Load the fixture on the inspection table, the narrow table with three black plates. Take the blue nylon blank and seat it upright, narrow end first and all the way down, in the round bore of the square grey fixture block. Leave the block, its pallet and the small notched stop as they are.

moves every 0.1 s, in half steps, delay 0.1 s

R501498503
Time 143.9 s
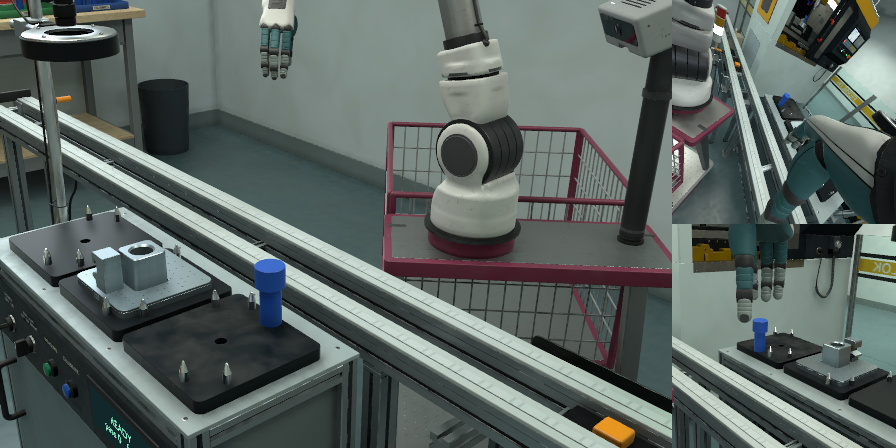C523 R478577629500600500494500400096t515488623i521606624m504606625r487607622e545499598

R502498492500502500500
R505500478500504500500
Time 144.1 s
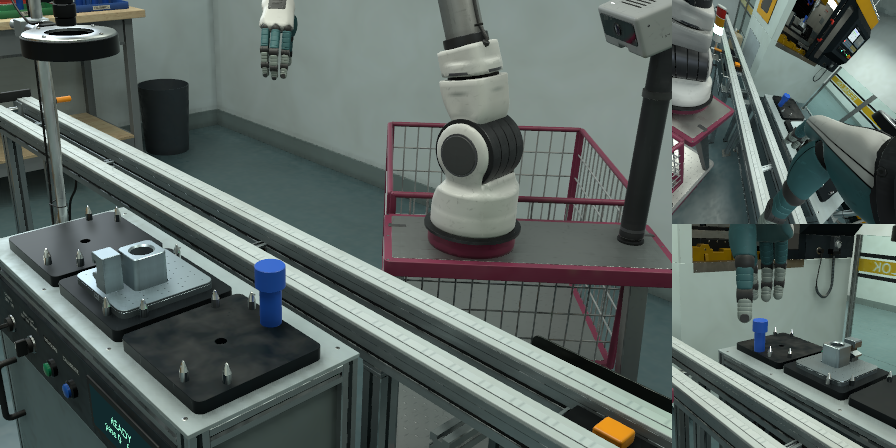C523 R478577628500600500493500400096t515488623i521606624m504606625r487607622e545499597

R505504456500506500500
R506506435500510500500
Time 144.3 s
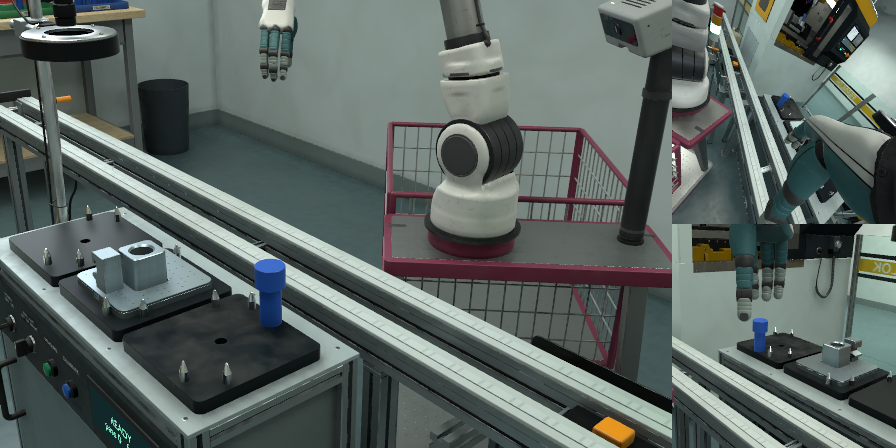C523 R478578624500600500491500400096t515488623i521606624m504606625r487607622e547498595

R505508418499512502500
R507510404499514502500
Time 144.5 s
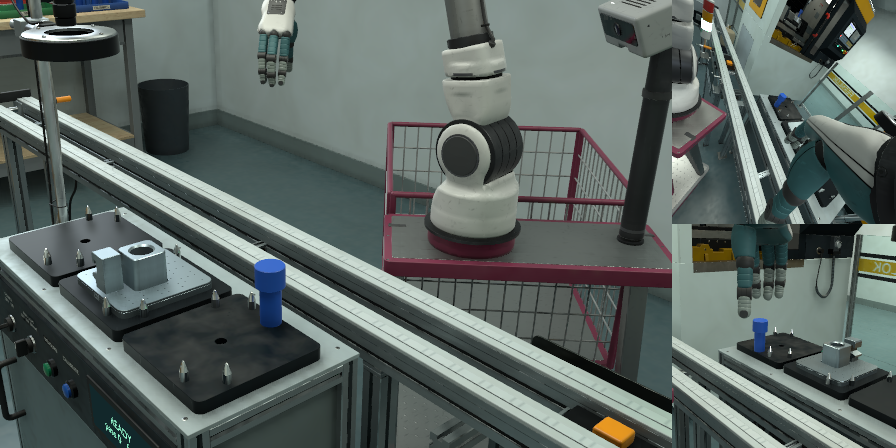C523 R479579615500600500487500401096t515488623i521606624m504606625r487607622e551497590

R506510395500516500500
R507512391500516500500
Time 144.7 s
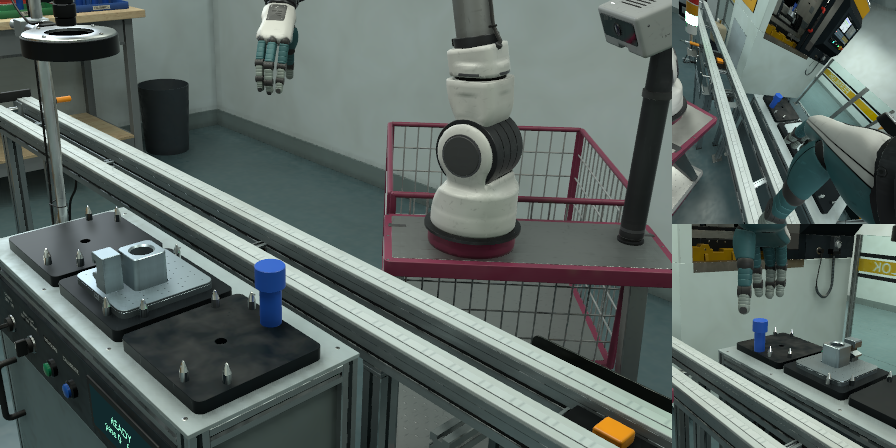C523 R479580604500600501481501402096t515488623i521606624m504606625r487607622e555495585

R507512391497516501500
R507512391497516501500
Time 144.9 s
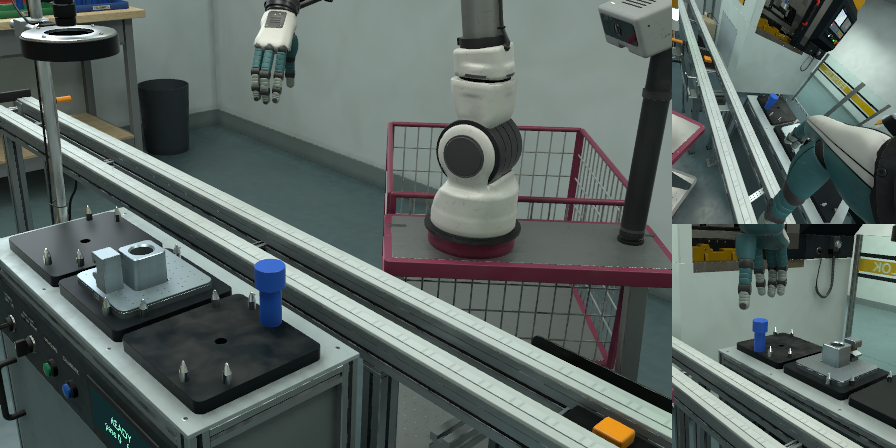C523 R479582593500600500476501403096t515488623i521606624m504606625r487607622e560495580

R506514393499516502500
R507516391500516500500
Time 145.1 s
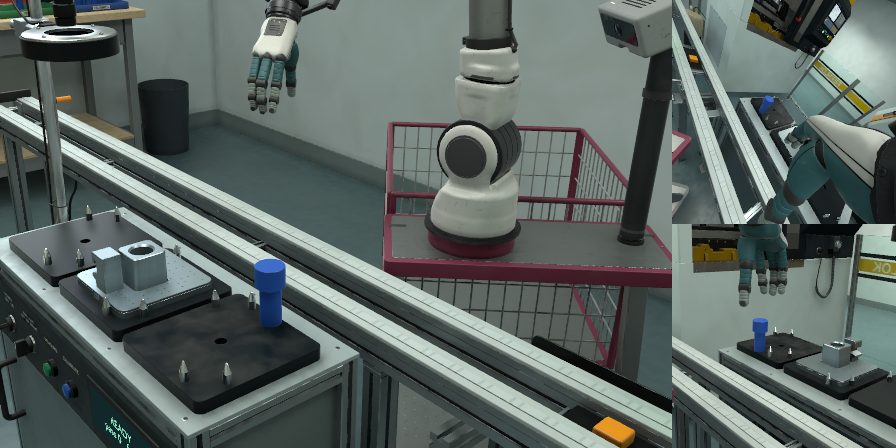C523 R479584581500600501470501405096t515488623i521606624m504606625r487607622e565494576

R506514395497516501500e538500466
R507514391497518501500
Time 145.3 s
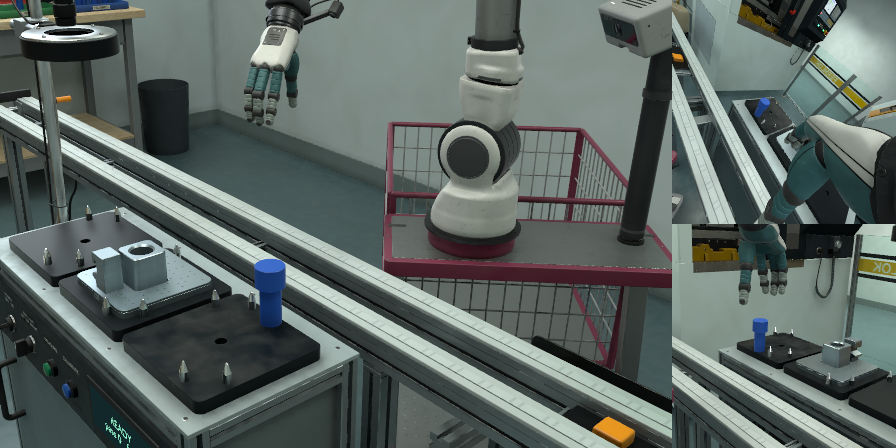C523 R480586570500600500464501407096t515488623i521606624m504606625r487607622e569494573

R508516395499518502500
R507518391499516502500
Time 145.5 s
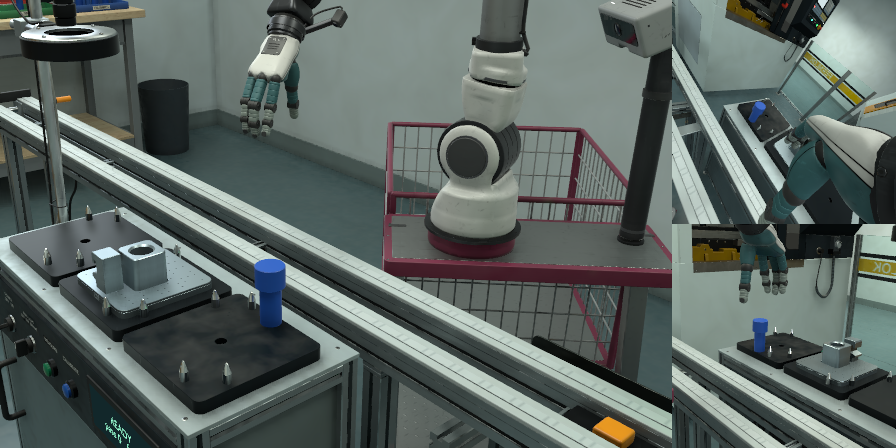C523 R480588558500600501458501409096t515488623i521606624m504606625r487607622e573495570

R506520395497516501500
R507520391497516501500
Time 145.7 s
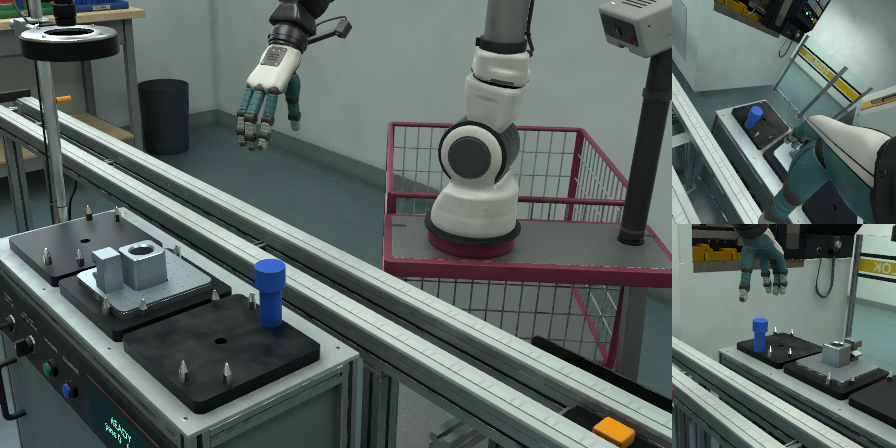C523 R481590547500600500453501412096t515488623i521606624m504606625r487607622e575495569

R506520395499516502500e503500490
R506522395499516502500e492500493
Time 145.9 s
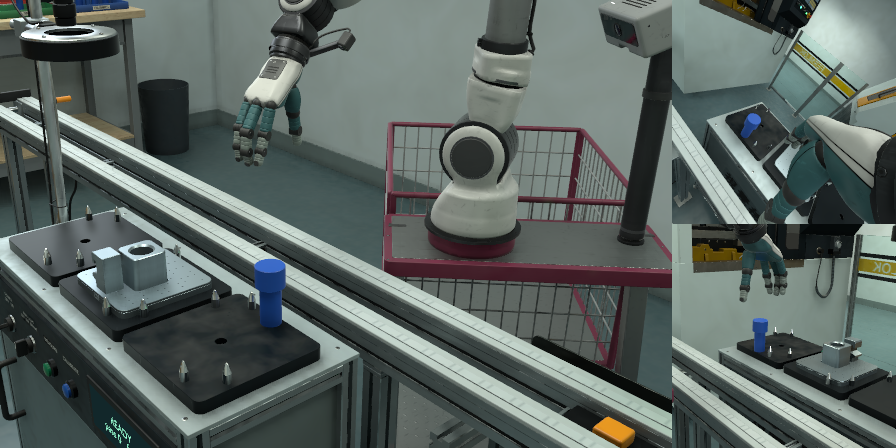C523 R481593536500600501448501415096t515488623i521606624m504606625r487607622e575495568

R506526395497516501500e480498498
R506528395497516501500
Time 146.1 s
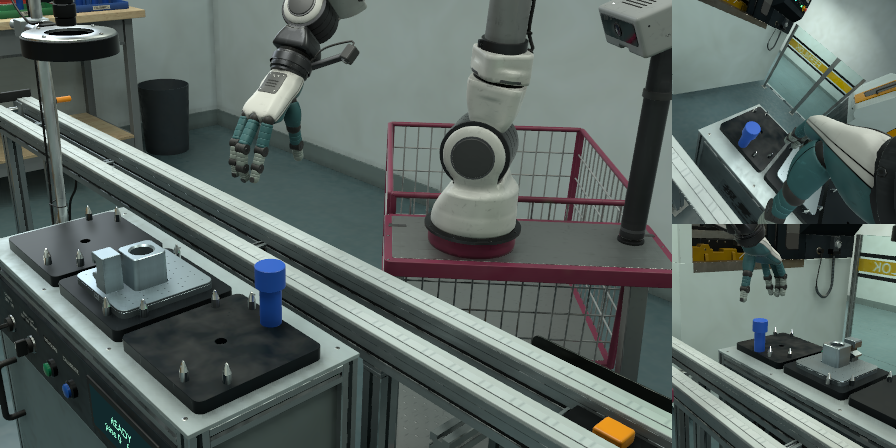C523 R481596525500600501443501418096t515488623i521606624m504606625r487607622e574495568

R504532401500516500500
R505536405500514500500
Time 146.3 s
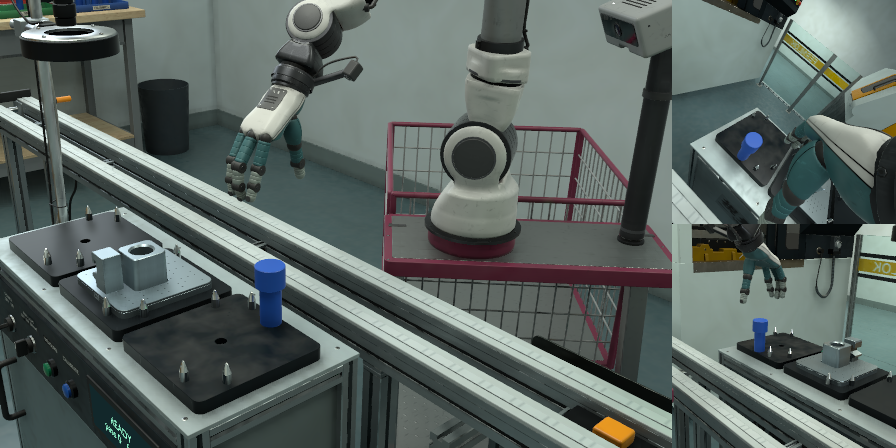C523 R482600514501600501438501422096t515488623i521606624m504606625r487607622e569495569

R504534420499512502500
R503528438497510501500
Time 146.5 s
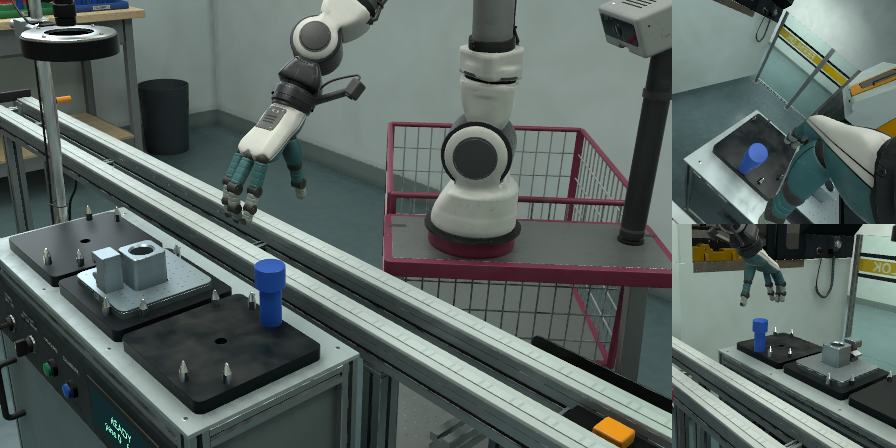C523 R482604505501600501434501425096t515488623i521606624m504606625r487607622e561495570

R502522453497508501500
R502518467497506501500
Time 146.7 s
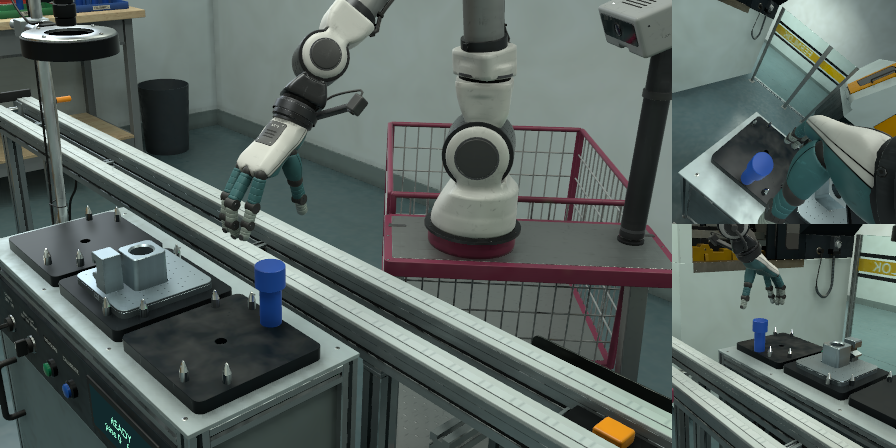C523 R482607500501600501432501427096t515488623i521606624m504606625r487607622e555495571

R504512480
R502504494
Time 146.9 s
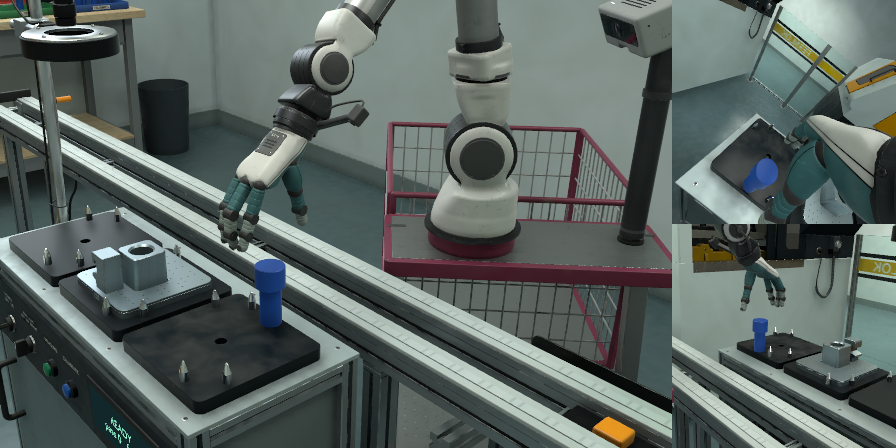C523 R482608497500600500431500427096t515488623i521606624m504606625r487607622e553496570

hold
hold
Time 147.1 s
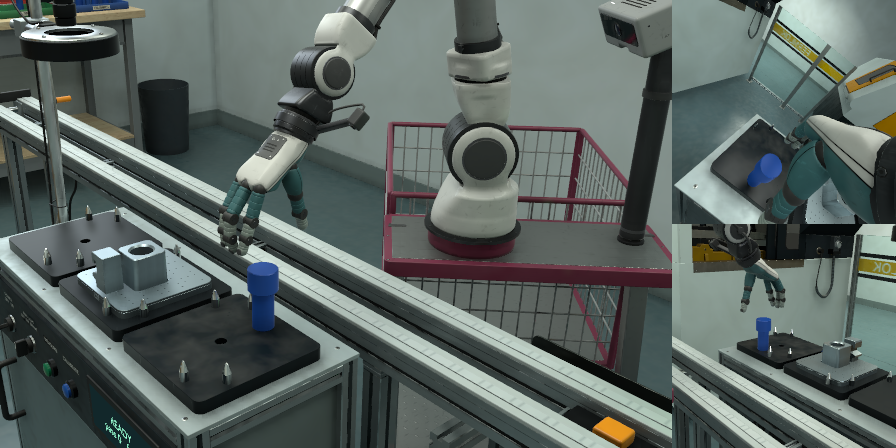C523 R482609497500600500431500428096t515488623i521606624m504606625r487607622e552496570

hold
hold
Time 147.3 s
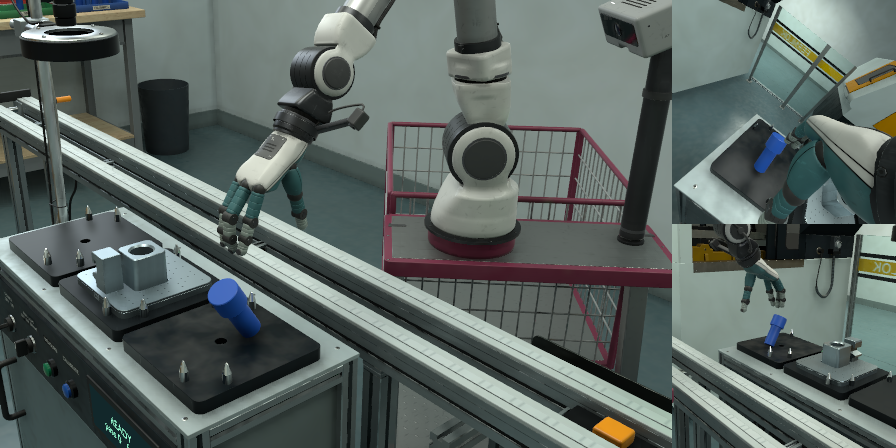C523 R482609497500600500431500428096t515488623i521606624m504606625r487607622e552496570

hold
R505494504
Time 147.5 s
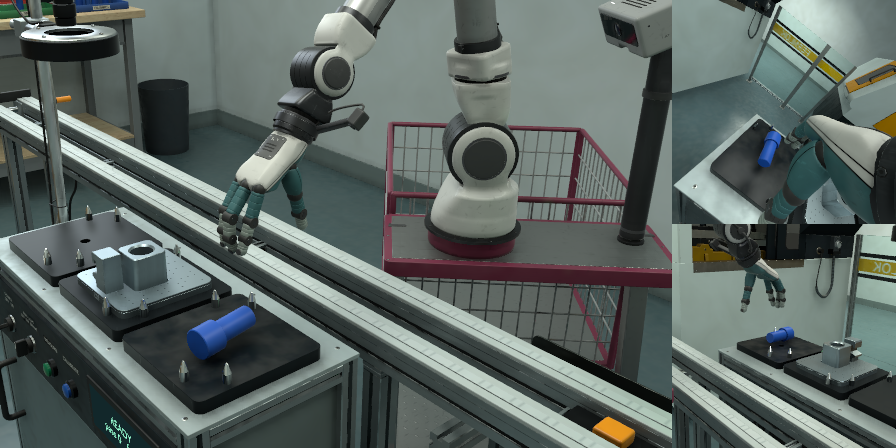C523 R482609497500600500431500428096t515488623i521606624m504606625r487607622e552496570

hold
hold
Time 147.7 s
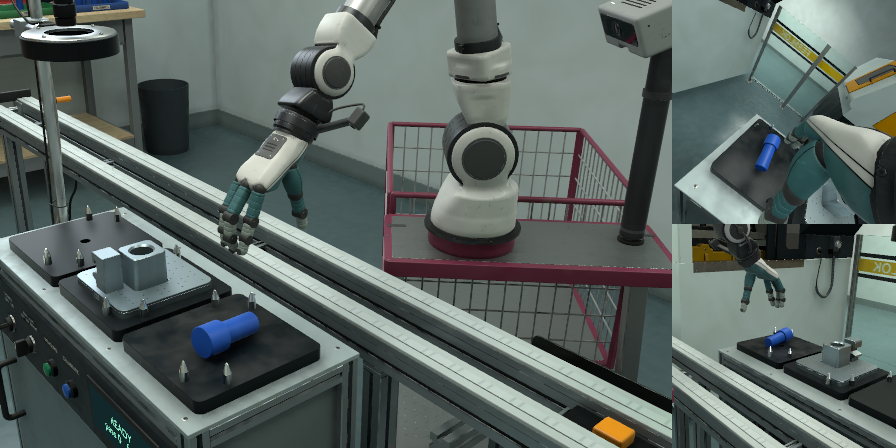C523 R482608497500600500431500428096t515488623i521606624m504606625r487607622e553496570

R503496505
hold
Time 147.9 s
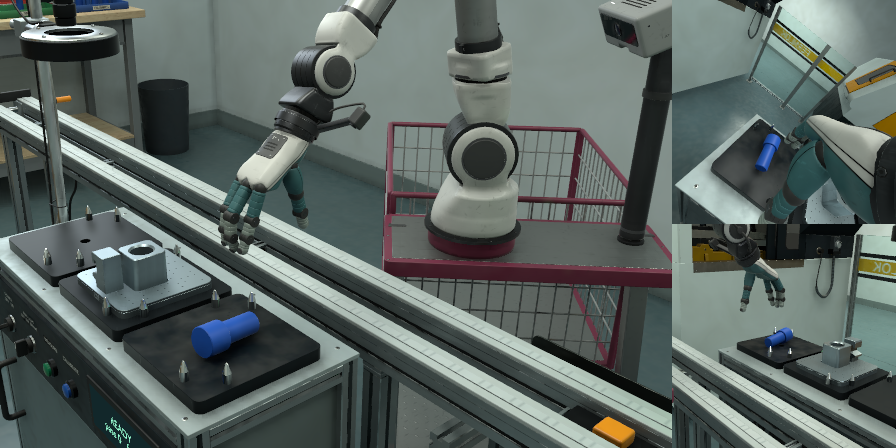C523 R482608497500600500431500428096t515488623i521606624m504606625r487607622e553495570

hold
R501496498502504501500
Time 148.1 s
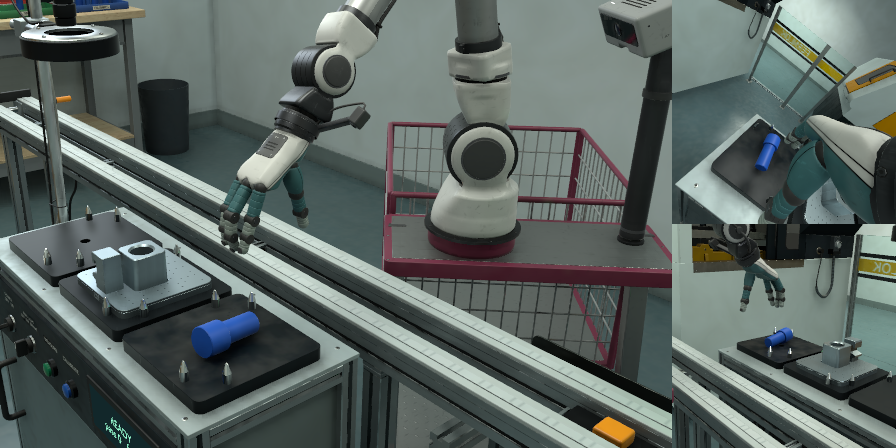C523 R482608498500600500431500428096t515488623i521606624m504606625r487607622e553495570

R499498496504508499500
R499498491506512500500
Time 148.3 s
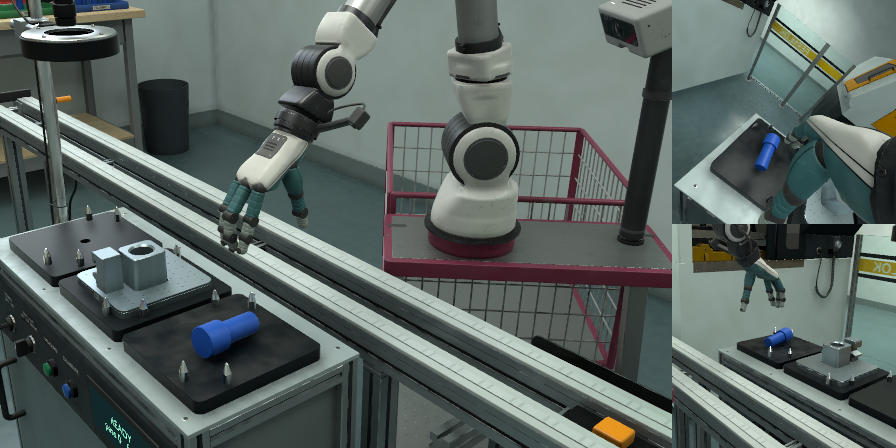C523 R482609497500600502429501429096t515488623i521606624m504606625r487607622e553496569

R495498490510516501500
R493498487512520502500
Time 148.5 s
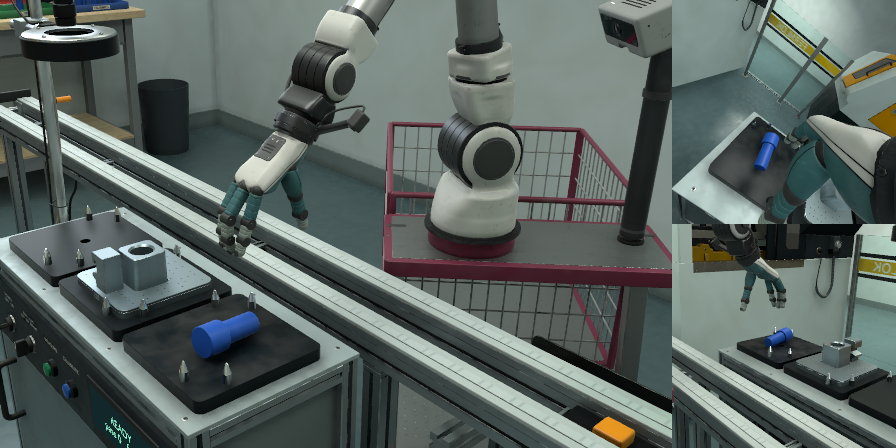C523 R482609496501600505426504433096t515488623i521606624m504606625r487607622e553496566

R490498484514526502500
R488498479516530503500
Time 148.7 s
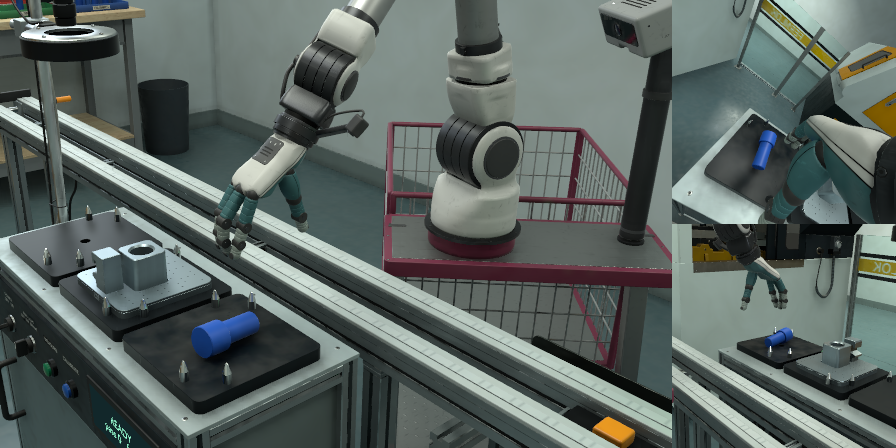C523 R480609494501600510420507441096t515488623i521606624m504606625r487607622e552496563

R487500475518534503500
R487502475520534502500
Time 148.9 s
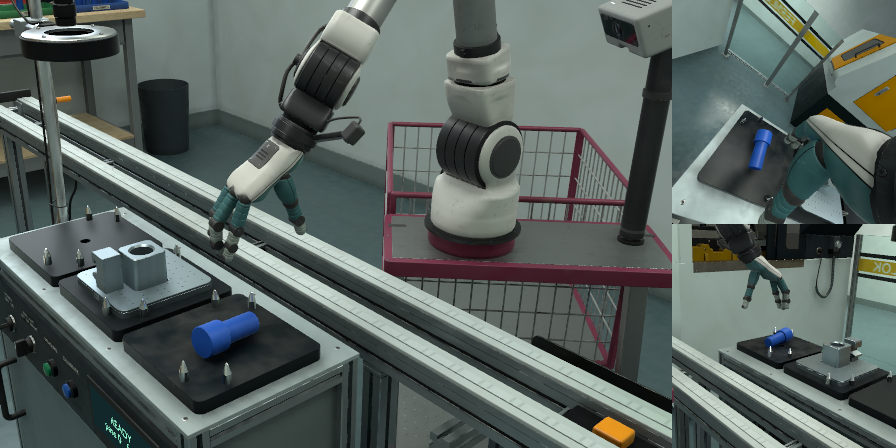C523 R479609492502599516413509451096t515488623i521606624m504606625r487607622e549497559

R488500477520534502500
R488502477518534502500
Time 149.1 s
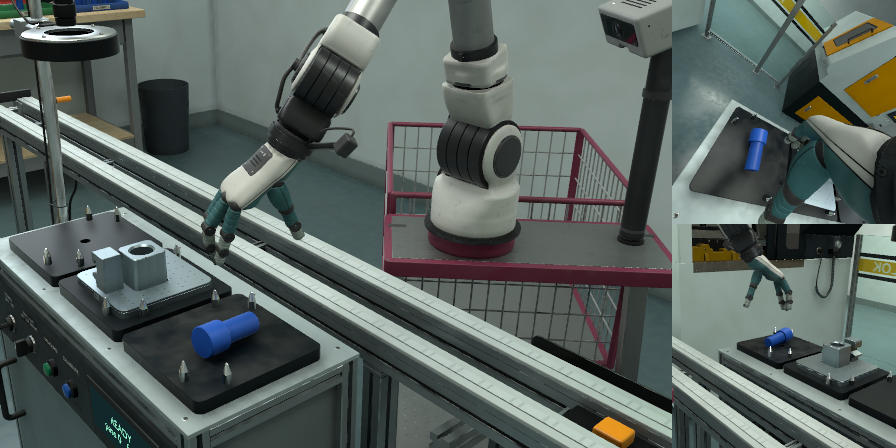C523 R477610490504597523408512463096t515488623i521606624m504606625r487607622e546499553

R486504477518534502500
R486504477518532502500
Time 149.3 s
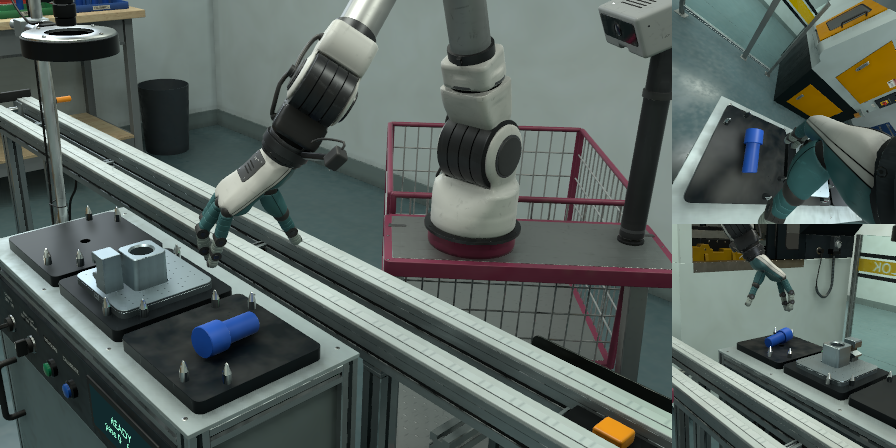C523 R476610487507596528404514476096t515488623i521606624m504606625r487607622e542501547

R488504477518532502500
R488506477520532502500e458536439
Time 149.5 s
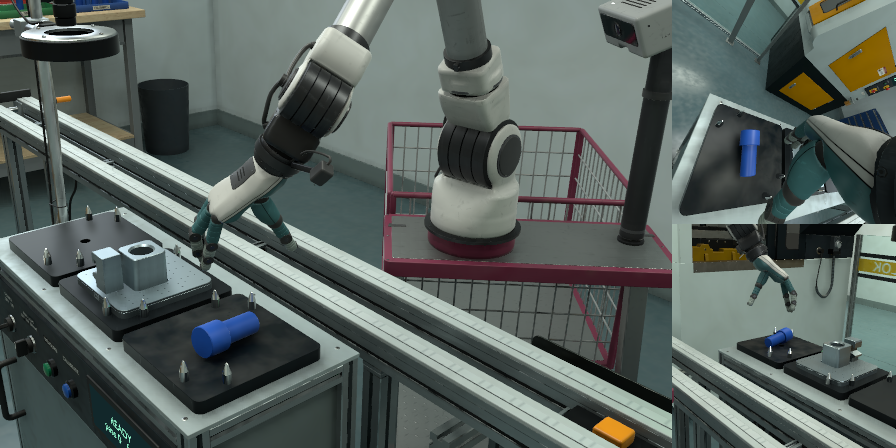C523 R474611485510594534402515488096t515488623i521606624m504606625r487607622e539504541

R488506477520532502500
R486506479518534502500
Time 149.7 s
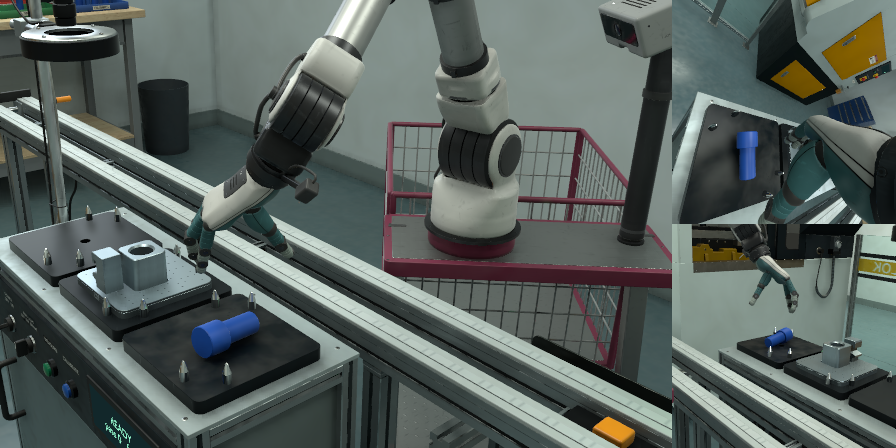C523 R473612483514591539401514501096t515488623i521606624m504606625r487607622e534508535

R488508477518534502500
R486508479518532502500
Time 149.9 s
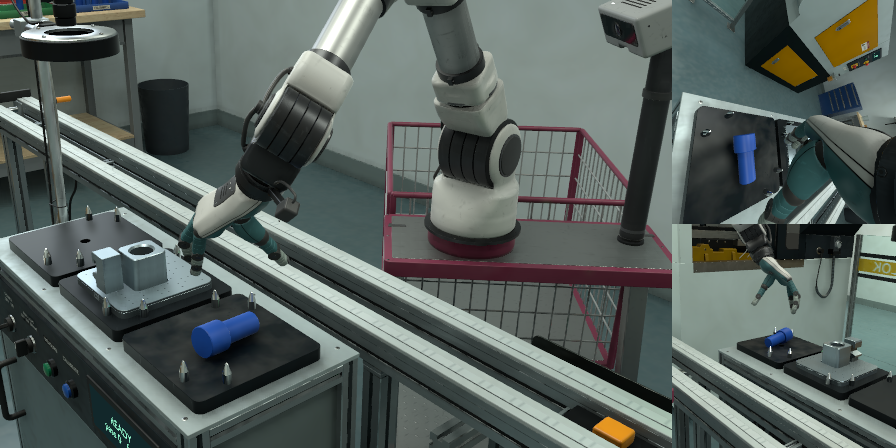C523 R471613480519588543402513515096t515488623i521606624m504606625r487607622e531513528

R488510479518532502500
R487510481520534502500
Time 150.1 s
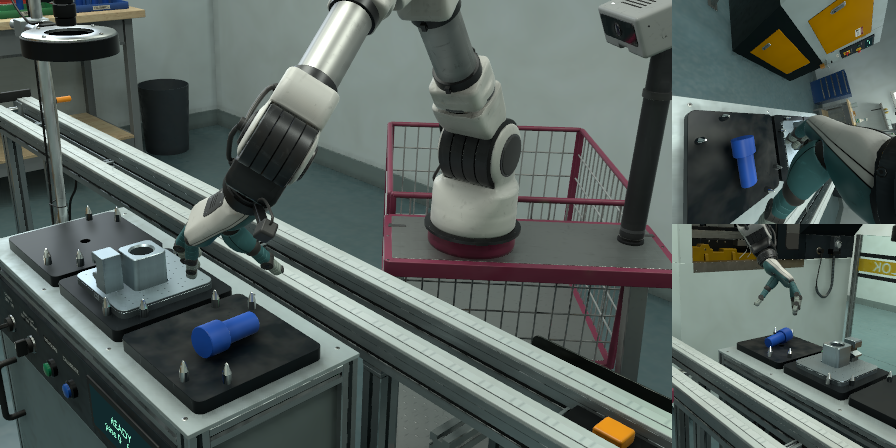C523 R470614478523586546404512527096t515488623i521606624m504606625r487607622e528518522

R489512482521532500500
R488514484519532500500
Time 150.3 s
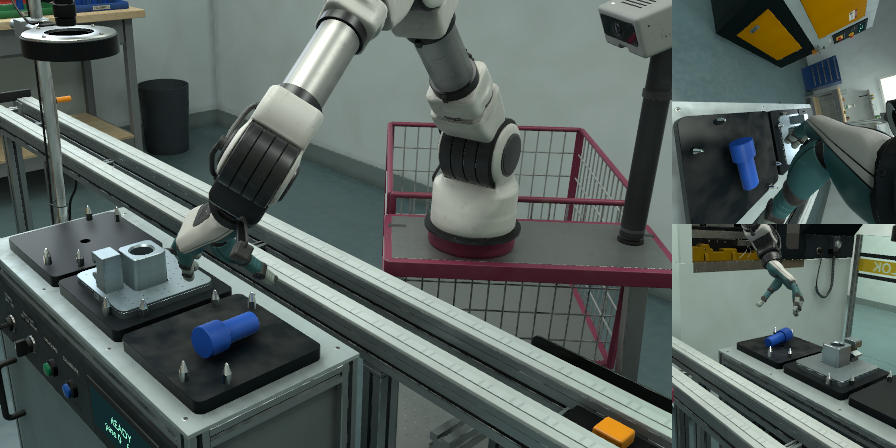C523 R469615476529582549408509539096t515488623i521606624m504606625r487607622e525525515

R490516484516530501500
R492516487516530501500
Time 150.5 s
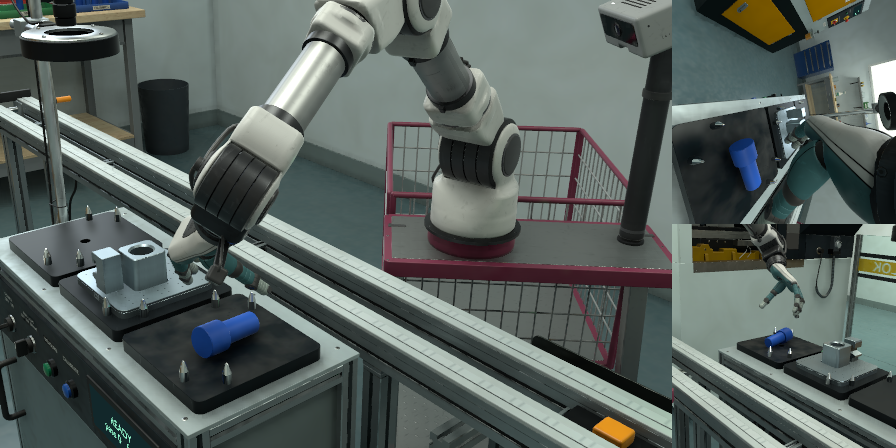C523 R467617474535579551413506550096t515488623i521606624m504606625r487607622e522531510

R492514491515526500500
R495510494512520502500
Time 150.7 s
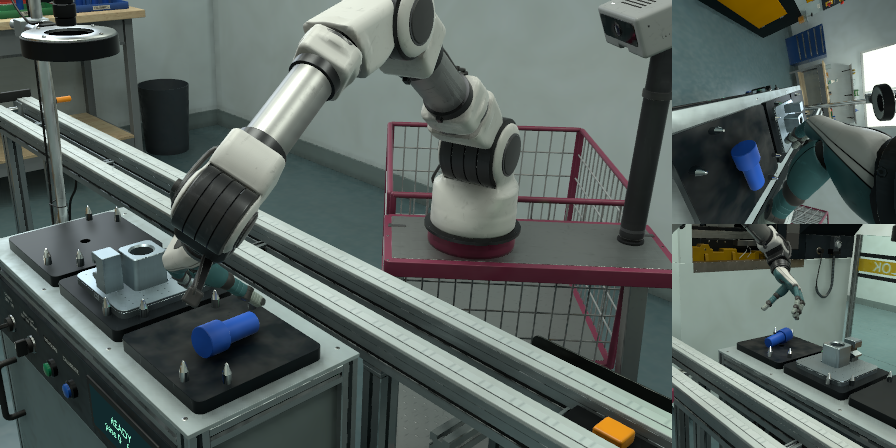C523 R467619473540576551419503558096t515488623i521606624m504606625r487607622e519538505

R499506497508512500500
R500504500504508499500
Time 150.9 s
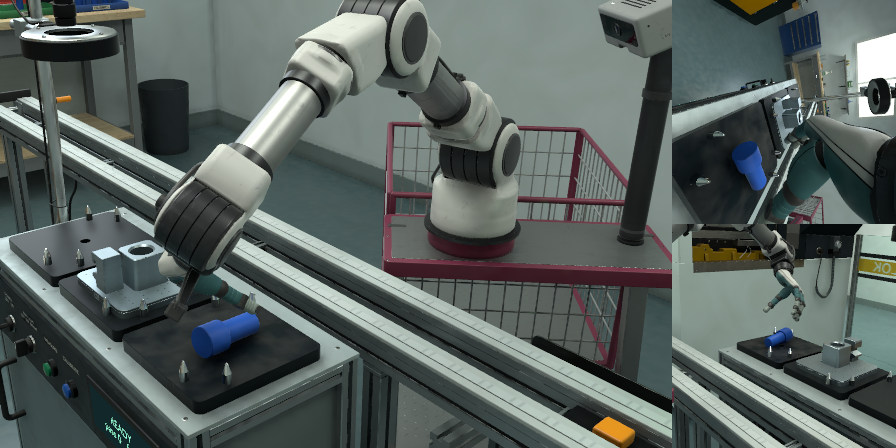C523 R466620472542575552422501563096t515488623i521606624m504606625r487607622e518542503

R499500502502504501500
R502498501
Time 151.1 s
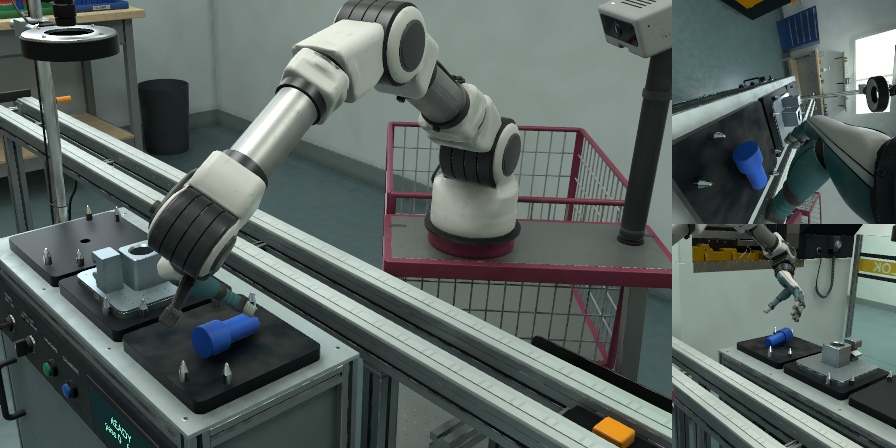C523 R466620472543574551423500564096t515488623i521606624m504606625r487607622e517543502

hold
hold
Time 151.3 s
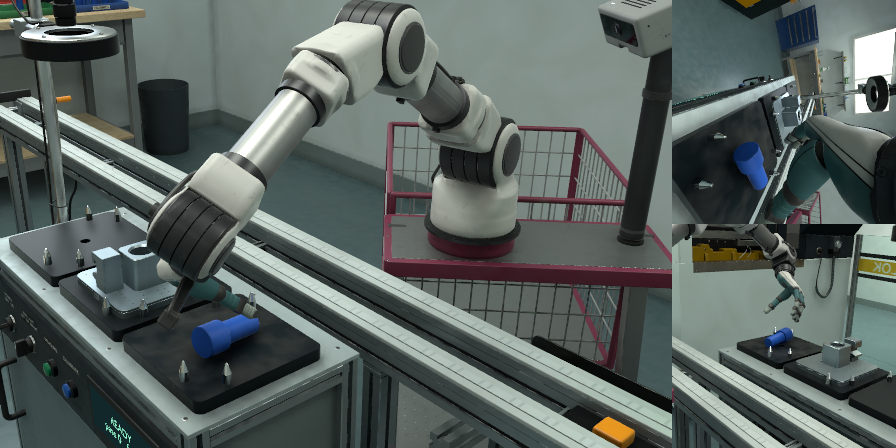C523 R466620472543574552423500564096t515488623i521606624m504606625r487607622e518543502

R492504504t500506501i500494501m500493500r500493500
R486512504t500511501i500488501m500488500r500488500
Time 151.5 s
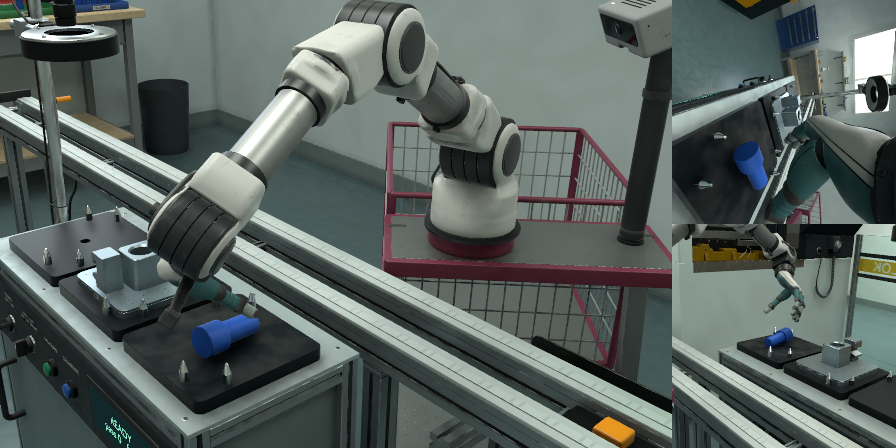C523 R466621472543574552423500564096t515489623i521604625m504605625r488605622e517543502

R482528505t500512501i500486501m500488500r500488500
R484542503t500506500i500495500m500499500r500494500e477532493
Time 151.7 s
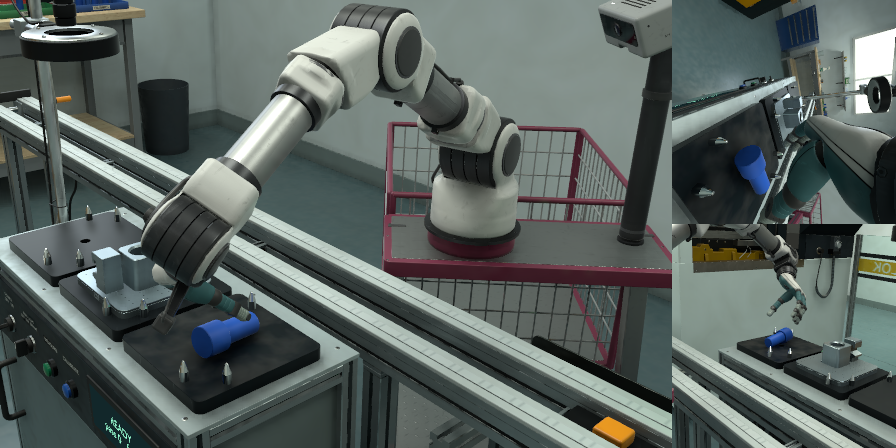C523 R464624473543574552423500564081t515498624i521594626m504595625r488596622e516545502

R491548503t500513501i500495501m500497500r500494500
R497544503t500504500i500497500m500495500
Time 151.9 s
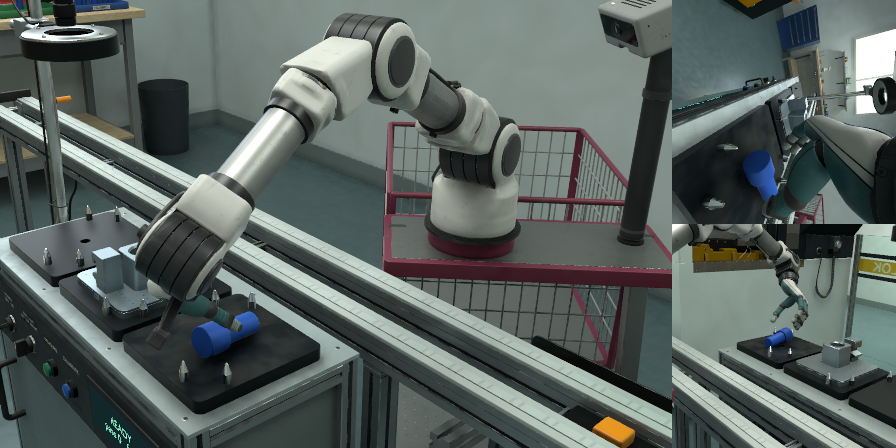C523 R462629473543574552423500564077t515502625i521592626m504596625r488593622e514548501

R501536503m500495500
R501526503t500502500i500501500m500499500
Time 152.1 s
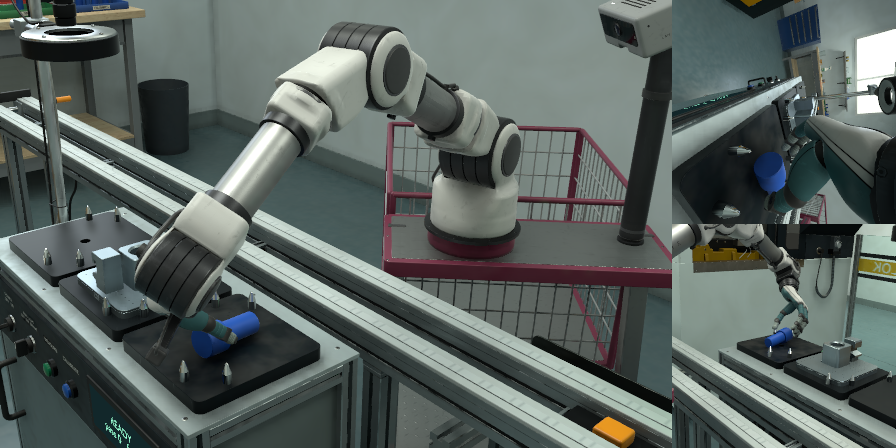C523 R462633473543574552423500564070t515505625i521589626m504591625r488590622e513550500

R501518503t501520499i500491500m500495500
R502512501t500499500i500501500m500499500
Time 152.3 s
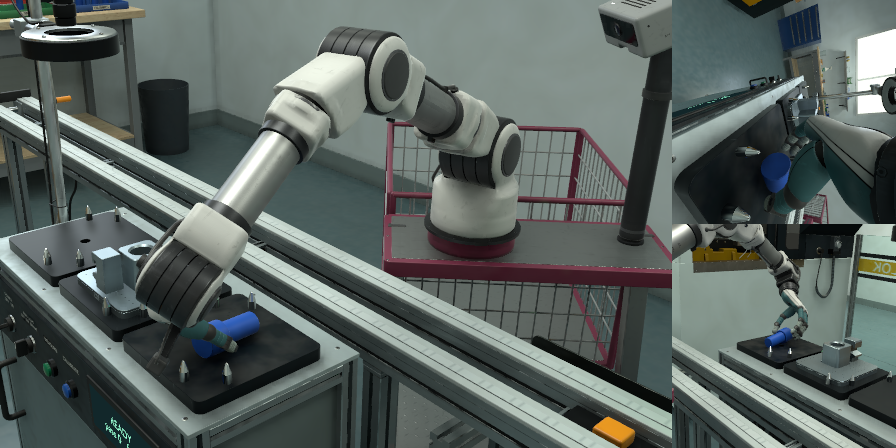C523 R462636473543574552423500564063t515511625i521588626m504590625r488590622e513552500

Ri500501499m500499500
R502498501500502500500
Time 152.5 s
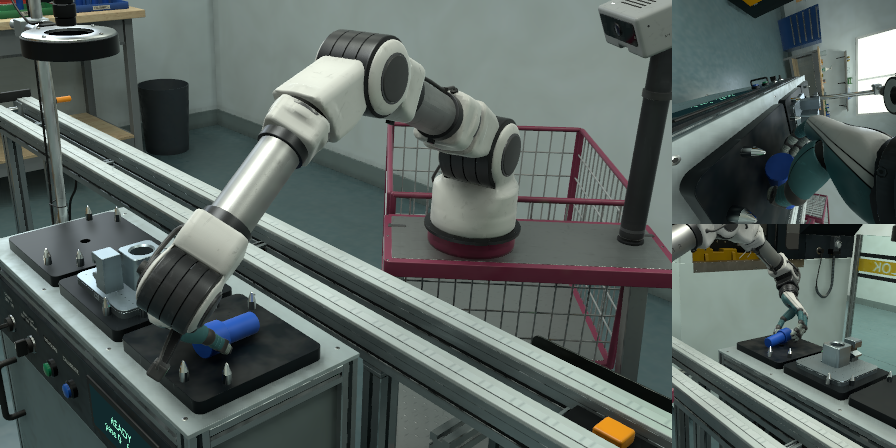C523 R462637473543574552423500564065t515509625i521588626m504589625r488590622e512552499

hold
R501496503
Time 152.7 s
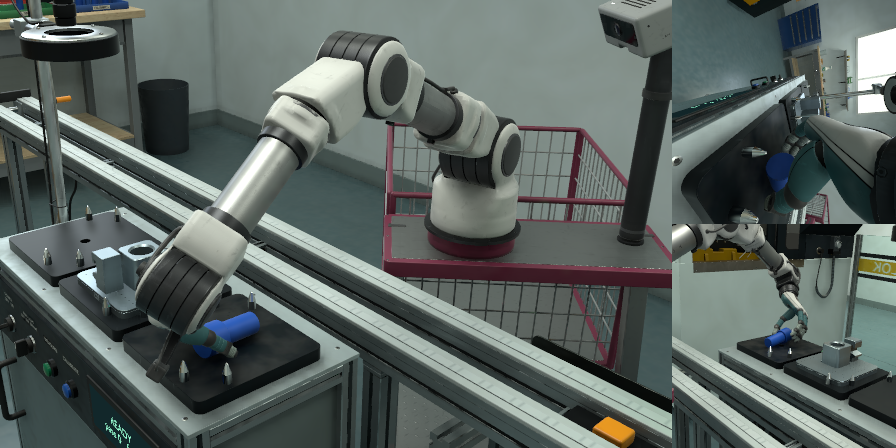C523 R462637473543574551424500565069t515505625i521589625m504589625r488590622e512552499

Rt500505500i500493500m500494500r500494500
Rt500511500i500487500m500488500r500488500
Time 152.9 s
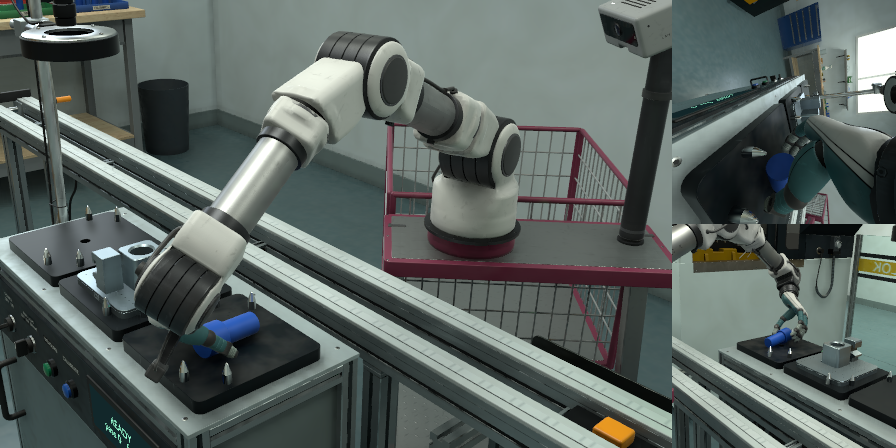C523 R462637473543574551424500565067t515506625i521587625m504588625r488588622e512552499

Rt500511500i500487500m500488500r500488500
Rt500510500i500488500m500488500r500488500
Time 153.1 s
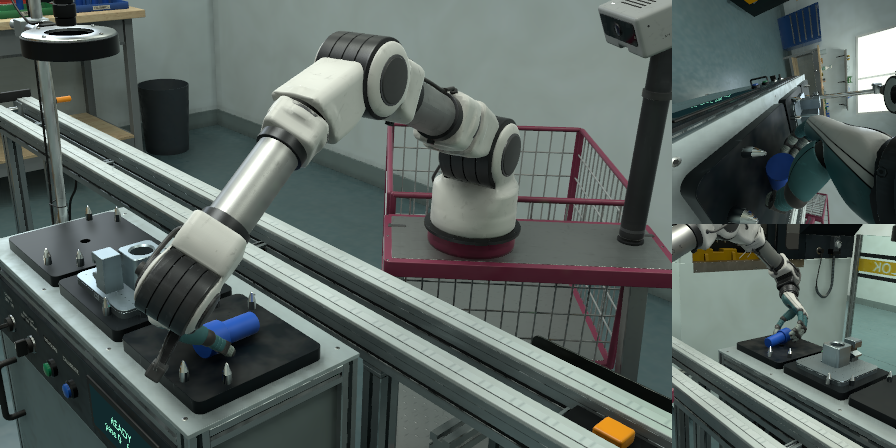C523 R462637473543574551424500565050t515514625i521577625m504579625r488579622e512552499

Rt500509500i500495500m500493500r500493500
Rt500509500i500495500m500495500r500495500
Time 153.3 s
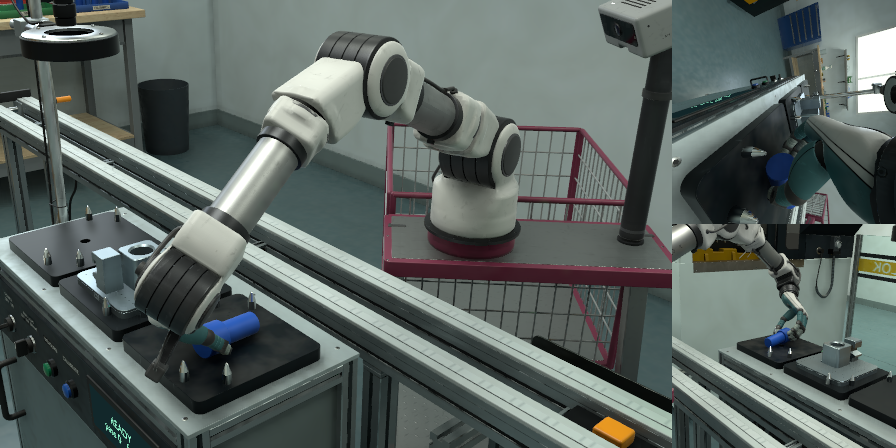C523 R462637473543574551424500565041t515517625i521573625m504573626r488573622e512552499

R501494503t500505499m500498499r500494500
R503486503495498503500t502522494i500486497m500493497
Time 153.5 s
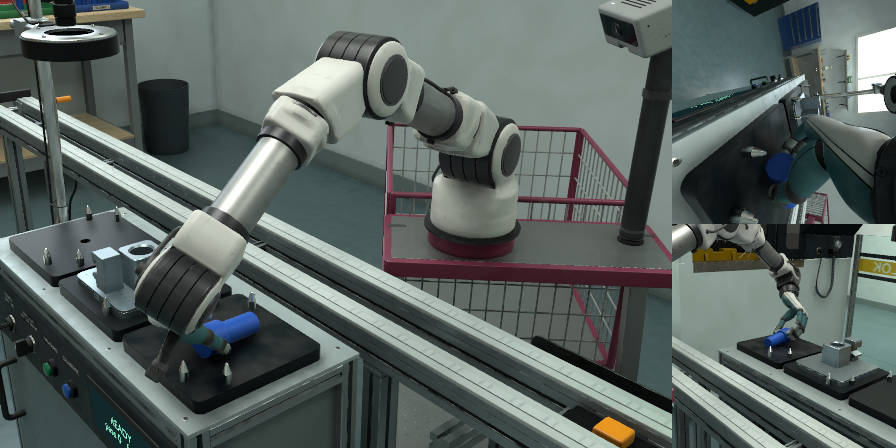C523 R462637473543574551424500565040t515518625i521573626m504573626r488571622e512552499

R503476503491496503500t503537487i499478493m500488496r500497500
R503460505486494506500t504541484i499475492m500487496
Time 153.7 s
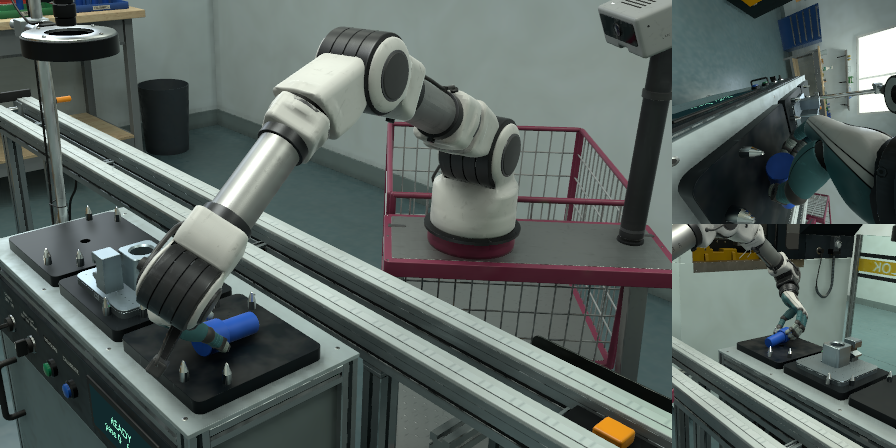C523 R462635473542576550423501563037t516521624i521572625m504573625r488568622e513549501

R500448506481492509500t504542483i499472491m501483495r500498500
R501432511474492511500i499471490r500497500
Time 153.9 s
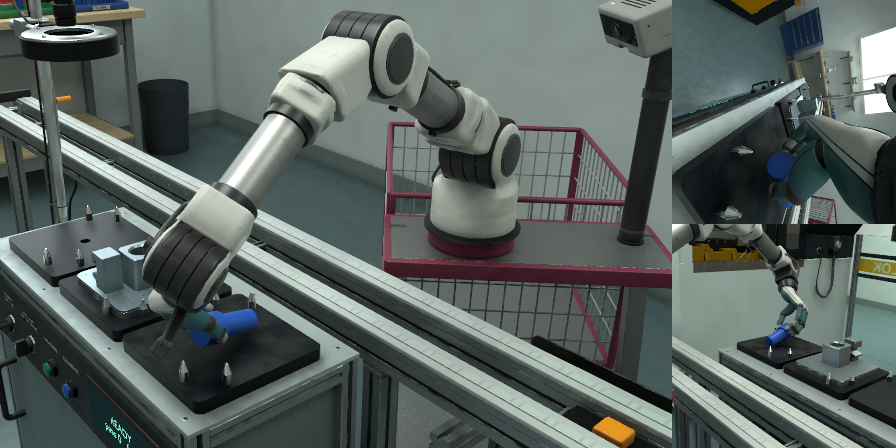C523 R462631473538580546421503561036t516521624i522572625m504573625r488567622e515542504

R497422516469490513500t503539485i499472491r500497500
R493416523466488515500t502534488i498476493m500485496e530404579
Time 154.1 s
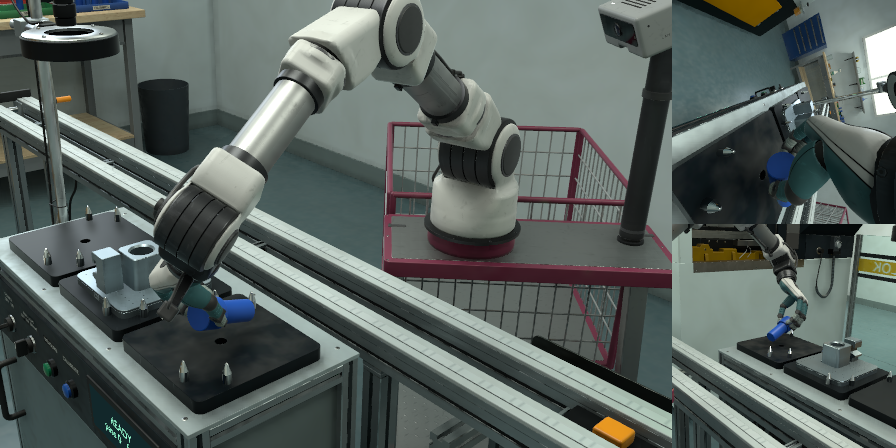C523 R461623474533587537419506558036t516521624i522572626m504573626r488565622e519532511

R490420526466488515500t501529491i498480495m500488497
R486422531466488515500t501523494i498483496m500490497
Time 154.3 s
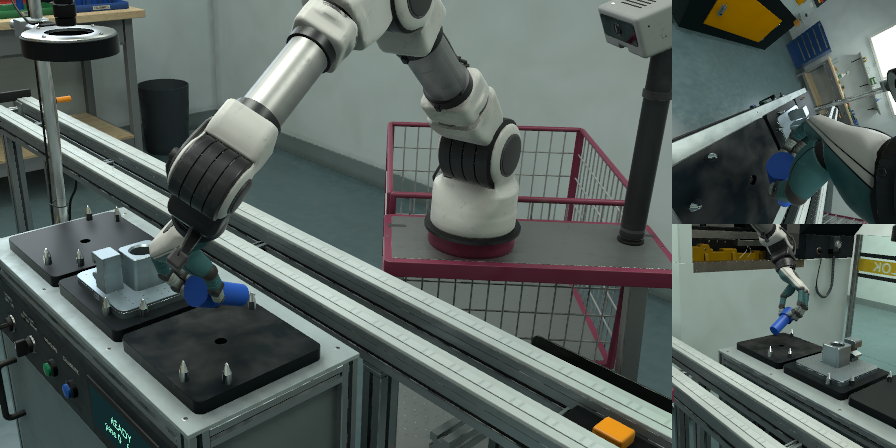C523 R459615477527592528416508553036t516521624i521572626m504573626r488565622e522523519

R485428535467488513500t500518495i499486496m501491497
R481432542467488513500t500514497i499488497m501492498
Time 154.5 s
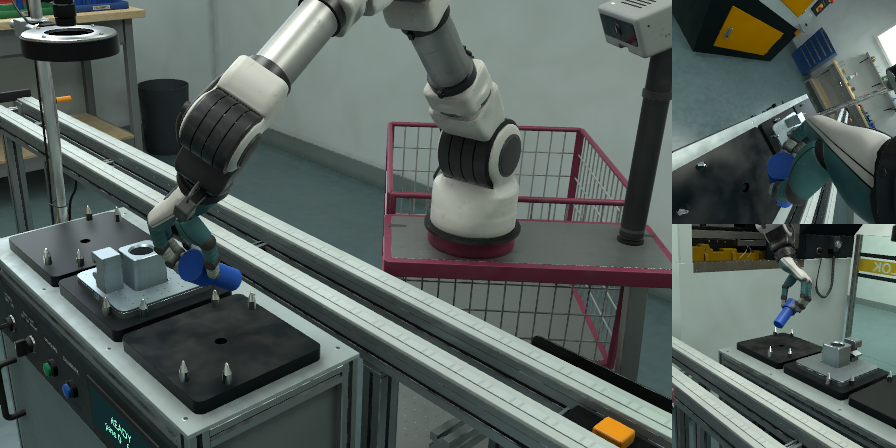C523 R458609479521596518413510548037t515520624i521571626m504572626r488565622e526515528

R476436549466490515500t500513498i499490498
R474442550466490515500t501521496i500487497m500492498
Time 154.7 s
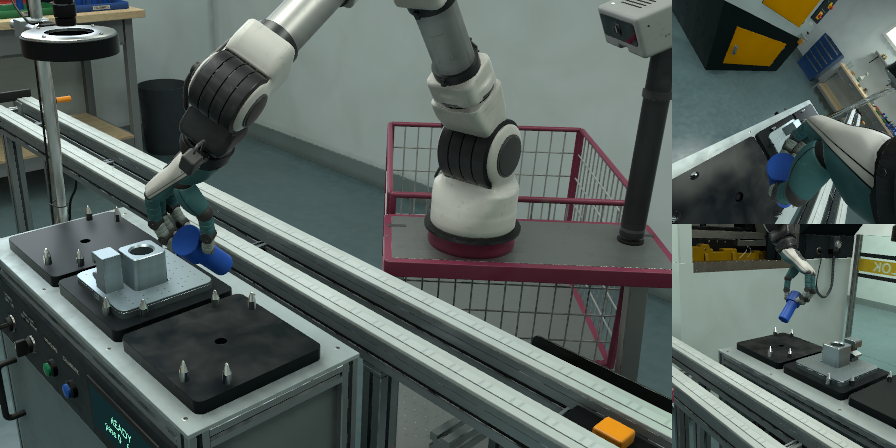C523 R455602484516599506411511544038t515518624i521571625m504572626r488564622e531509537

R471448554467488513500t502532491i500482495m500490497
R469456559467488513500i499482495m500489496
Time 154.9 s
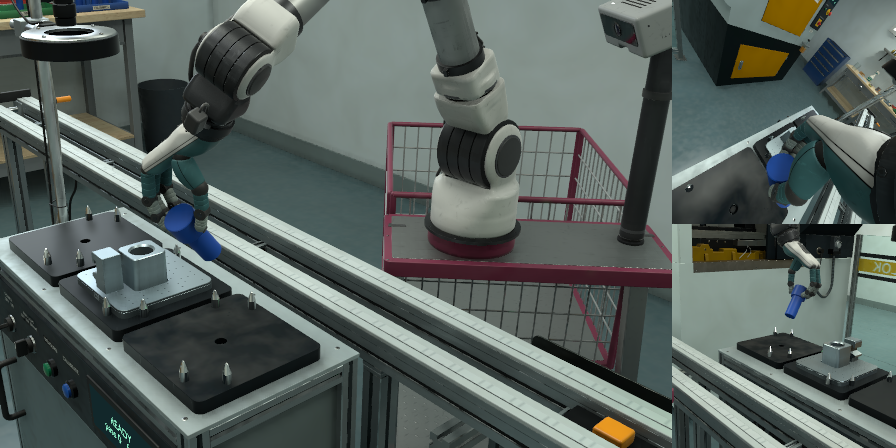C523 R451597489511599495408512538037t515519625i522570625m504572626r488564622e535504545

R466462563466490515500t503532490i499481494m500488496r500498500
R463468566466490515500t503530491i499481495
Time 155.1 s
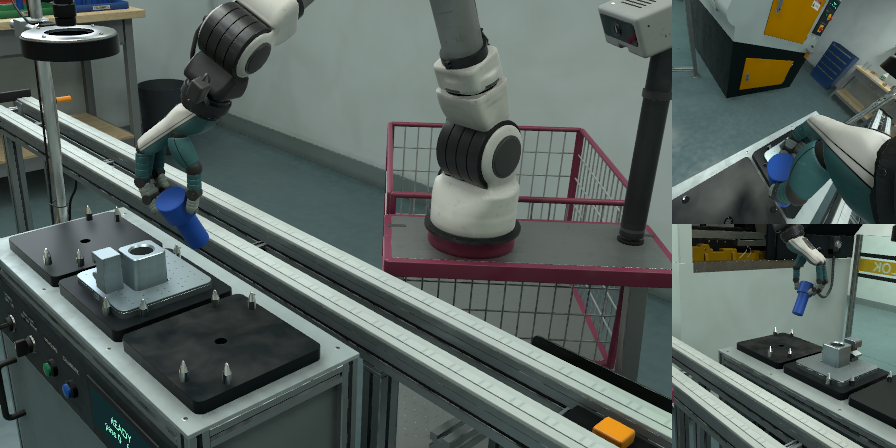C523 R448594494506598484406512533037t515519624i521570625m504572626r488564622e539501553

R462478568467488513500t503529492i499482495
R461486572467488513500t502528493m501489497
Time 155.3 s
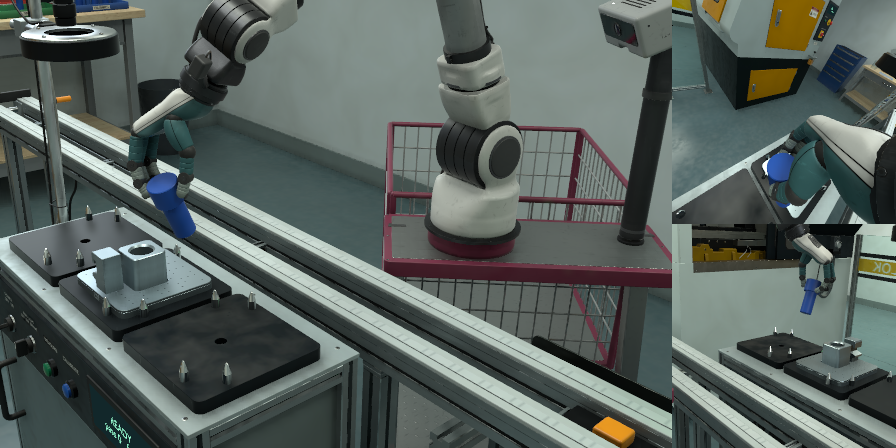C523 R443592501503596472404511527037t515519625i522570626m503571626r488563622e541499559

R463494566469490513500t502526494i499483496
R471498554473492513500t501523494i499485496m501490497
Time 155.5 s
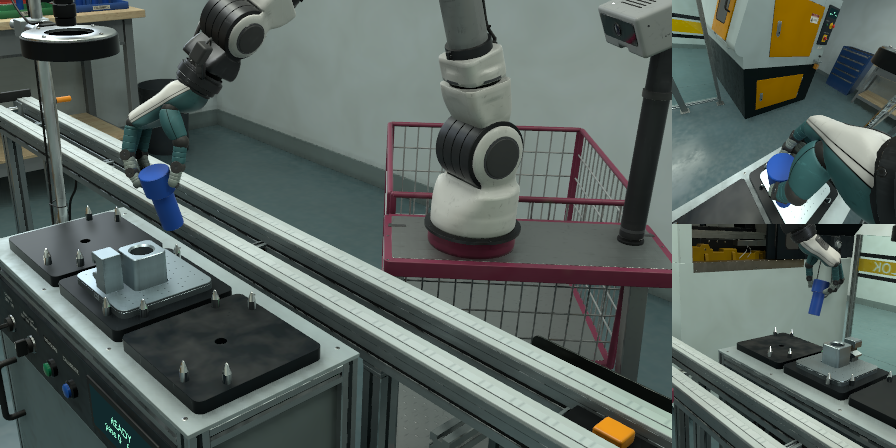C523 R439591507500592461403509522037t515519625i521570626m504571626r488563622e542498564

R479502542481494509500t501522495i499486497m501491497
R482504532483494507500t501520496i499488497m501492498
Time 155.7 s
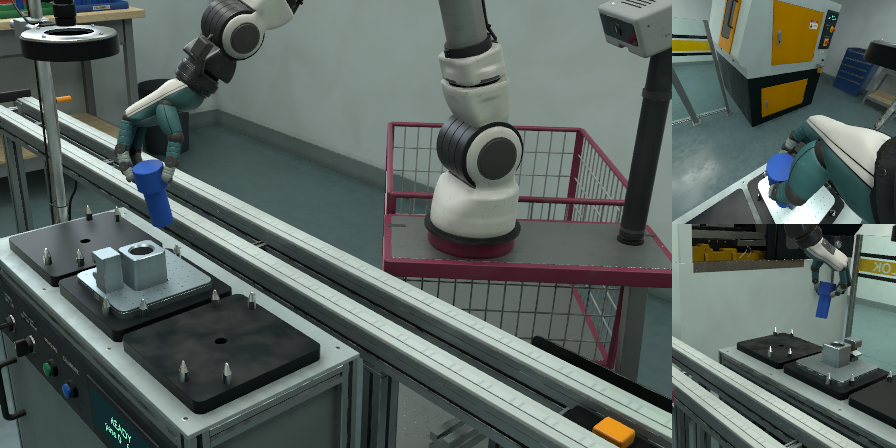C523 R436591511498589455402507519037t515519625i521570626m504571626r488563622e541498567

R482506532486494506500
R484510533486496506500
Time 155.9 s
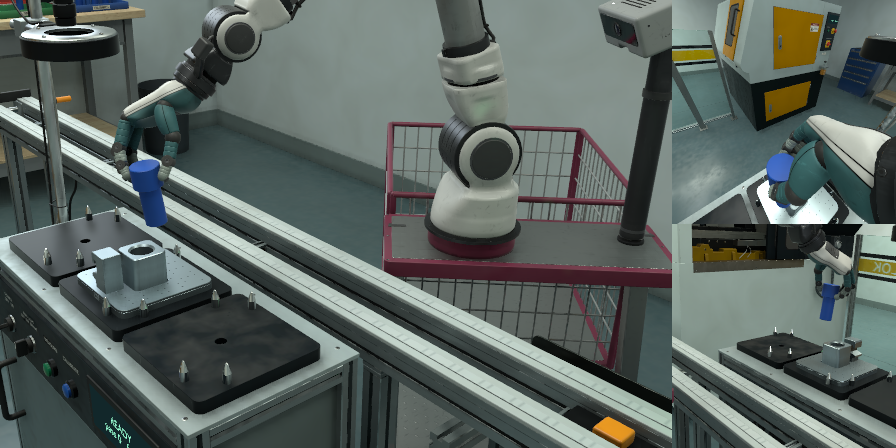C523 R434592514497586450402506517037t515519625i521570626m504571626r488563622e539498571

R487512527486496506500
R488514526486496506500
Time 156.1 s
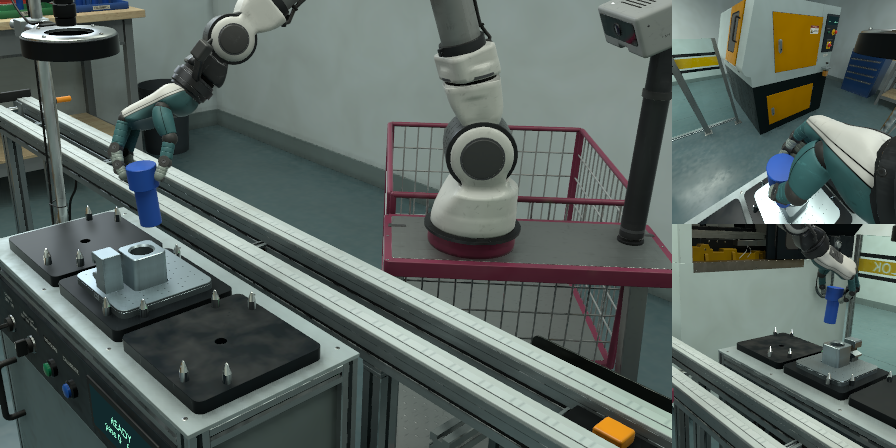C523 R433594516496584446401505515037t515518625i521570626m504571626r488563622e536499577

R488514526486494506500
R490520524484494505500
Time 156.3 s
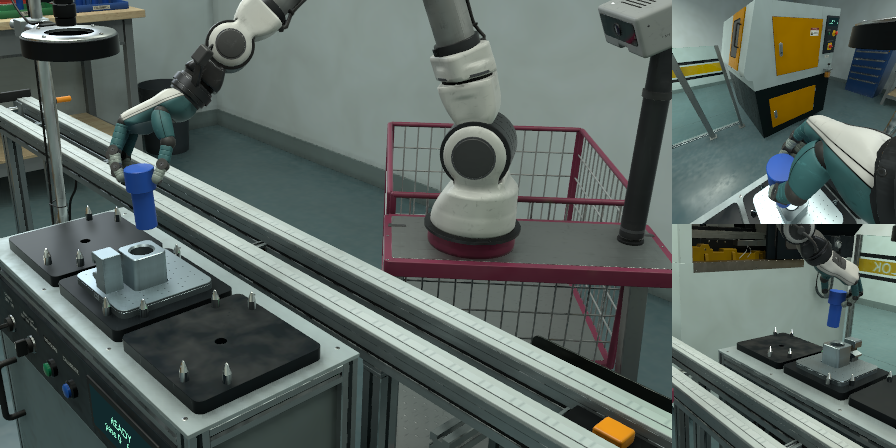C523 R431596519495581442401503513037t515518625i521570626m504571626r488563622e531501585

R491524522483494507500
R495524515486496506500
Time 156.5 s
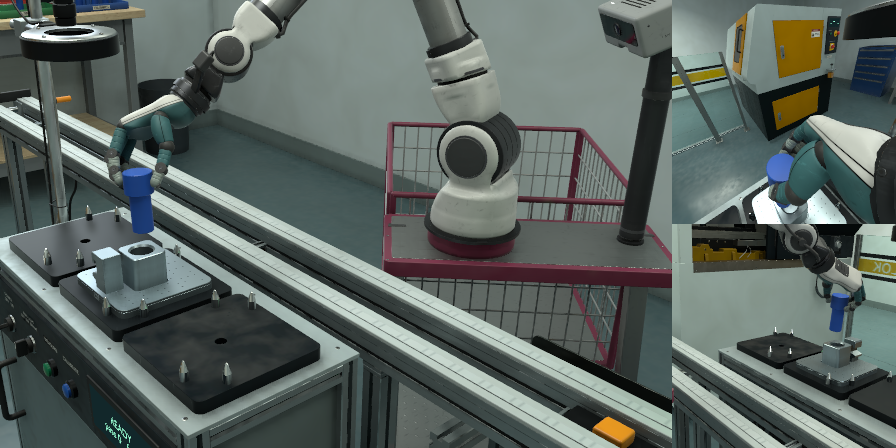C523 R430599521494577437401502511037t515518625i521570626m504571626r488563622e526505595

R500516508489496503500
R501508503493498502500
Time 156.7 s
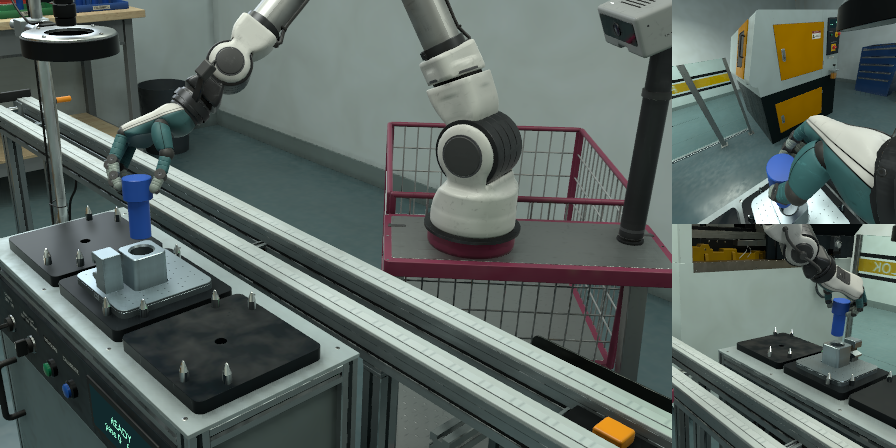C523 R429601521494575434400501510037t515518625i521570626m504571626r488563622e522508601

hold
hold
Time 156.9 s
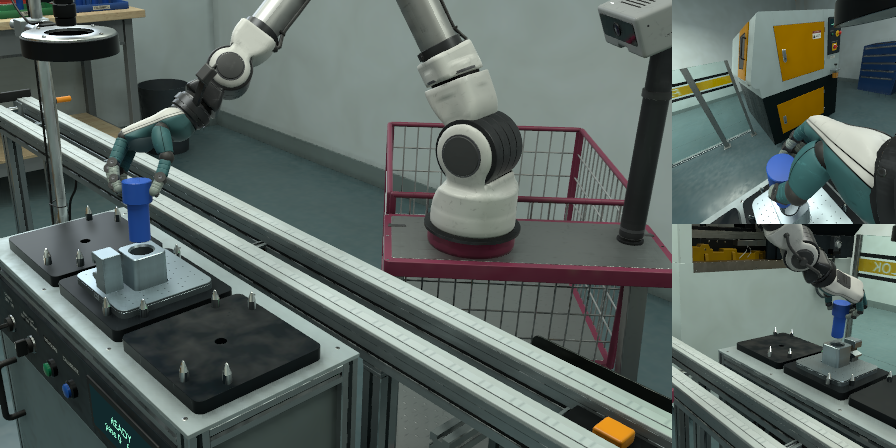C523 R429601521494574433400500510037t515518625i521570626m504571626r488563622e521509603

hold
hold
R504500499504500501500
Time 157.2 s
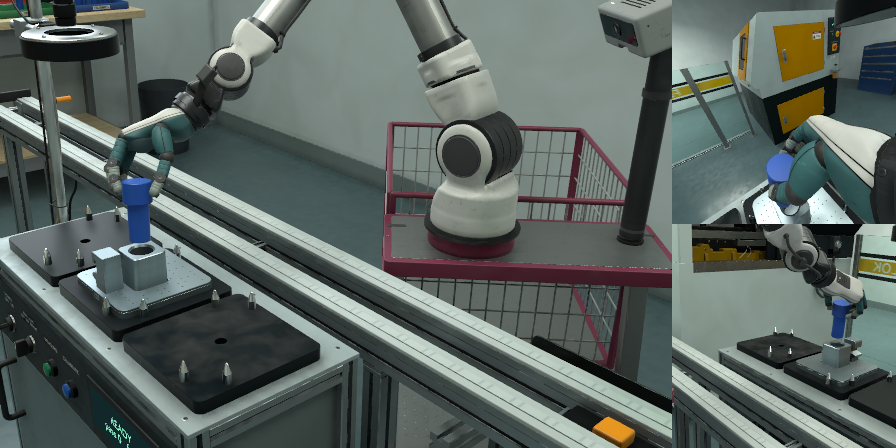C523 R429601521494574433400500510037t515518625i521570626m504571626r488563622e521509603

R503504497510500501500
R503504497512500502500
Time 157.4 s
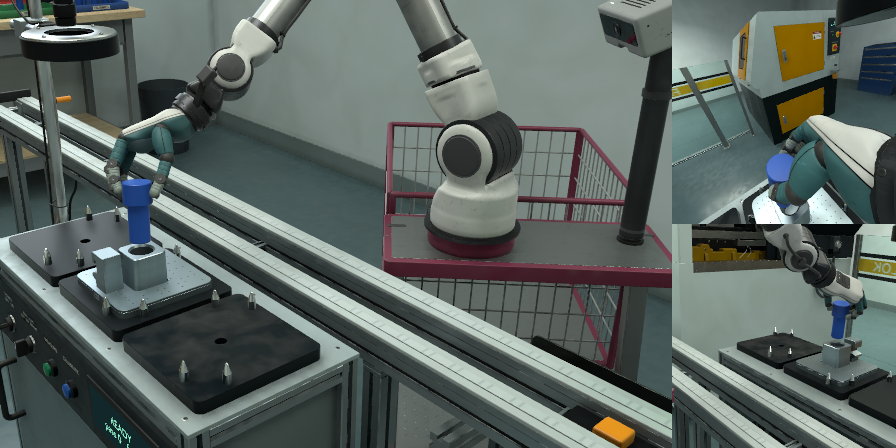C523 R430602521494576435400500509037t515518625i521570626m504571626r488563622e522508600

R503504499510500501500
R504504501510500501500
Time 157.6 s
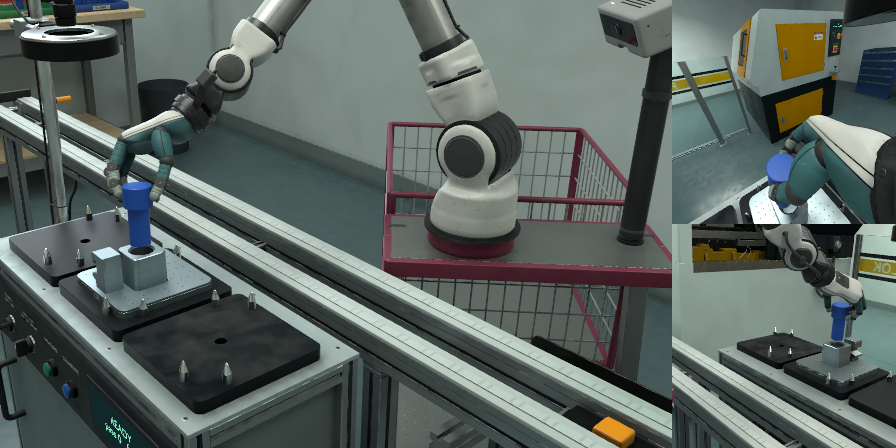C523 R430603521493579438400499509037t515518625i521570626m504571626r488563622e523506596

R502504501510500501500
R502504501508500502500t502521495i499487497m500491497
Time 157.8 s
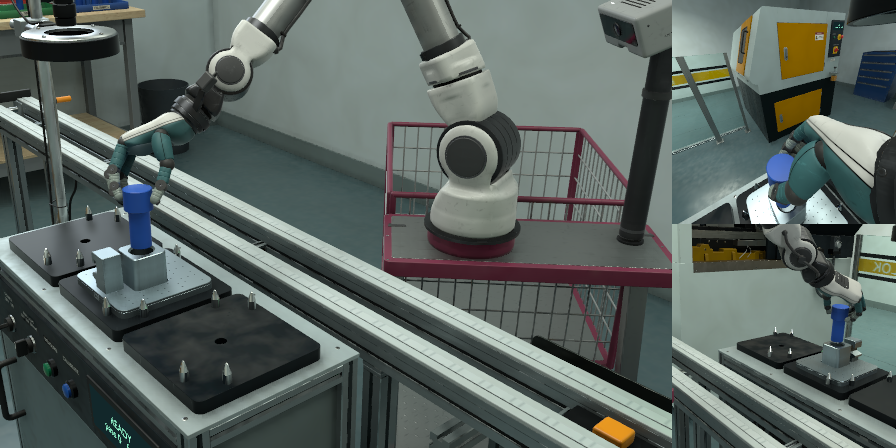C523 R430604520493581441400498509037t515518625i521570626m504571626r488563622e523505592

R501506503
R503506503t502522495
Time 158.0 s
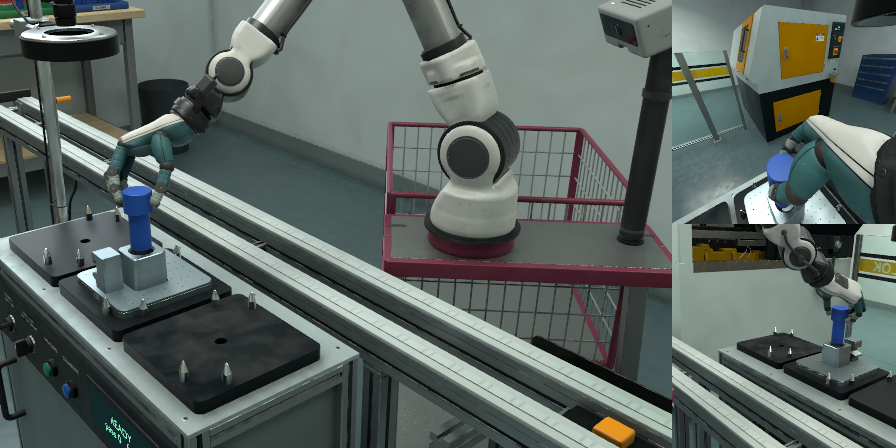C523 R429605520493582443400497509037t515519625i521570626m504571626r488563622e523505591

R503508503t502524494i500485496
R504508501t502526494i500484496m501490497
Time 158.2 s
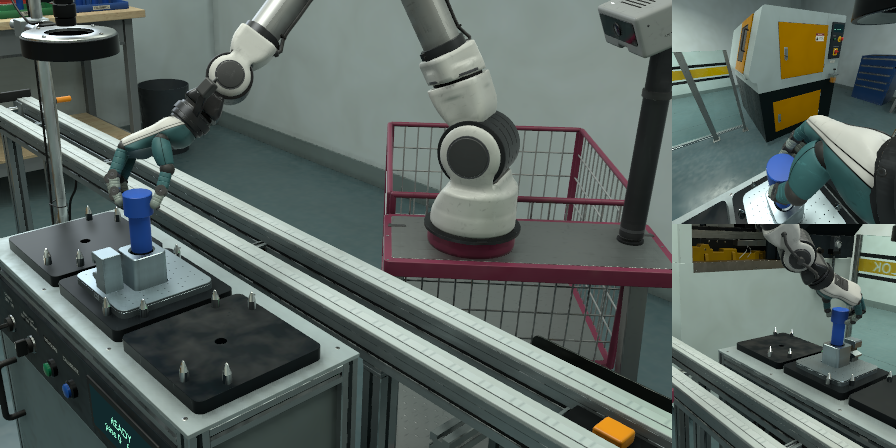C523 R430606520493582443400497509037t515519625i521570626m504571626r488563622e522506591

R501508503
R501506503
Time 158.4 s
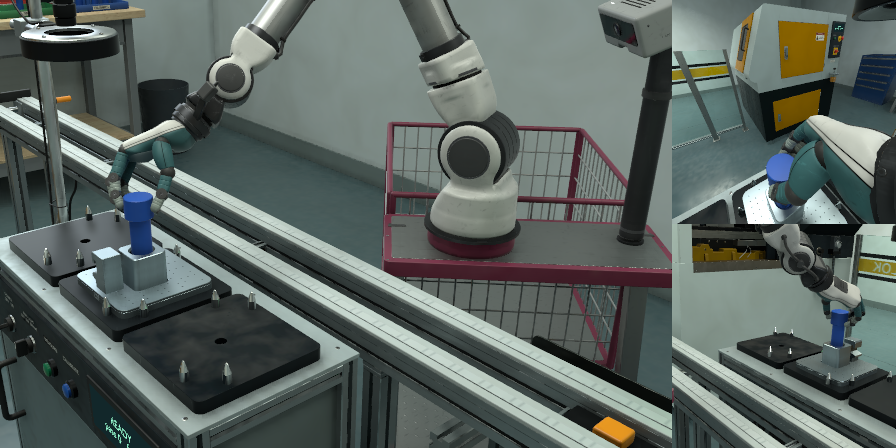C523 R430608520493582443400498509037t515519625i522570626m504571626r488563622e521506591

R501506503t502525494
R503508503
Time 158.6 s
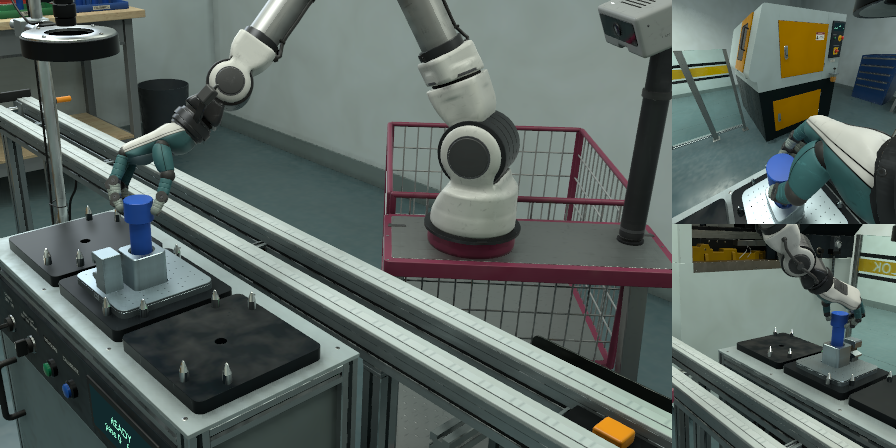C523 R429609520493582443400497509037t515519625i522570626m504571626r488563622e520507591

R503508503
R501508503
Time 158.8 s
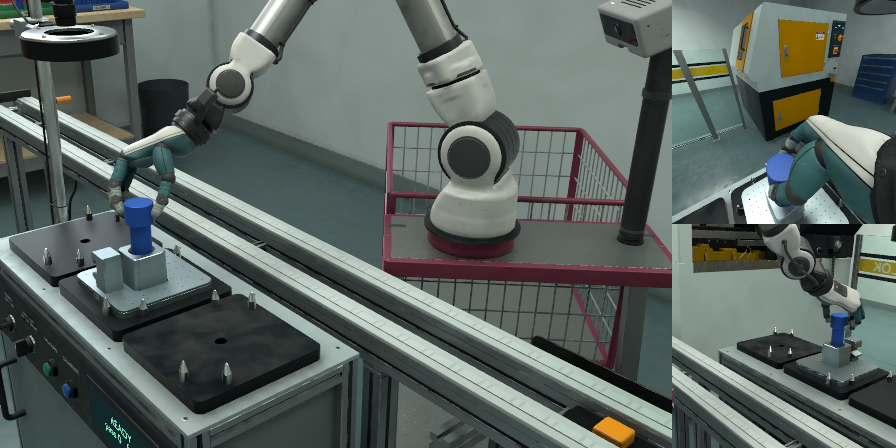C523 R430610521493582443400497509037t515519625i522570626m504571626r488563622e520507592

R502506501t502524495i498486497
R502506501
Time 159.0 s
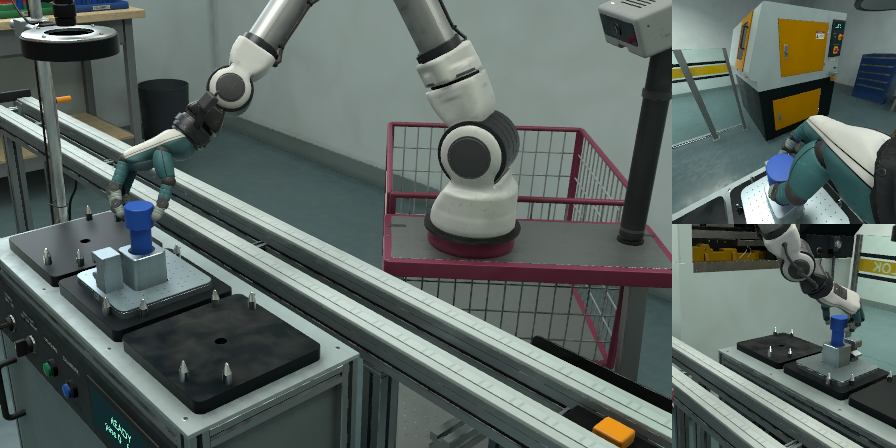C523 R429611520493582443400498509037t515519625i522570626m504571626r488563622e519508592

R503506503t502523495i499486496
R503508503t502522495m500491497
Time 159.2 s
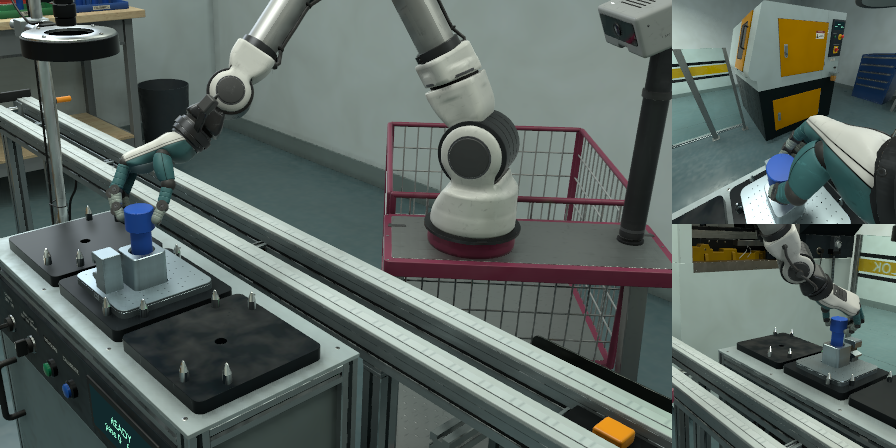C523 R430612520493582443400497509037t515519625i521570626m504571626r488563622e518508592

R503508503t502521496i500487497
R502508501
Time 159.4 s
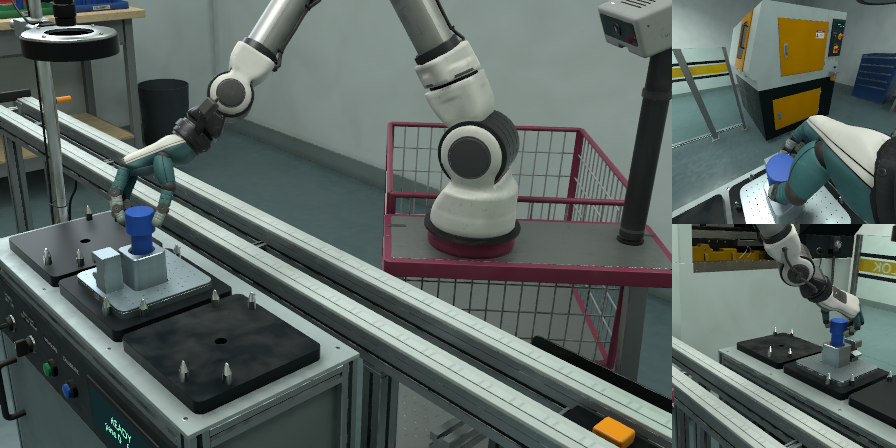C523 R430614521493582443400497509037t515518625i521570626m504571626r488563622e517509592

R502508501t502522495i499487497
R501508503t502521495
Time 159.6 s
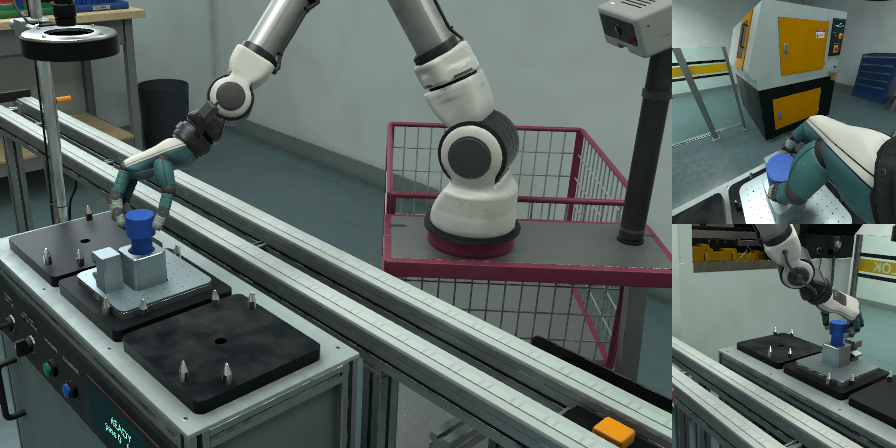C523 R429615520493582443400497509037t515518625i521570626m504571626r488563622e516509592

R503506503
R503506503
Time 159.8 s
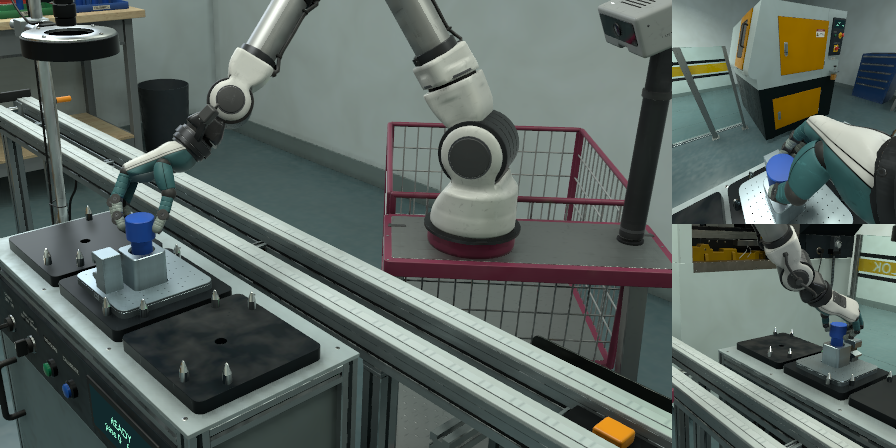C523 R430616521493582443400497509037t516518625i521570626m504571626r488563622e515510592

R504506501t502523495
R502508501
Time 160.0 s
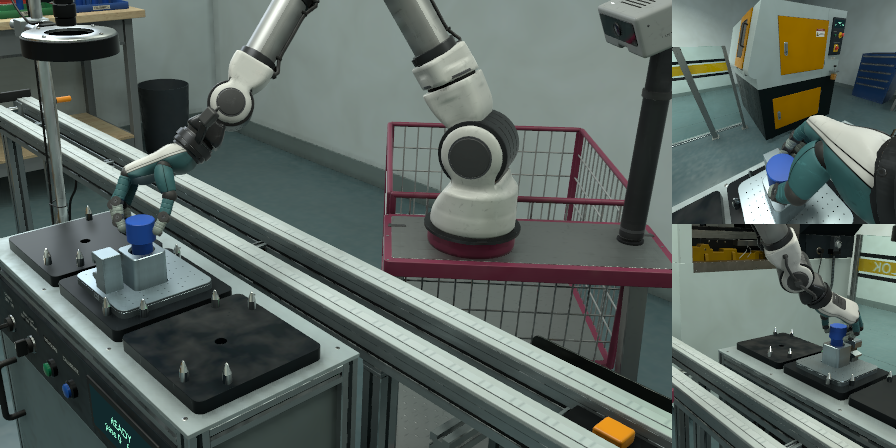C523 R430617520492582443400497509037t516518625i521570626m504571626r488563622e514510592

R501508503t501524495i499486496
R501496503i499485496
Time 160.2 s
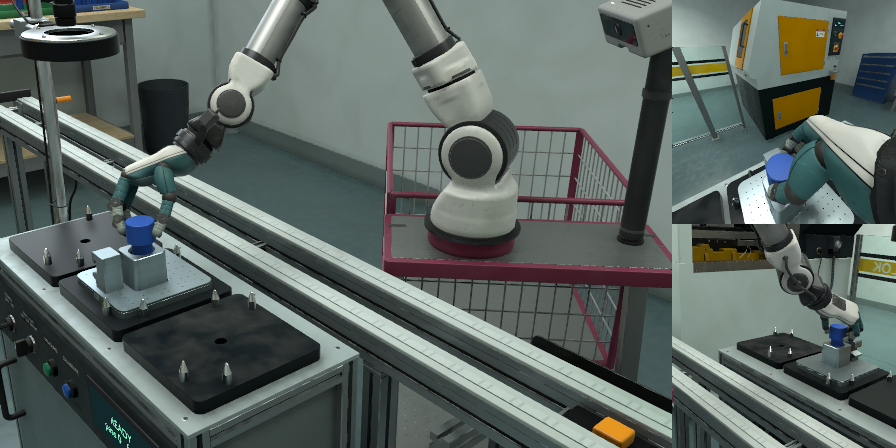C523 R429617521492581442400497509037t517518625i521570626m504570625r488563622e514510593

hold
hold
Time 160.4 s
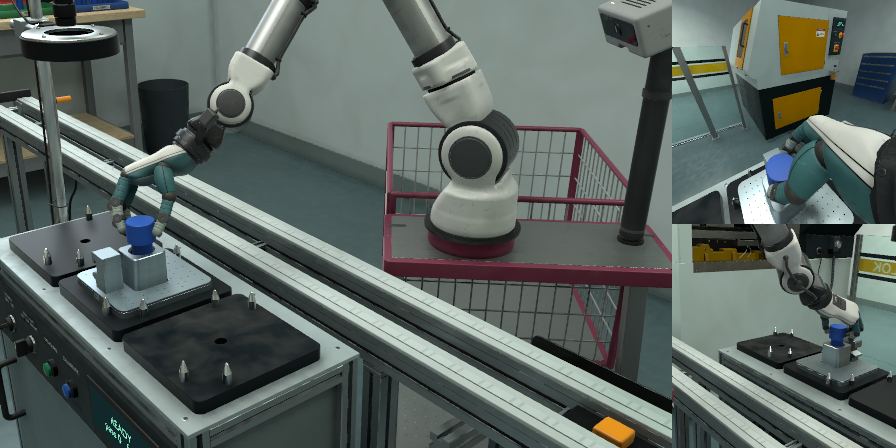C523 R429617521493582443400497509037t516518625i521570626m504570626r488563622e514510592

R504498501
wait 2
R503496503t500521496i499488497m501492498
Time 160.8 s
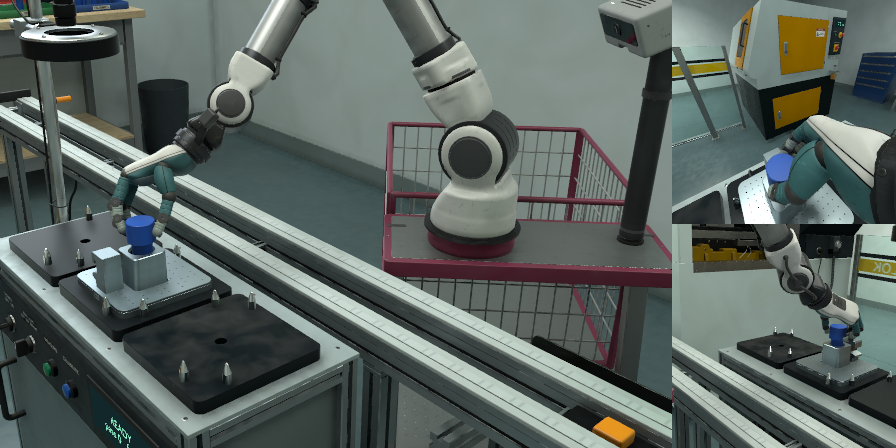C523 R429617520493582443400497509037t516518625i521570626m504570626r488563622e514510592

R503494503t500509499i500495499m500497499
R504486501t500499500i500501500m500501500r500501500
R502474501t500497500i500503500m500503500r500503500
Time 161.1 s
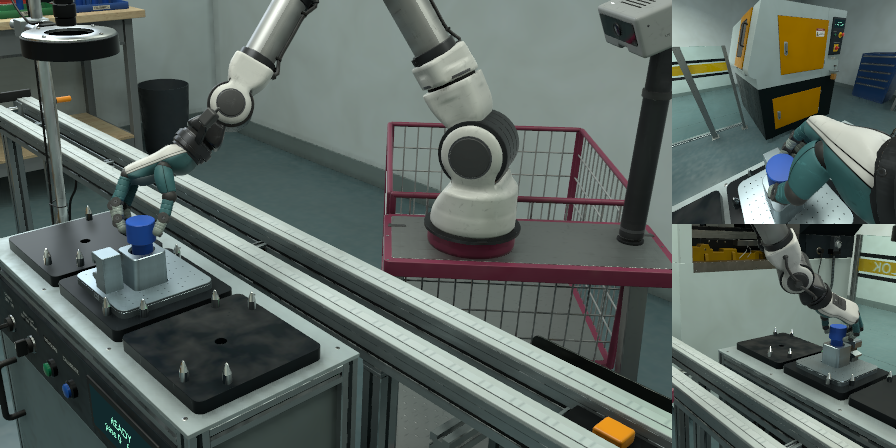C523 R430617521493582443400498509038t516517625i521570626m504571626r488563622e515510592

R501458503t501496500i500505500m500504500r500505500
R503444503t500488499i500515499m500514499r500519500
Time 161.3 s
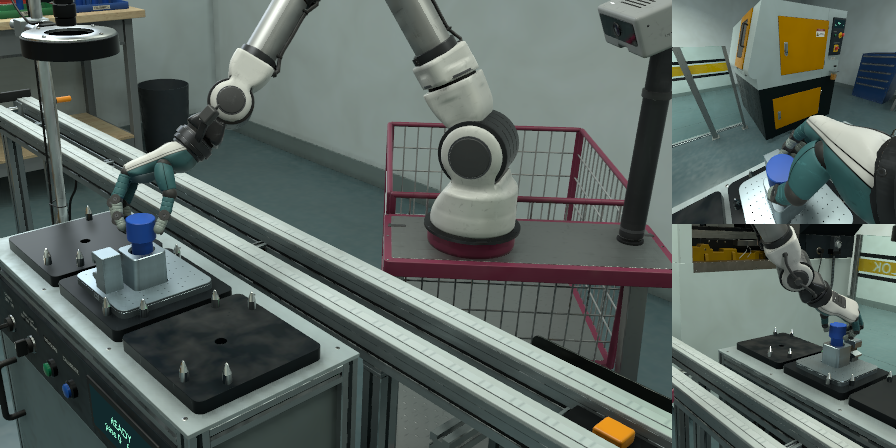C523 R430614520493582443400497509042t515515625i521572626m504573626r488565622e518508592

R506430506t500479499i500524499m500522499r500528501
R511418512t499484500i500520500m500520500
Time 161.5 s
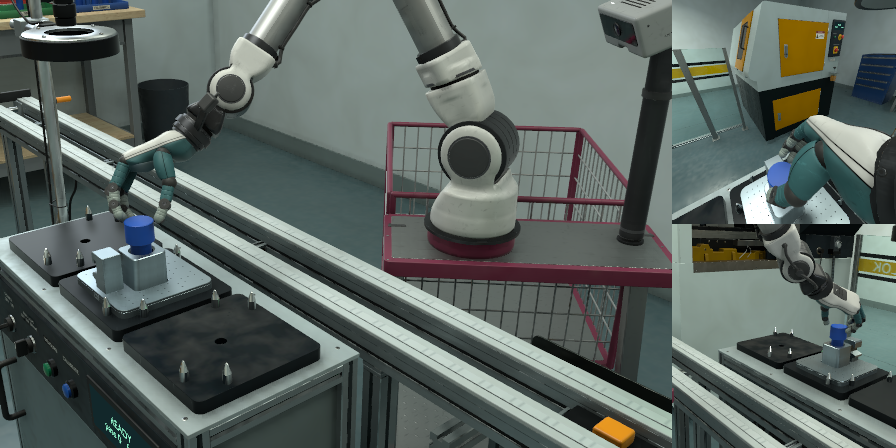C523 R430608521493582443400497509058t516509625i521582626m504581625r487576622e523505591

R518422522m500511500r500516499
R526434529t500499500i500502500
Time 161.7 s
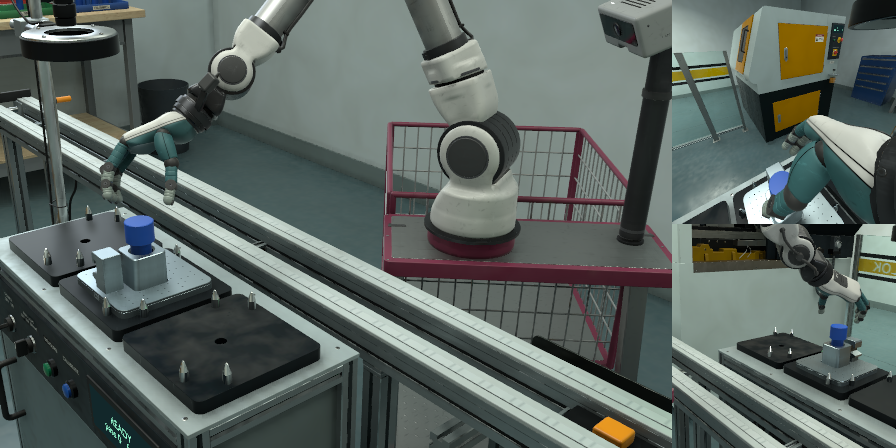C523 R431600522492582443400497509085t515496625i521596625m504595626r488592623e530502592

R527454527
R523474522
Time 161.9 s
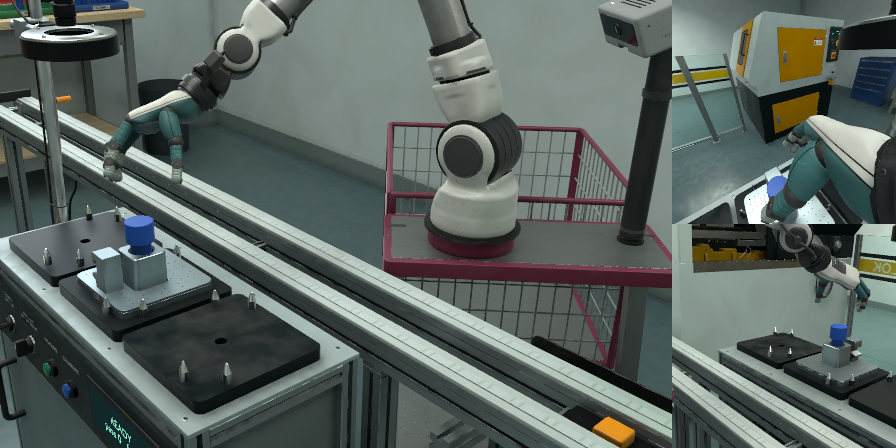C523 R434594525492582443400497509085t515496625i521597626m504597625r487597622e536501594

R513488512
R505494506500500500500
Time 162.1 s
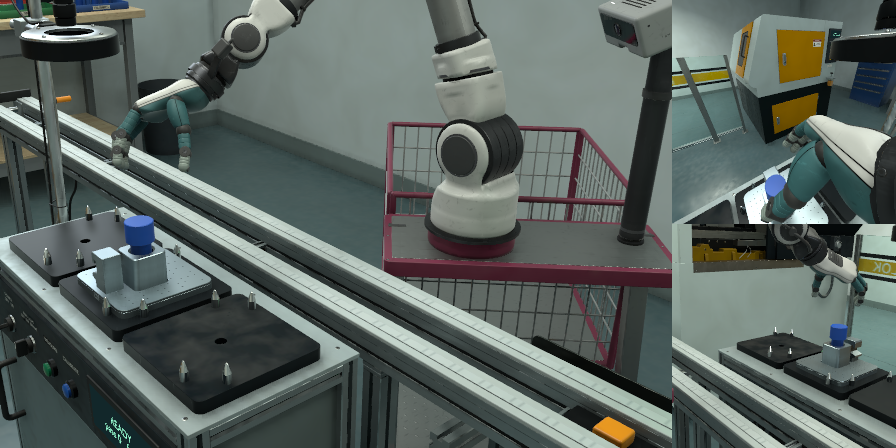C523 R436592527492582443400497509085t515497624i521597625m504597625r487597622e538500595

hold
hold
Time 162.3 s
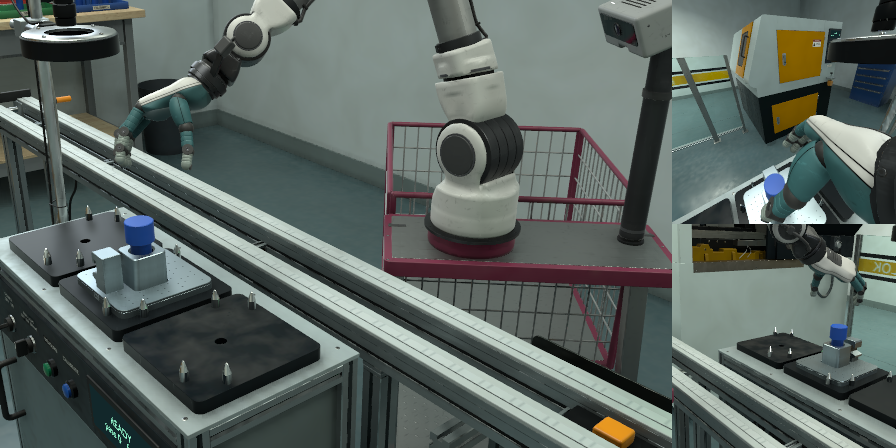C523 R436592527493582443400497509085t515497624i521597625m504597625r487597622e538500595

hold
hold
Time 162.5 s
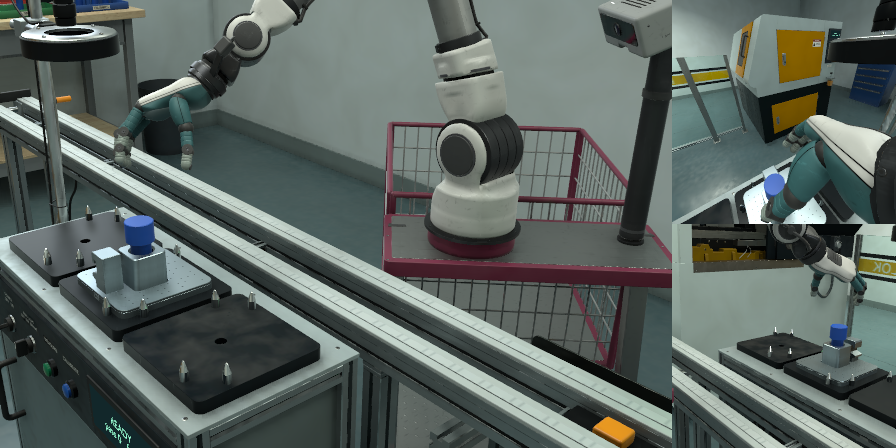C523 R436592527493582443400498509085t515497624i521597625m504597625r487597622e538500595

hold
hold
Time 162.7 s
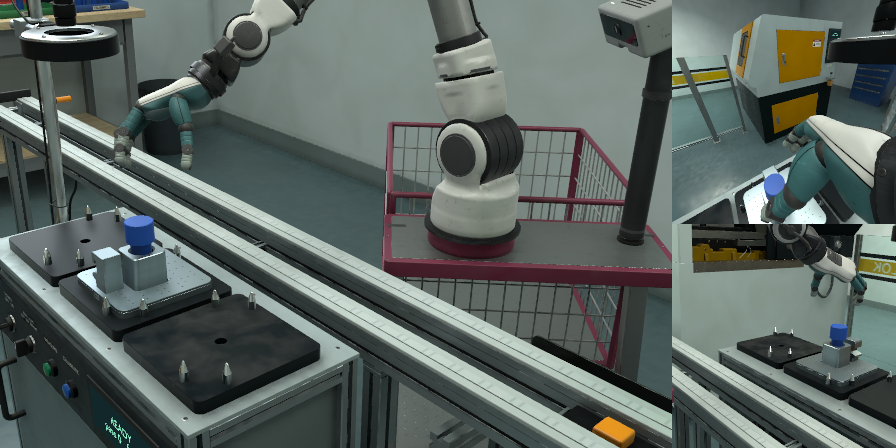C523 R436592527493582443400497509085t515497624i521597625m504597625r487597622e538500595

hold
hold
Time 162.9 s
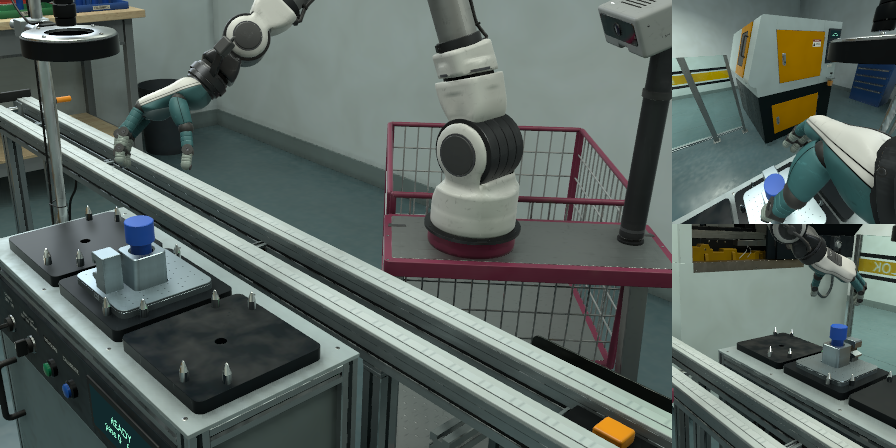C523 R436592527493582443400497509085t515497624i521597625m504597625r487597622e538500595

hold
hold
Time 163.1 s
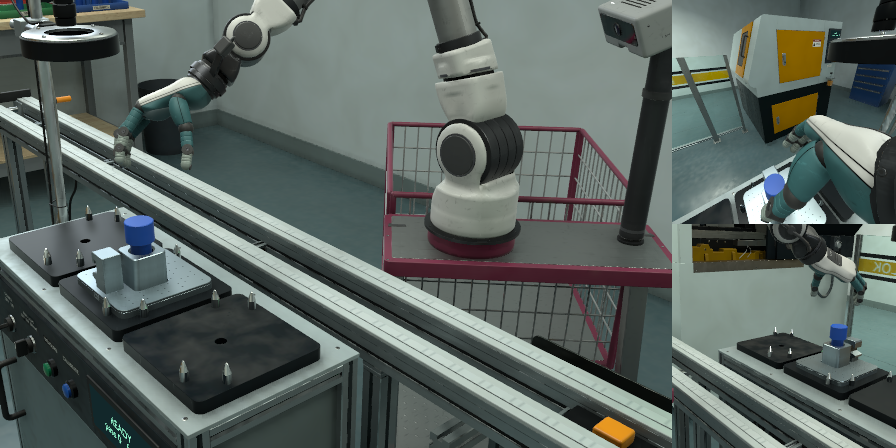C523 R436592527493582443400497509085t515497624i521597625m504597625r487597622e538500595

done
